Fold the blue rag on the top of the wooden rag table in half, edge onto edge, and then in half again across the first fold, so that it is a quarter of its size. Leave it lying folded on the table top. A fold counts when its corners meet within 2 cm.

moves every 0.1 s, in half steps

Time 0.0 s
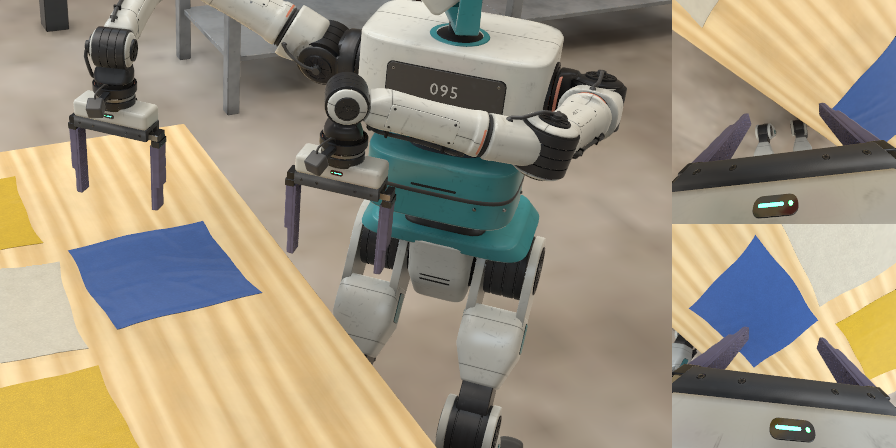C531 R425739657500600500406500533128e440662730 L515733608500600500406500533128e588682613

R500500500500500500468 L500500500500500500460
R512504489497490501500 L499502502498510503460
R533510471494476498500 L498508503493524507460
R555520452489460498500 L495516504490538512500
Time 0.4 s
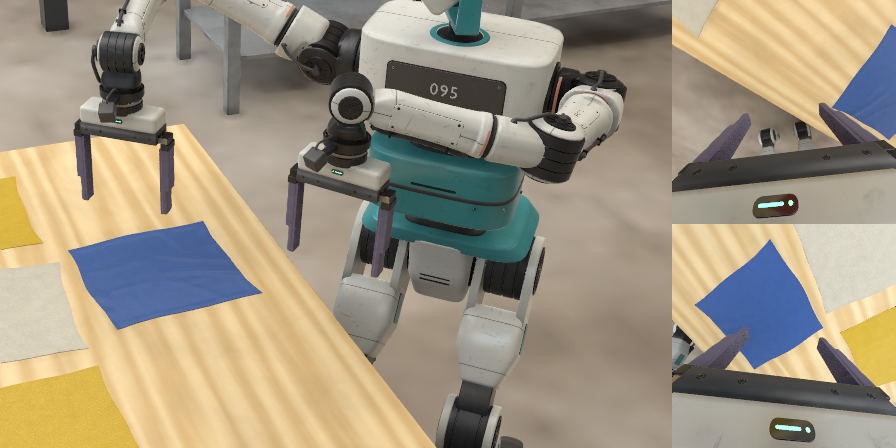C531 R430741653501600497402501521125e439662729 L514734609496600497410498544118e589683612

R572528437485446497500 L494524506487550516500
R581536431483440496500 L493530507486558517460
R580542433483440496500 L493534507485560516460
R572548437483440496500 L491534506485560516468
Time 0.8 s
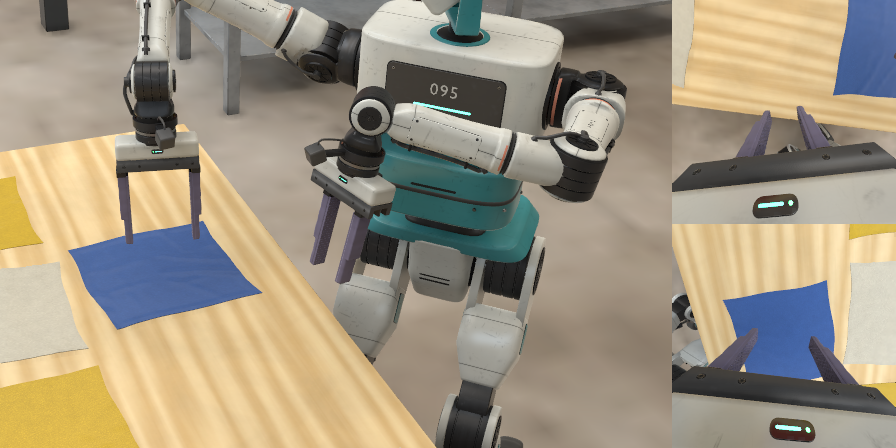C531 R447749639506599488403503477096e438663721 L512741610481598490438495578038e598688608

R565550444483438496500 L492532509486558517500
R553546456483442496500 L493526507486554517500
R537542469483450496500 L493518507487548516500
R522536481488464497500 L495512508491536511500
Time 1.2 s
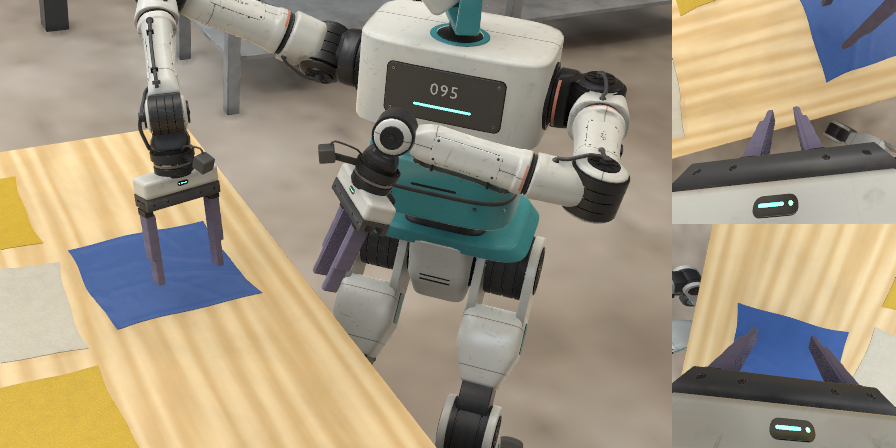C531 R456758631514597482418501443096e437667713 L511745612467594491469498595036e606694605

R514530490492480497500 L497506505494520506500
R506520494496490499500 L501504503499508502500
hold
hold
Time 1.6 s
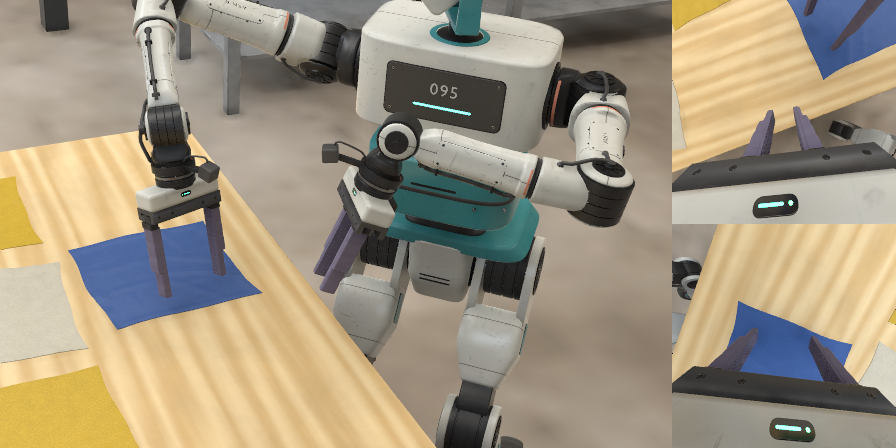C531 R458763630517597480424500435096e436669712 L511746612463593492479500598036e608695605

R500502500 L500498500500500500500
R502514501
R501526503
R499526502
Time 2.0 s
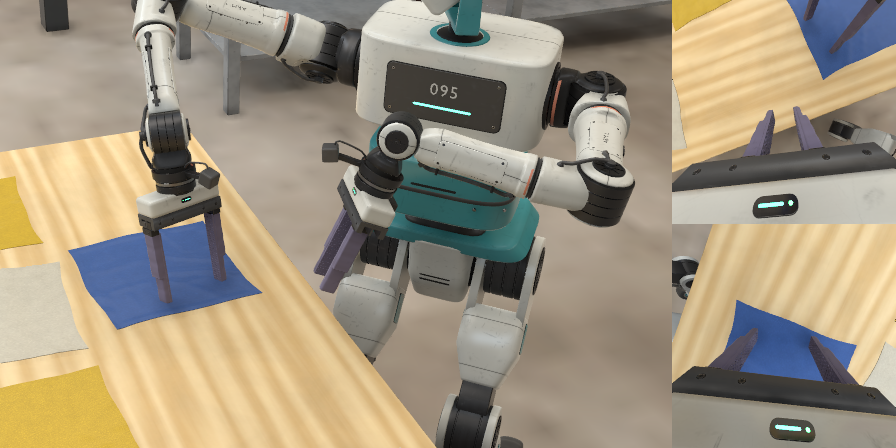C531 R458766630517597480424500435096e436670711 L511746612463593492479500598036e608695605

R500518500
R500510500
R501506498
R504504491500502500500
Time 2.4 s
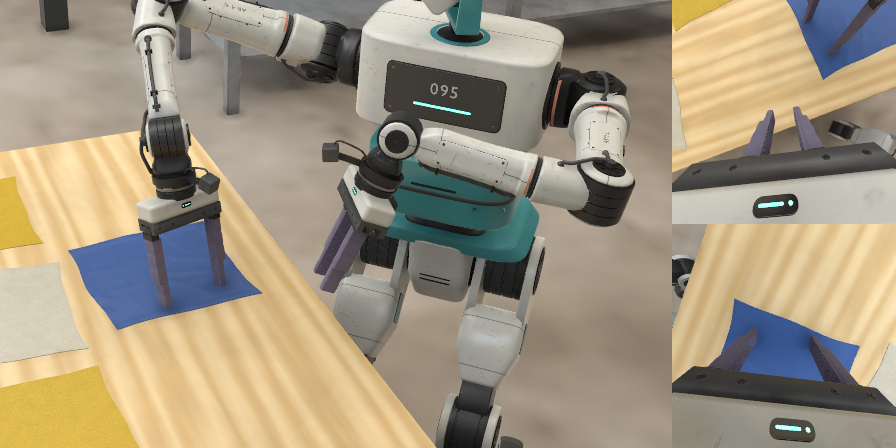C531 R458768630517597480424500435096e436671710 L511746612463593492479500598036e608695605

R511504479500506500500
R523506460500510500500
R532506447500512500500
R536504440500512500500
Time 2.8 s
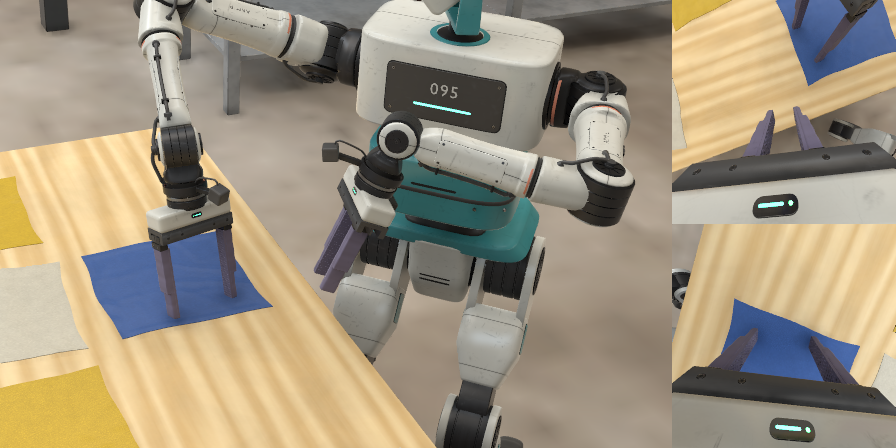C531 R463768622515597480420500440096e439668701 L511746612463593492479500598036e608695605

R538504439500514500500
R538504439498514499500
R536504437498514499500
R536504437498514499500
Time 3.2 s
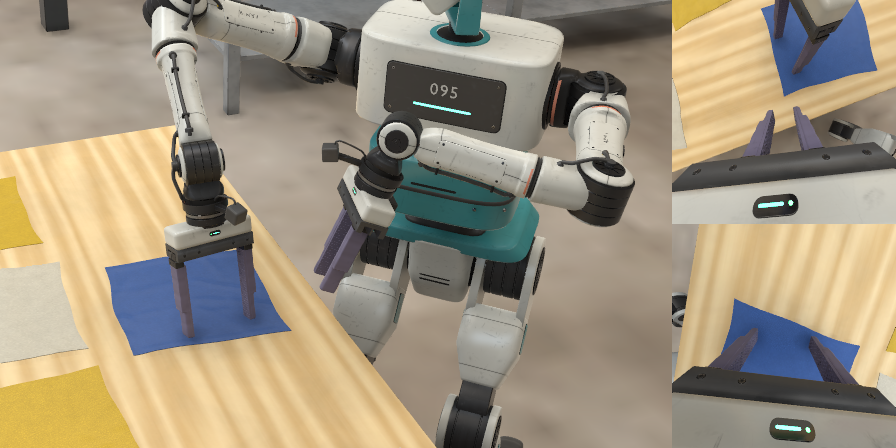C531 R471768610513597478415500448096e445666688 L511746612463593492479500598036e608695605

R538504439500514500500
R534506444500514500500
R529504452500512500500e515522462
R520504465498508499500e500532478
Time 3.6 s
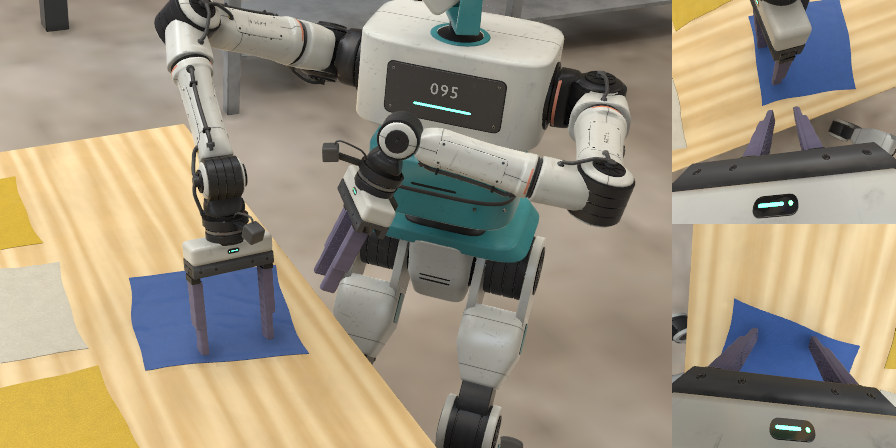C531 R478768598511597478410500456096e451667677 L511746612463593492479500598036e608695605

R512504477498506499500e496528488
R508498488e498514496 L500502500
R503488495
R501468498
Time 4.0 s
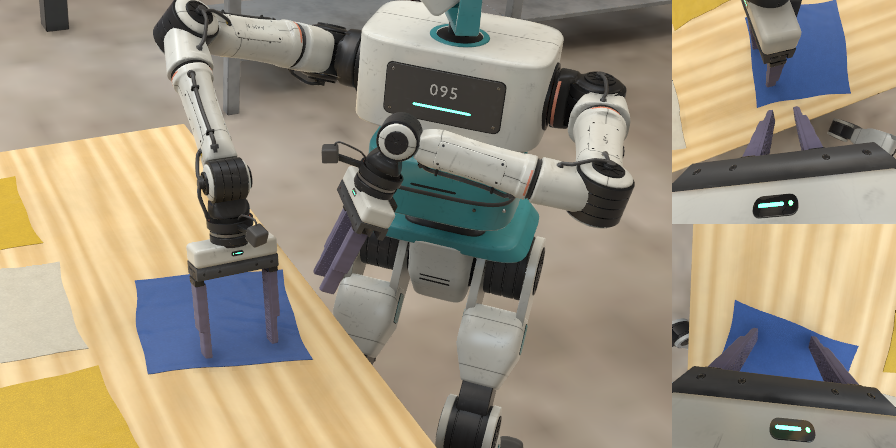C531 R480767595511597477409500459096e451670675 L511746612463593492479500598036e608696605

R500456500
R500470500
hold
hold
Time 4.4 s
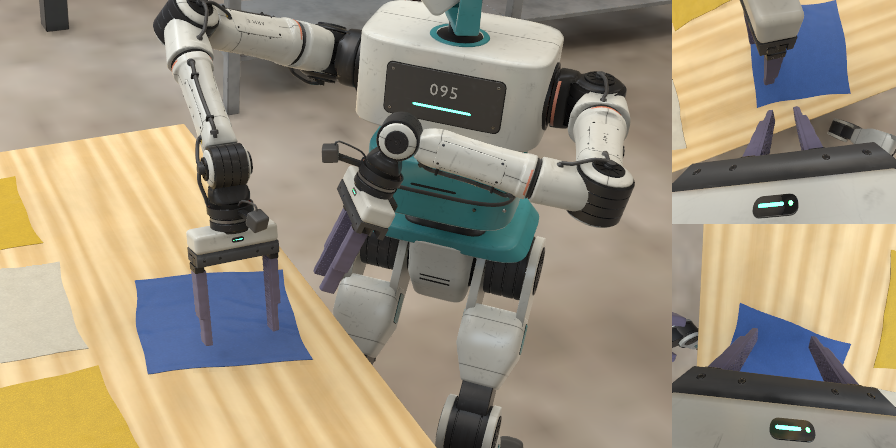C531 R480761595511597477409500459096e451668677 L511746612463593492479500598036e608696605

R488490504501490503460 L483506508
R476480511502476504460 L466512516
R460480517505458508460 L459516519
R450488522507442512500 L461516515
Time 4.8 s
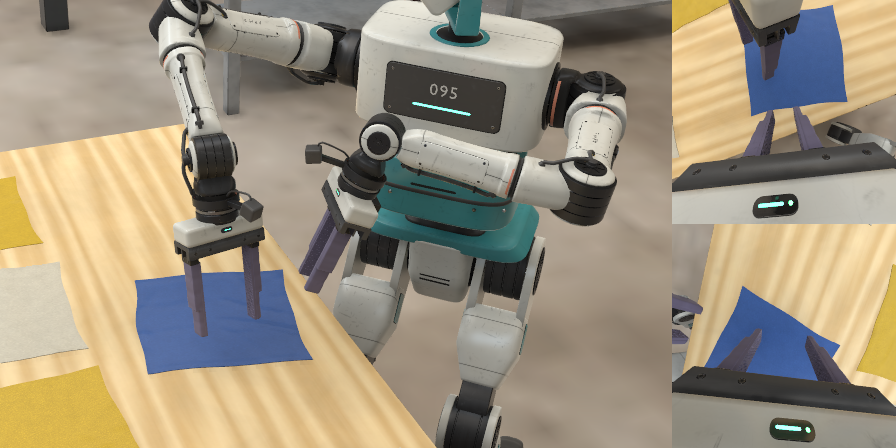C531 R475758597511597480418498443082e449669679 L505748615464593492479500598036e602696606

R440492526506434513460 L465518513
R431498529507432512476 L467520514
R427502531507432512500 L469522515
R428506530506432513500 L471526512
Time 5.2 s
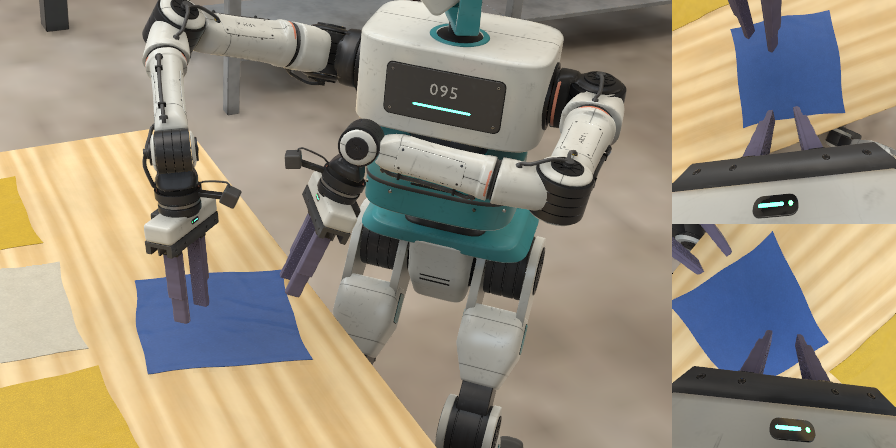C531 R459757604510599491462496408036e445673682 L497753618464593492479500598036e595698608

R432512527507430514500 L475526510
R436516525507432514500e499506497 L479526510
R449518519506440513500e502498497 L484526506
R462518514505448510500e505496496 L490526505
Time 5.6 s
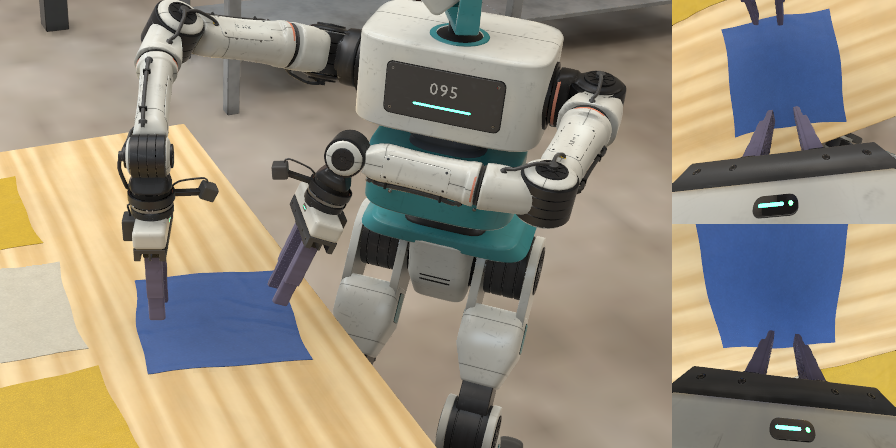C531 R447760608503600498504498400036e445674682 L493758620464593492478500598036e591700610

R476520508503464507500e504498493 L493524503
R487520506502480504500e503500495 L496522502
R493512503e502500497 L499514502
hold
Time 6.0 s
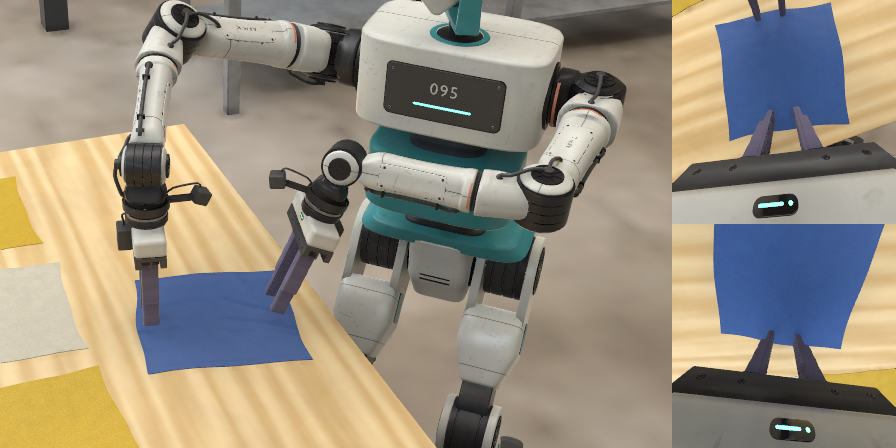C531 R443764609500600500522500402036e446674681 L492763620464593492479500598036e590703611

hold
hold
R500512500 L500512500
R500524500e504500493 L500524500
R500524500e508494491 L498524499
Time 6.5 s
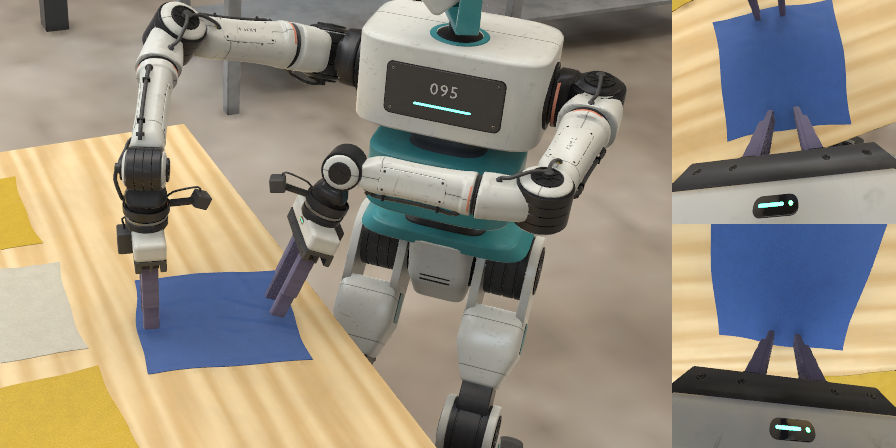C531 R443767609500600500522500402036e446675680 L492765620463593492479500598036e590704611

R500514500e506494494 L498516499
R500510500e502500497 L500510500
R500508500e501500498 L502508501
R500506500e502498501
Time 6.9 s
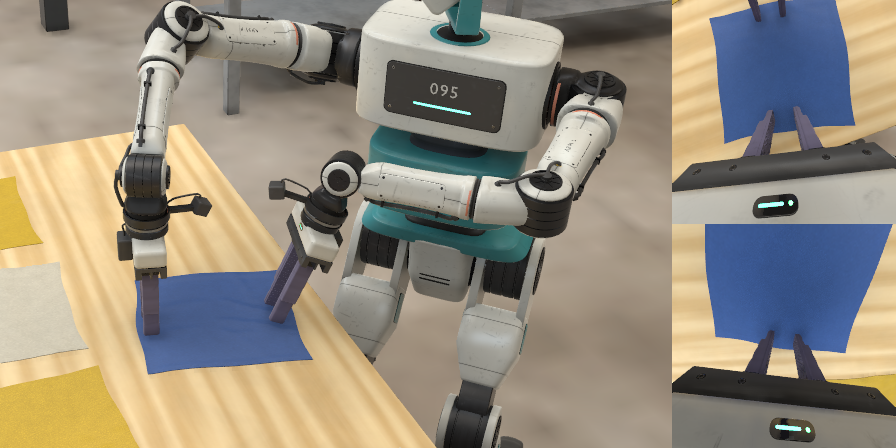C531 R443769609500600500522500402036e447674679 L492768620463593492479500598036e590705611

hold
hold
R500506500500500500493 L500506500501500498493
hold
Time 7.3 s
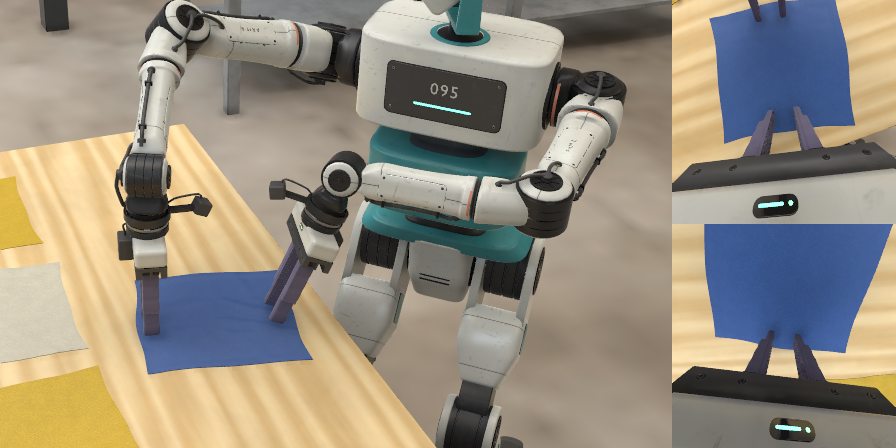C531 R443769609500600500522500402036e447674679 L492768620463593492478500598036e590705611

hold
hold
R500506500501500498493
L500506500500500500493
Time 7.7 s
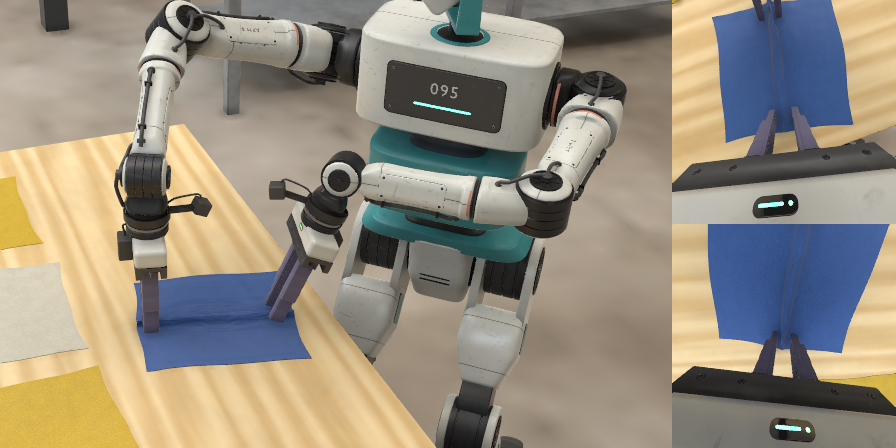C531 R443769609500600500521500402023e447674679 L492768620463593492478500598022e590705611

R500506500500500500493
L500506500500500500493
R501506503500500500494
L501506498501500498494
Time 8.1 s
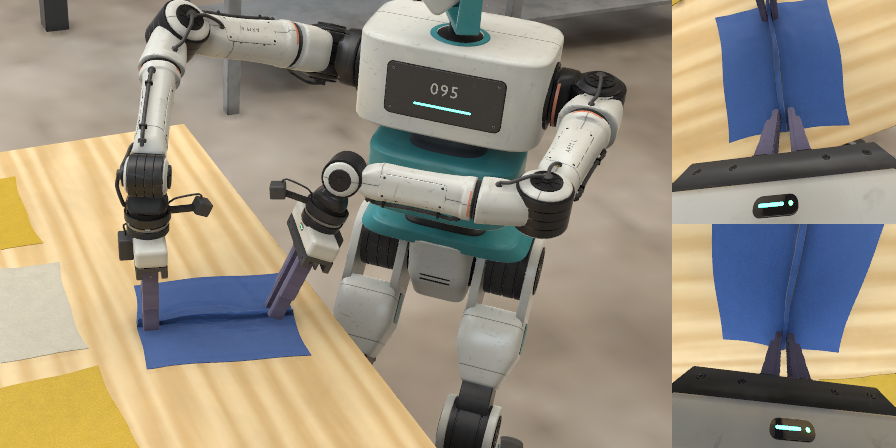C531 R443769609500600499522499402010e447674679 L491768620463592492479500598009e590705611

R499506502501500498497
L500506500498500499497
R499506502503500499497
hold
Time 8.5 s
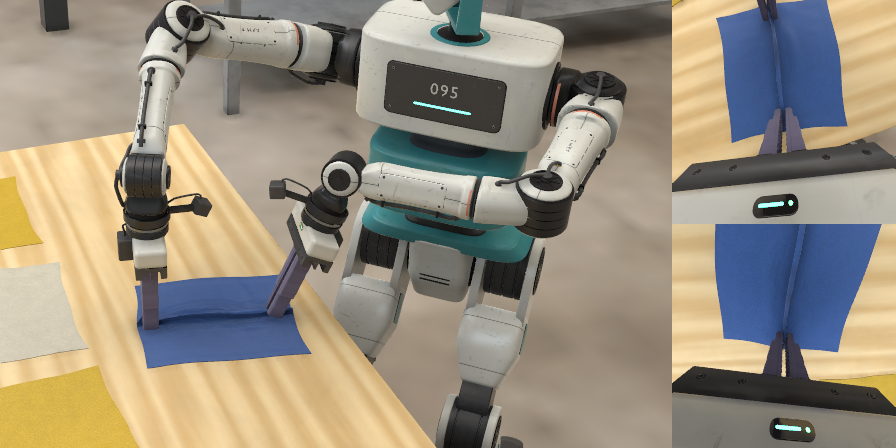C531 R443769609500600500522500402007e447674679 L491768620463592491479500598007e590705611

R499502502500500500500 L502502501501500498500
R499486502 L502486501501500498497
R499468502 L500468500
R500456500 L500456500
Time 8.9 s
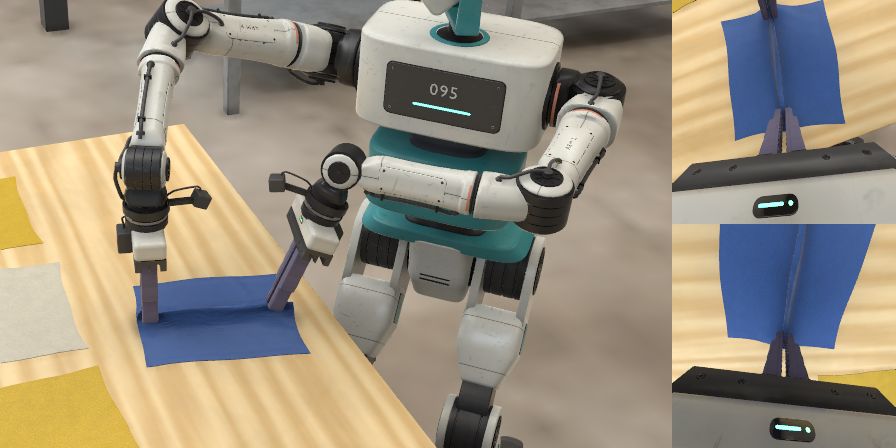C531 R443764609500600500522500402006e447672680 L492763620463593492478500598007e590703611

R502460501 L500460500
R501476498 L500476500
hold
R500500500
hold
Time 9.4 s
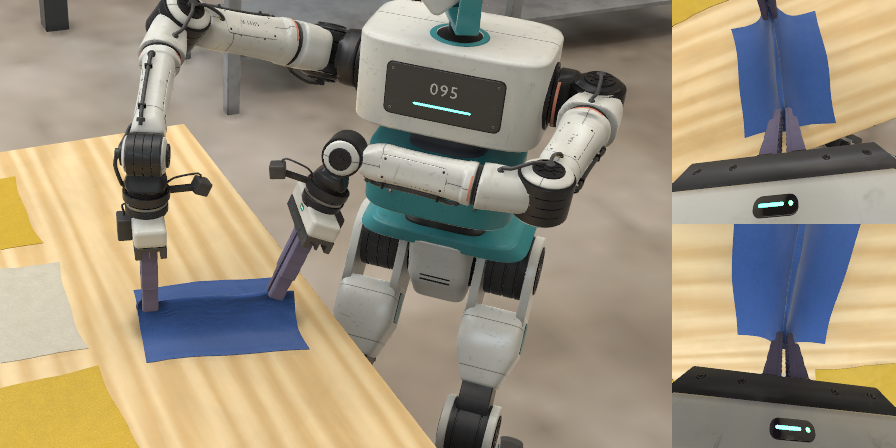C531 R444760609500600500522500402006e447670681 L492759620464593492479500598007e590700611

hold
R501482491 L503482492
R503462481 L505462482
R506446468 L506446468
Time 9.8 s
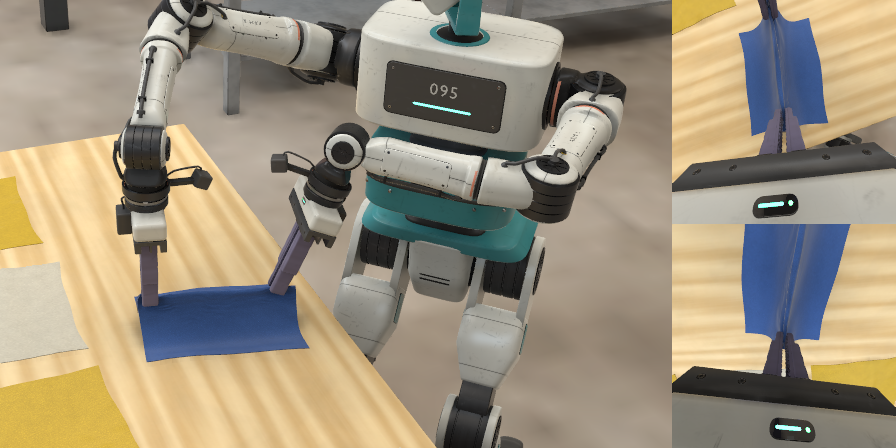C531 R444755607500600500522500402006e448669680 L492753618463593492479500598007e590698610

R508440458e522498469 L507440459
R508432462e515508474 L508432462
R505432477e503518485 L505430477
R497442508e488508511 L498442506
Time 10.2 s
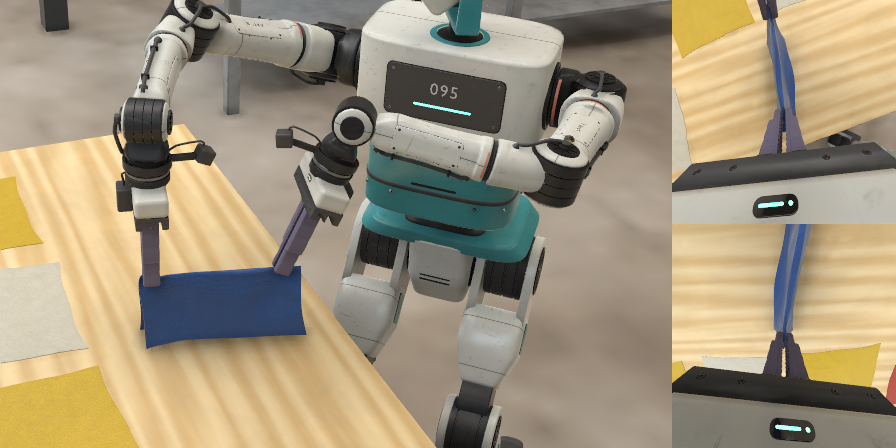C531 R446740600500600500522500402006e451670675 L494739611463593492479500598007e592691610

R492462535 L492462535
R487488556496500499500 L487490556
R485514567491500499500e454492589 L487514568
R485534571488500497500e458490597 L486532570
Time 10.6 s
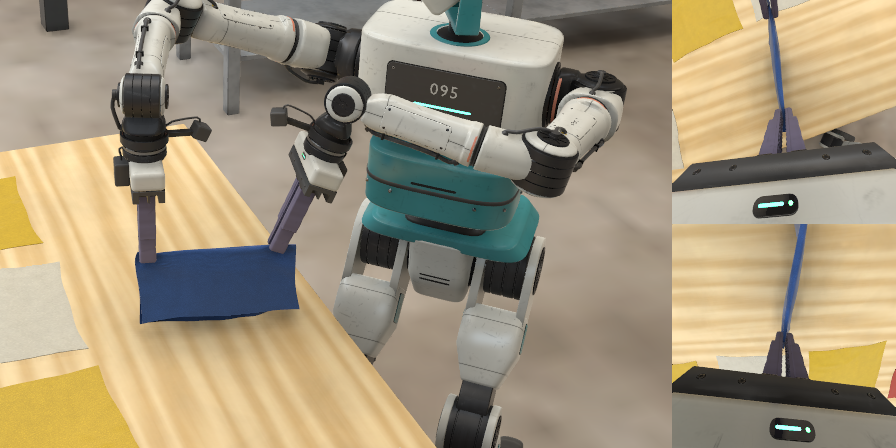C531 R442739613500600495522495403006e444668688 L491738624464593492479500598007e588688612

R488544571488500497500e466498597 L486544570
R489550569491500496500e468518589 L487552568
R488554566491500496500e470534586 L488556566
R487558561491500496500 L489560562
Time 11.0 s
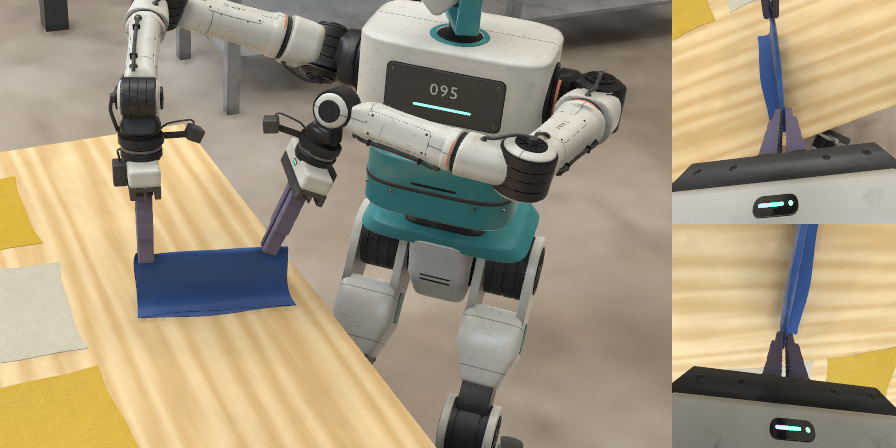C531 R440750627503599486521486403006e436672709 L488750638464593492478500598007e582693615

R488560559491500499500 L488562559
R488560554494500498500 L488560554e476538518
R490556548494500498500 L491556551e475538520
R493544536496500499500 L493544536e483526515
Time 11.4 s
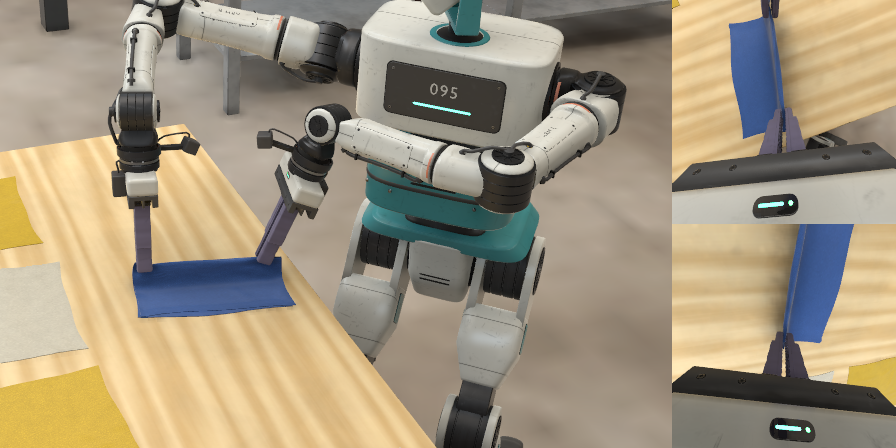C531 R437762637504598481521481404006e432682724 L485761648464593492478500598007e576700619

R496528524496500499518 L495530523500500500517e493512507
R498514511 L498514511
R498504503
hold
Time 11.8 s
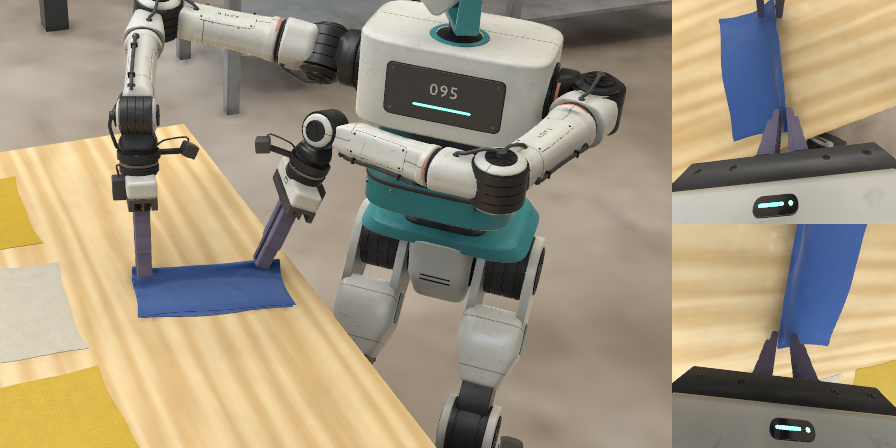C531 R436765641504598479521479405024e432685729 L485765652464593492478500598021e575702620

hold
hold
hold
hold
R499486502501502498500 L510484495
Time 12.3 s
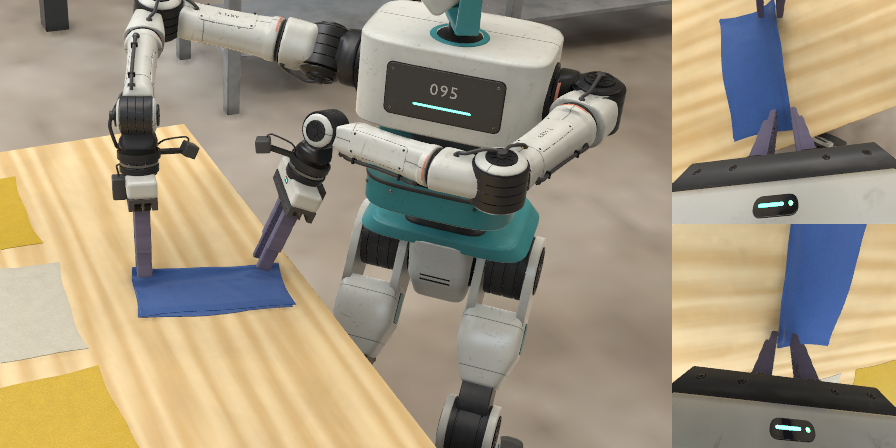C531 R437765641504598479521479405024e432685728 L485765651464593492478500598024e575702620

R499470502503506499505 L521466490500500500512
R499468497506526499500 L530458479
R500474493508548495500 L538460470
R498482489510558492500 L546460458
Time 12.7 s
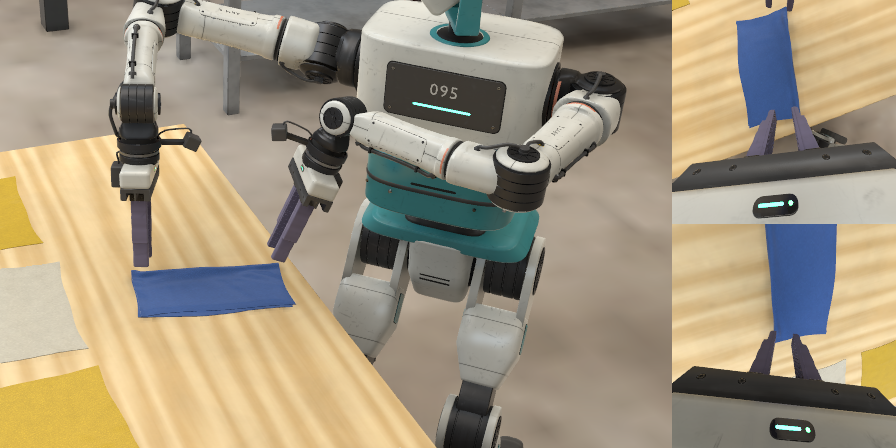C531 R436759640503598482502482402029e433682726 L491757647463593492478500598029e581697616

R499484487510560492500 L552462450
R500490486512558493500 L556464443
R499494483510558495500 L561466439
R500500481510560495500e505482456 L566468435
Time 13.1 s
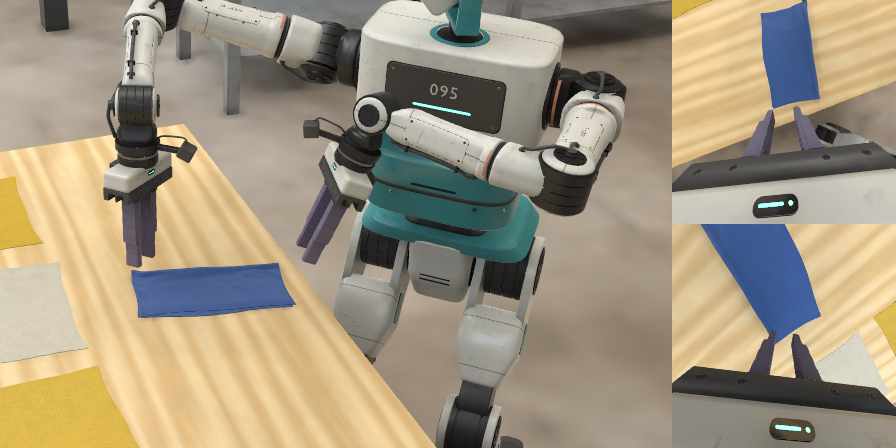C531 R436757636501600490453492412029e434676718 L505748634463593492478500598036e595694608

R502502482512560493500 L568470432
R502506482509558494500 L566474431
R502508482509558494500 L567476429
R501510484509560494500 L566478431
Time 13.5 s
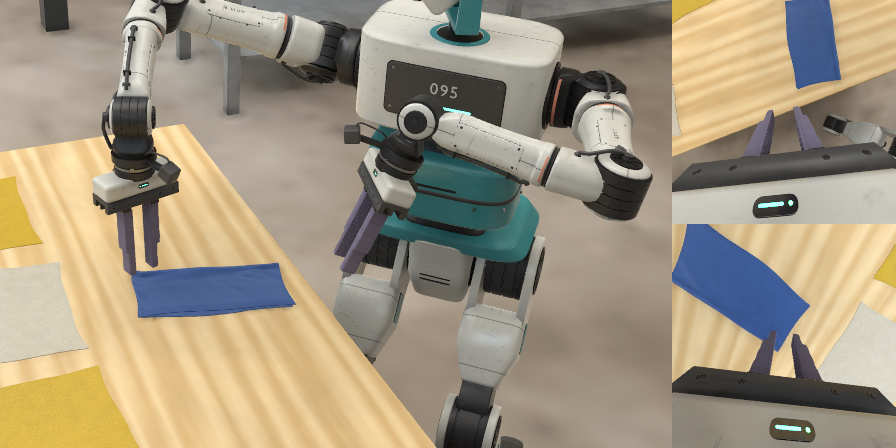C531 R437758632503600497419501441029e436673708 L520742619463593492478500598036e614692604

R502512487510558495500 L564482434
R502514489509550494500 L557488442
R502514494506538494500e510488473 L549494451
R501512496504522498500 L538496460
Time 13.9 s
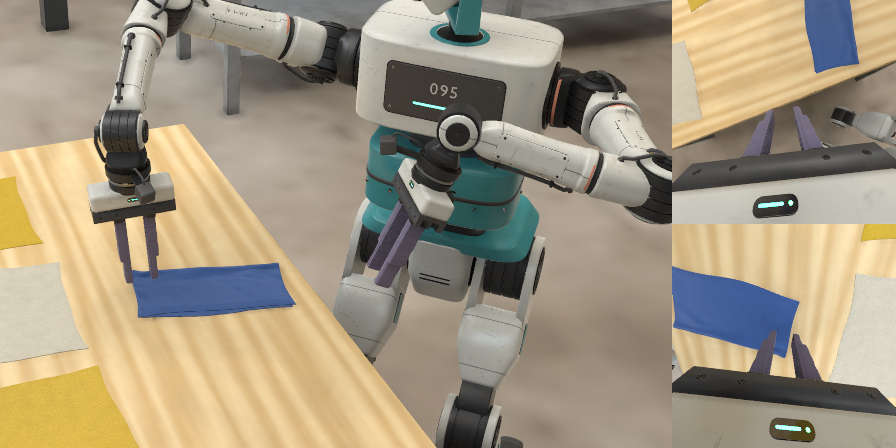C531 R437761631507600502404507471029e438671701 L532739607463593492479500598036e629692604

R499508497 L527498472
R500506500 L514500485
hold
hold
hold
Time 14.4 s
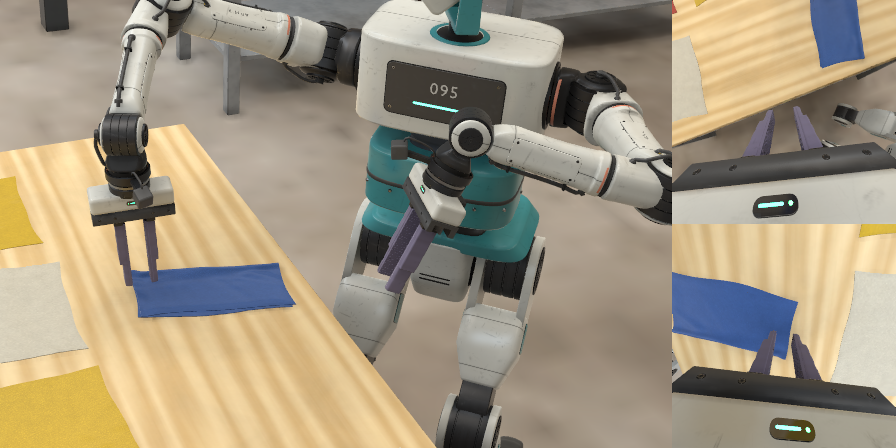C531 R437762630507600502404507473029e438670700 L535739605464593492479500598036e633693604

R502520494
R503536488
R502534489500502500500
R501518496
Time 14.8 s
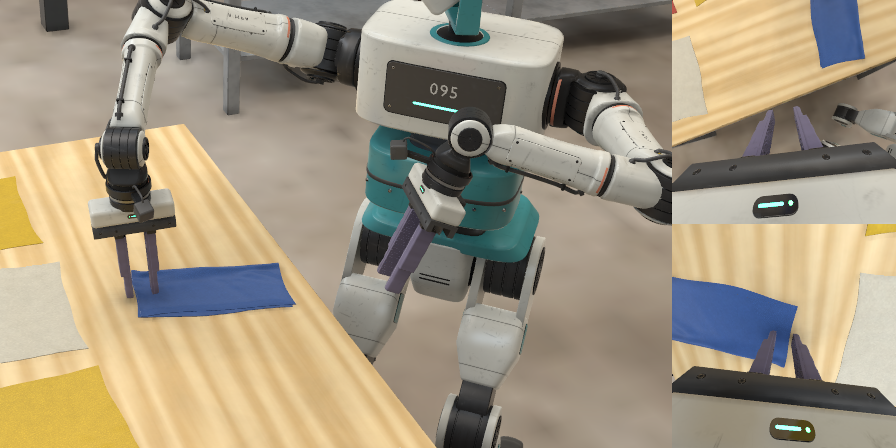C531 R437768629507600502404507473029e439672697 L535739605464593492478500598036e633693604

R500512500
R500510500
R500510500500500500493
hold
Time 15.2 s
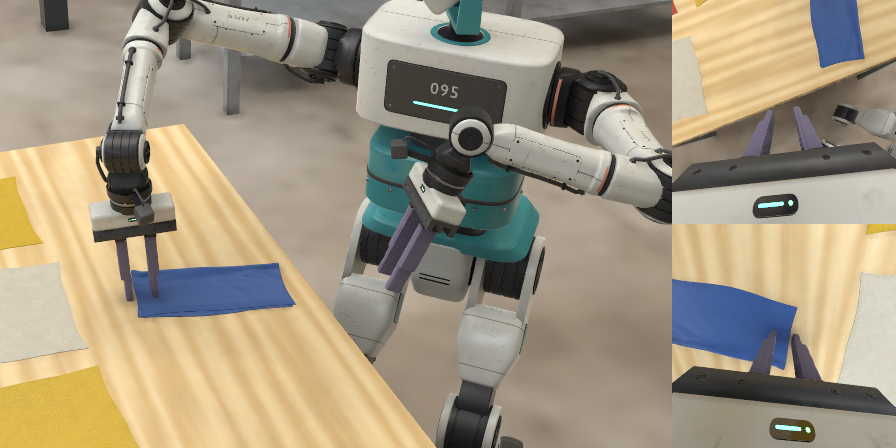C531 R437769629506600502404507473029e439673696 L535739605464593492478500598036e633693604

R500510500500500500493
hold
R505508503501498496493
hold
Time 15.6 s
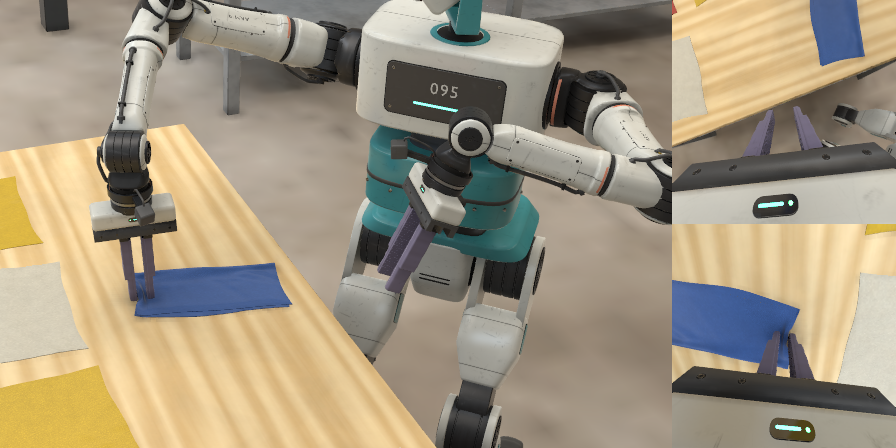C531 R437769628506600501404506473016e439673697 L535739605464593492478500598036e633693604

R501510503501500498494
hold
R499510502500500500497
hold
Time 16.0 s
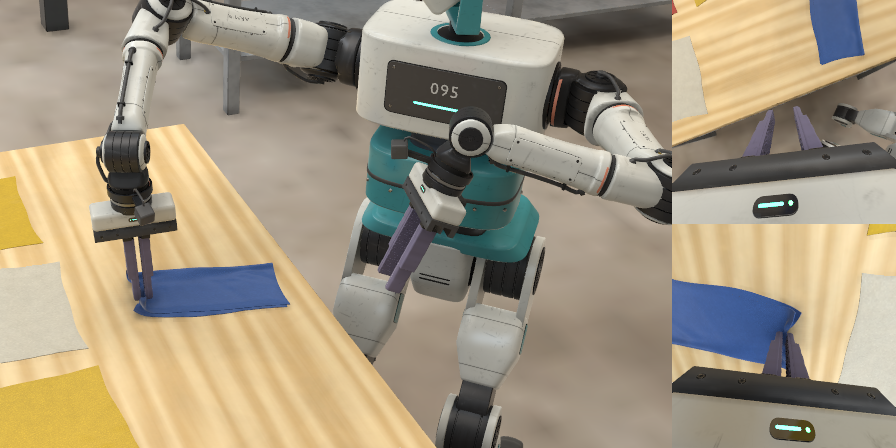C531 R438769628507600502404507473007e439673697 L535739605464593492478500598036e633693604

R497510501500500500497
hold
R499506502
R503488502
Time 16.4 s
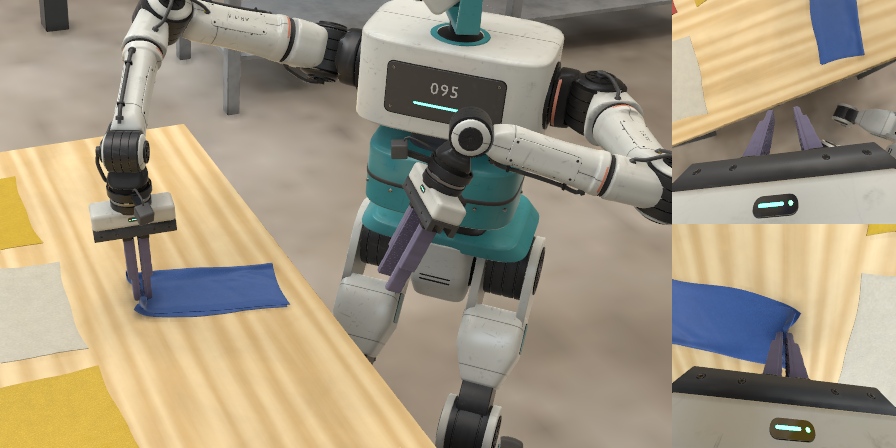C531 R438769628507600501404507473006e439673697 L535739605464593492478500598036e633693604

R508468503
R515458503
R519464503
R512480503
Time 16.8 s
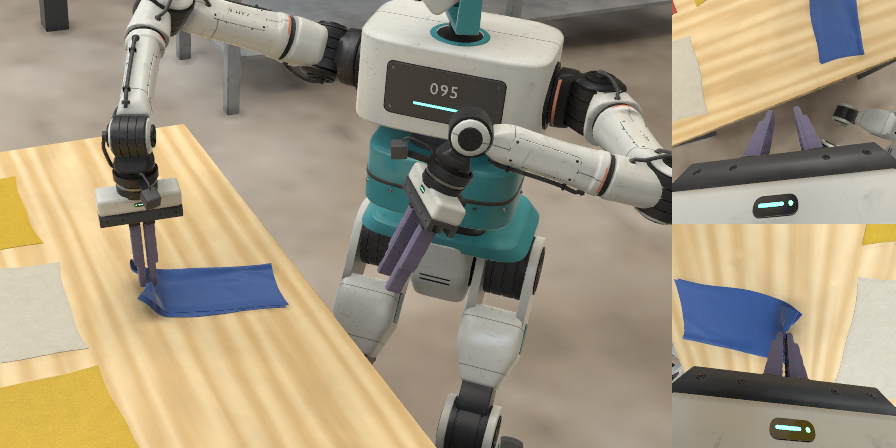C531 R440761629507600501404507473005e439669699 L535739605464593492478500598036e633693604

L500500500
hold
hold
hold
R513484502499502504500
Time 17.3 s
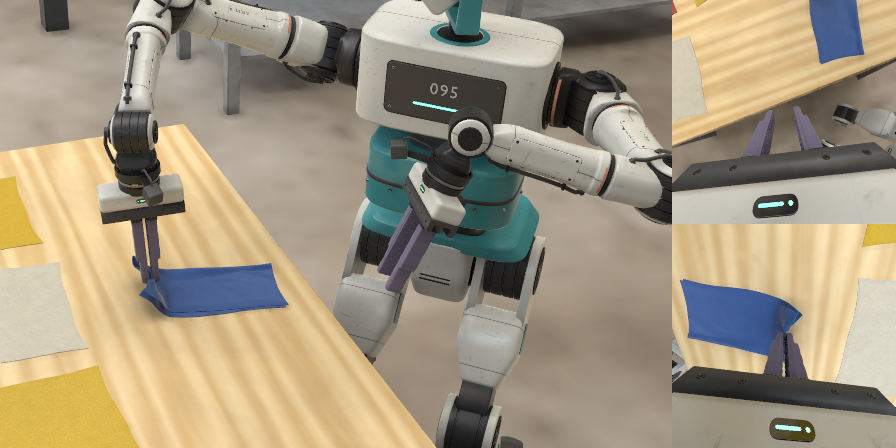C531 R441761629507600502404507473005e439669699 L535739605464593492478500598036e633693604

R527466503499504509500
R543452507497504515500
R558452509496506517500
R569464511497506519500
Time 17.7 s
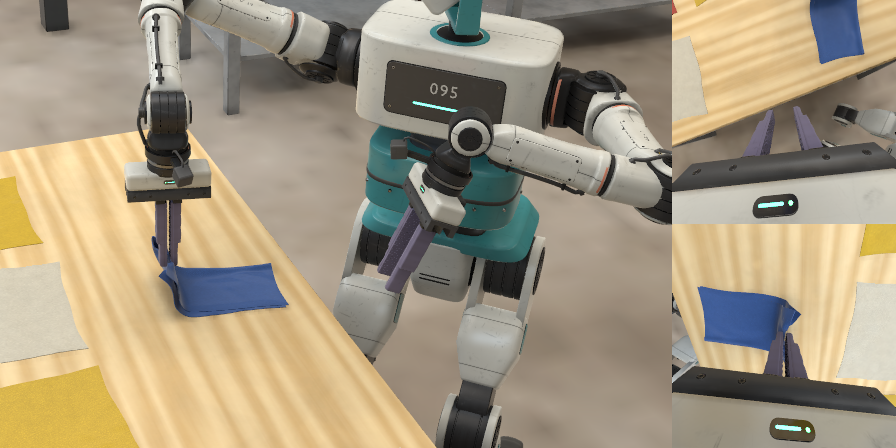C531 R450752631497600499403497477005e441661702 L535739605464593492478500598036e633693604

R575478513498506518500
R577494514498506518500
R577506514497506515500e520484470
R577520514497506515500e506512461
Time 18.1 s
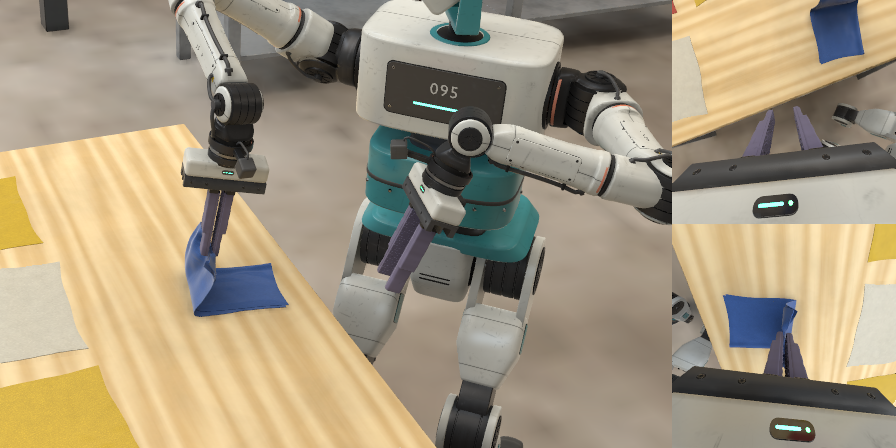C531 R466750634482598497403482481005e447654698 L535739605464593492478500598036e633693604

R575532513497506515500e506524447
R572540511497506515500e519516434
R564544511497506512500e525520428
R556544510498506511500e516534434
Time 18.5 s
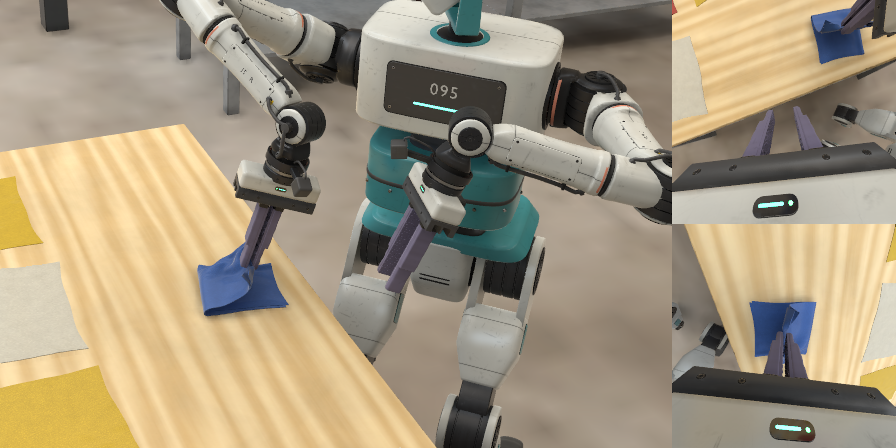C531 R480756637472596496405472485005e452658684 L535739605464593492478500598036e633693604

R545540508497504508500e500562445
R530530505499502504500e492568461
R517520504501502503515e491554477
R509510501e495528490
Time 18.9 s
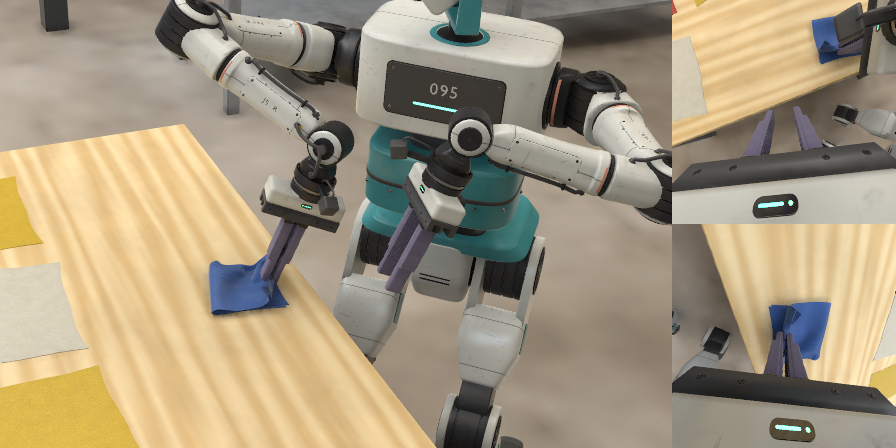C531 R489764639466594496407466488005e452670675 L535739605464593492478500598036e633693604

Re498510496
R500500500
hold
hold
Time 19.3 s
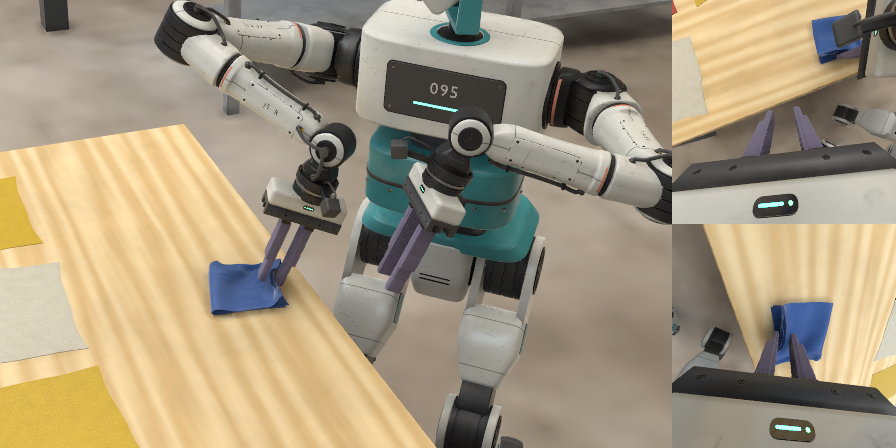C531 R489765639466594496407466488020e451671674 L535739605464593492478500598036e633693604

hold
R504486501
R507468500500500500540
R509444501e501478513
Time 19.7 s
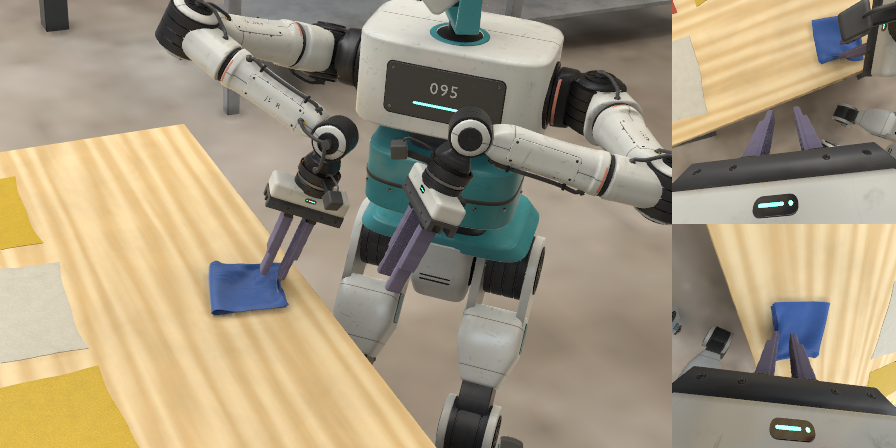C531 R490762639466594496407466488020e452669675 L535739605464593492478500598036e633693604

R511428502
R511420502
R509422501
R507438500
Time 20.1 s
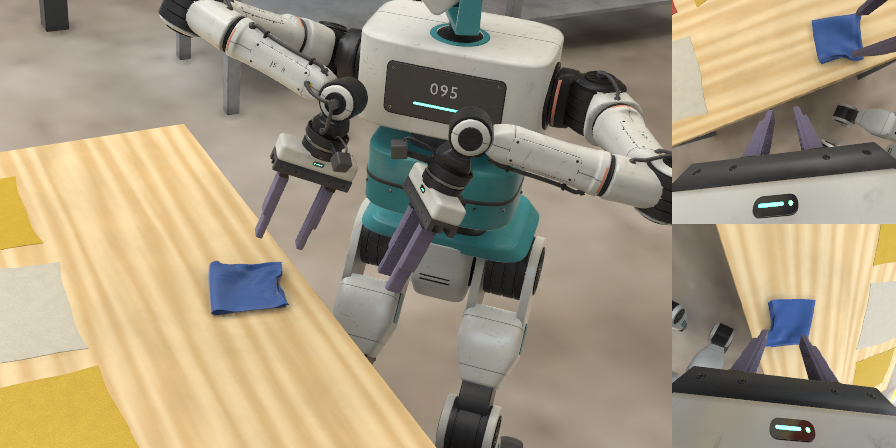C531 R492745639466594496407466488060e453662679 L535739605464593492478500598036e633693604

R507456500e506484506
R504478501
hold
hold
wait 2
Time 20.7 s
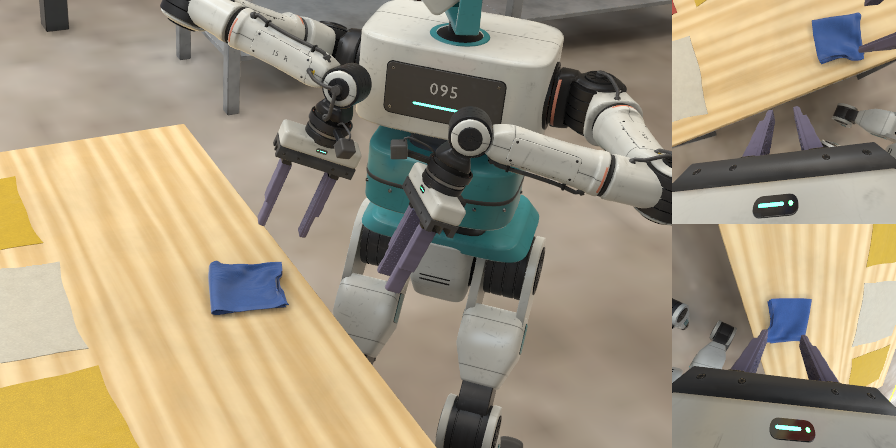C531 R493739639466594496407466488060e453659680 L535739605464593492478500598036e633693604

R498524499499498497493
R497552498500494493500
R497576498501492491500
R498586499501494491500e491526492
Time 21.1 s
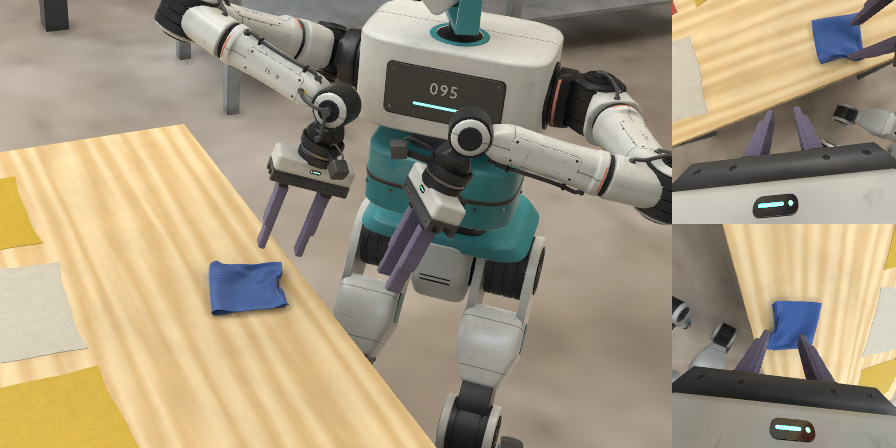C531 R492749639470595495406470485053e451664680 L535739605464593492478500598036e633693604

R498584499501494491493
R499572497501494491500
R501554498500496493493
R500534500
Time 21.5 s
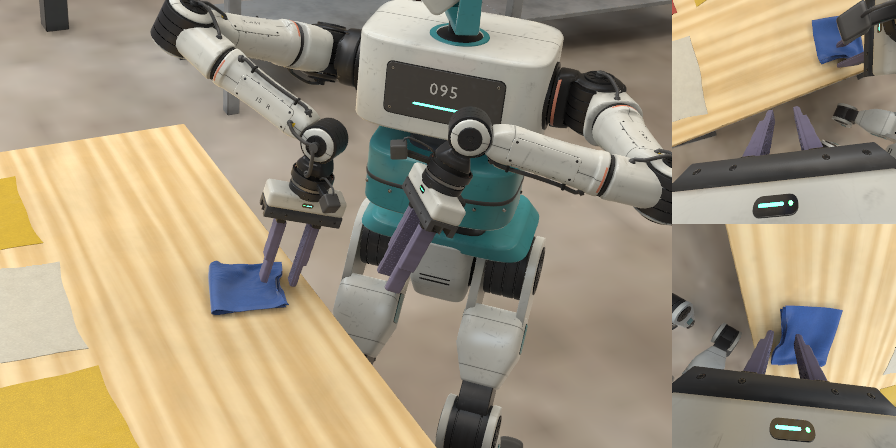C531 R492765638476597496405476481039e450670678 L535739605464593492478500598036e633693604

R502516501500500500493
hold
R500500500500500500494
hold
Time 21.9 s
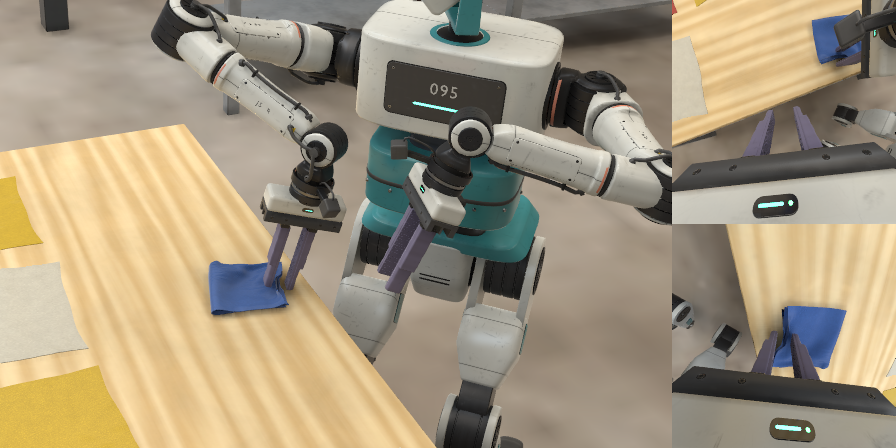C531 R493767639476597496405476481026e450671677 L535739605464593492478500598036e633693604

R498500499498500499493
hold
R500498500500500500493
hold
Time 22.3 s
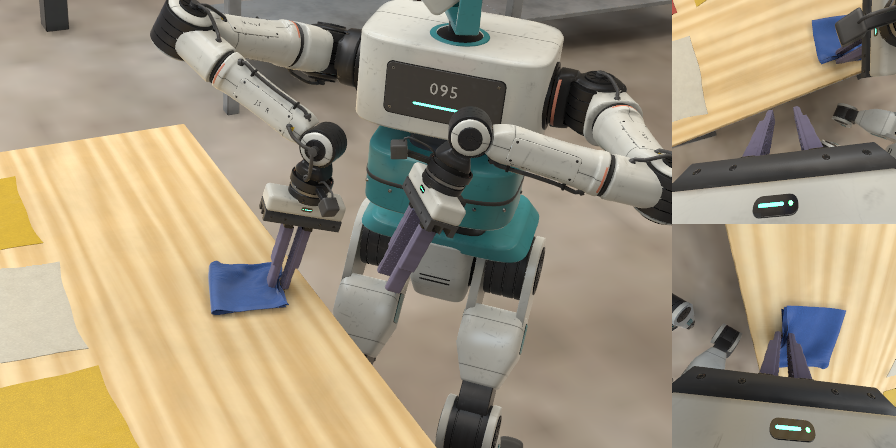C531 R492767639477597495405476481012e449671677 L535739605464593492478500598036e633693604

R500500500500500500495
hold
R500500500500500500497
hold
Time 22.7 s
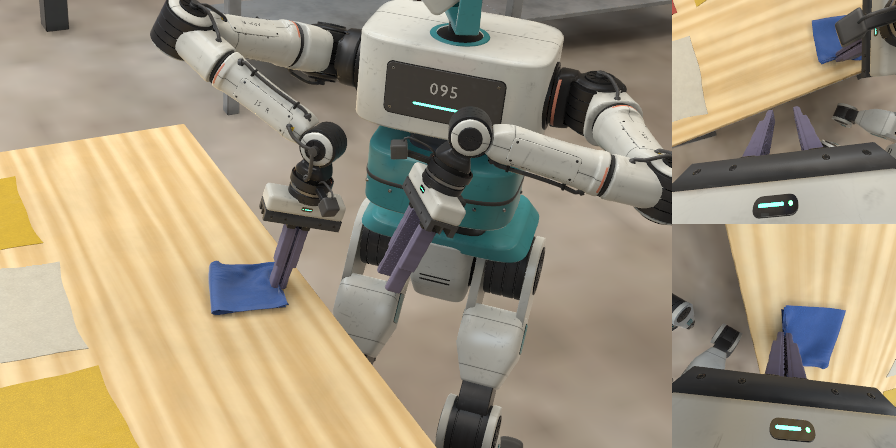C531 R492767639477597495405476481002e449671677 L535739605464593492478500598036e633693604

hold
hold
R497498505
R494496513
R492498516
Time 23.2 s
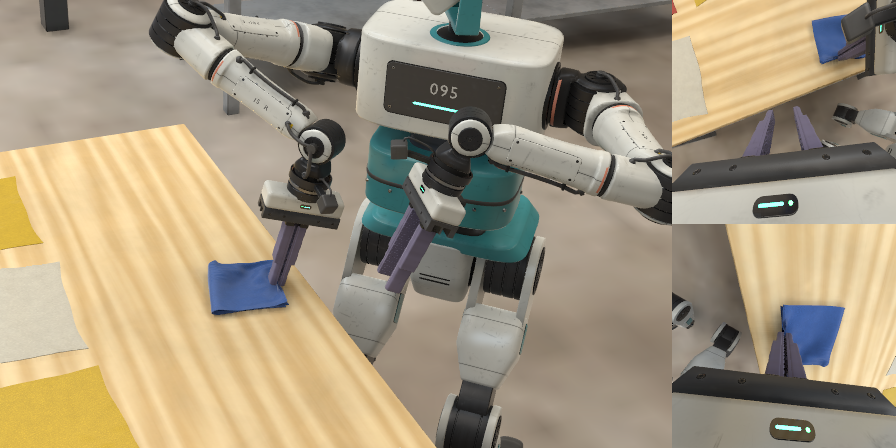C531 R492766640477597495405476481002e449670679 L535739605464593492478500598036e633693604

R493504515e496496509
Re499492504
hold
hold
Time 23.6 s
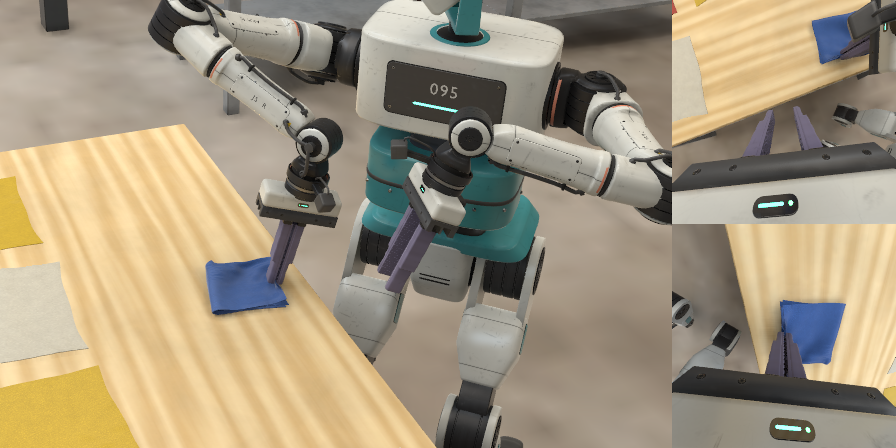C531 R491767642477597495405476481002e448669680 L535739605464593492478500598036e633693604

R499500502
R499500502500500500514
hold
hold
hold
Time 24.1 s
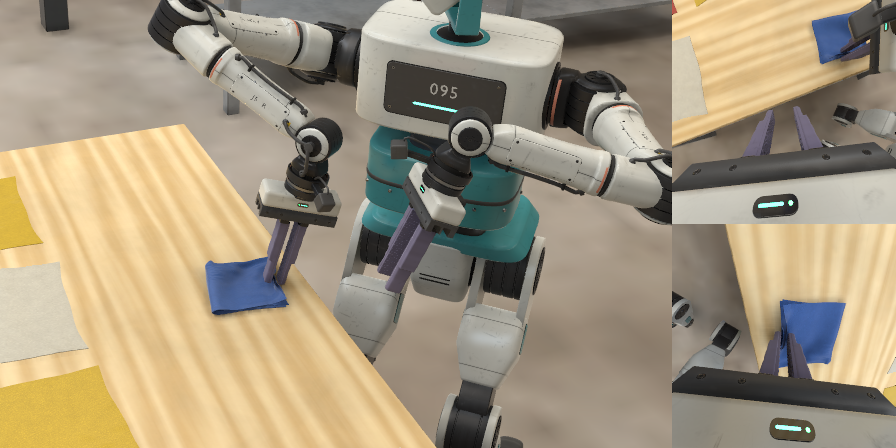C531 R491767642477597495405476481017e448669680 L535739605464593492478500598036e633693604

R502498501
R504482501
R507460500500500500540
R512434500500500500540
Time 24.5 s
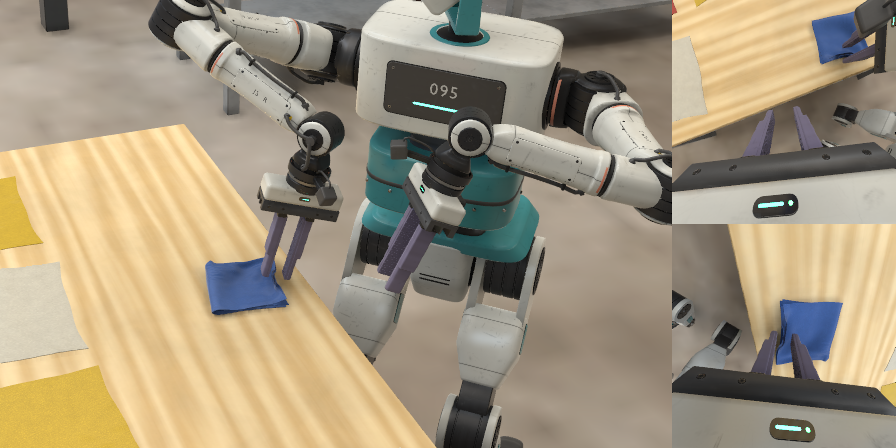C531 R492763642477597495405476481037e448667681 L535739605464593492478500598036e633693604

R514416504502500501523e509460520
R511408502e505464525
R504416501500500500500e503470525
R502450501
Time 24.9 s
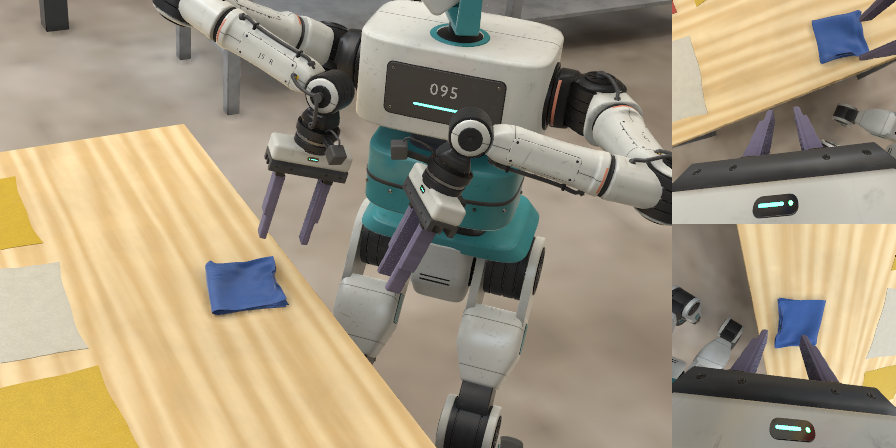C531 R494746642476597495405476481060e449659687 L535739605464593492478500598036e633693604

R500484500
hold
hold
hold
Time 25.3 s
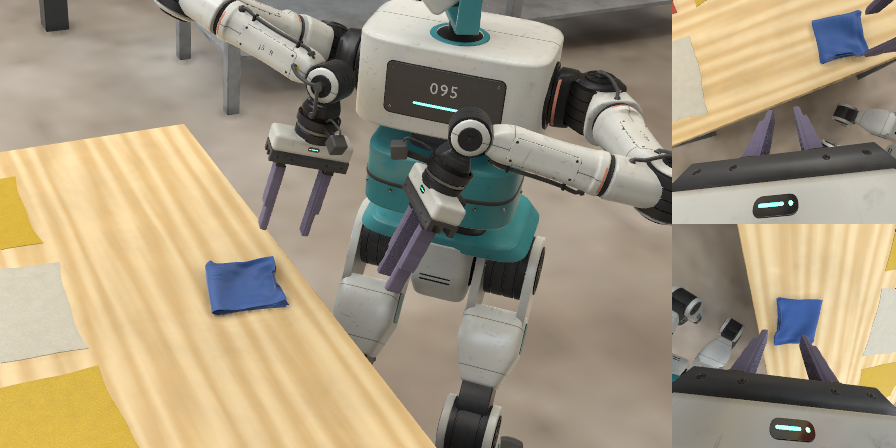C531 R494742642476597495405476481060e450658687 L535739605464593492478500598036e633693604

hold
hold
hold
hold
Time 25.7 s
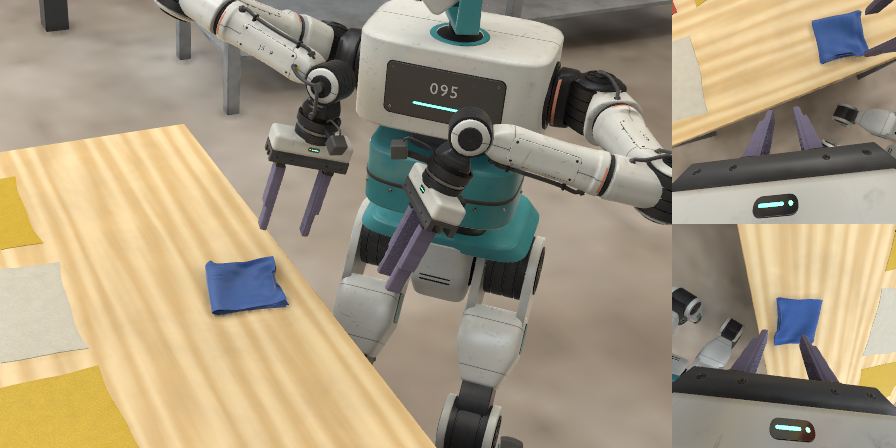C531 R494742642476597495405476481060e450658687 L535739605464593492478500598036e633693604

hold
hold
hold
hold
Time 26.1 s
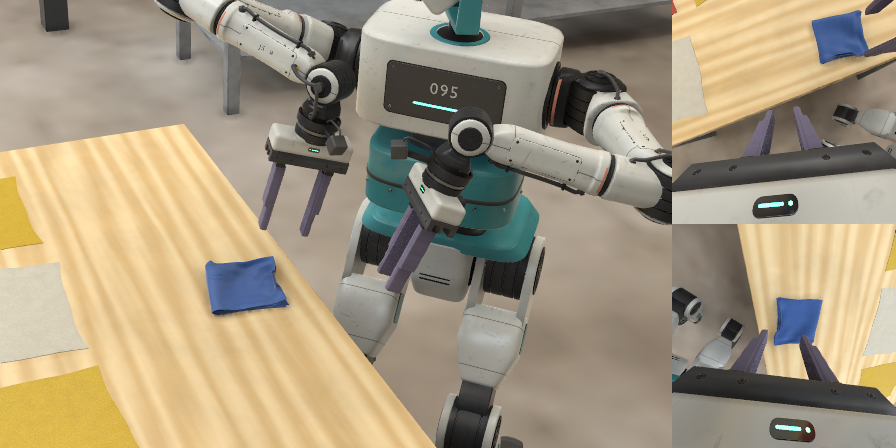C531 R494742642476597495405476481060e450658687 L535739605464593492478500598036e633693604

done
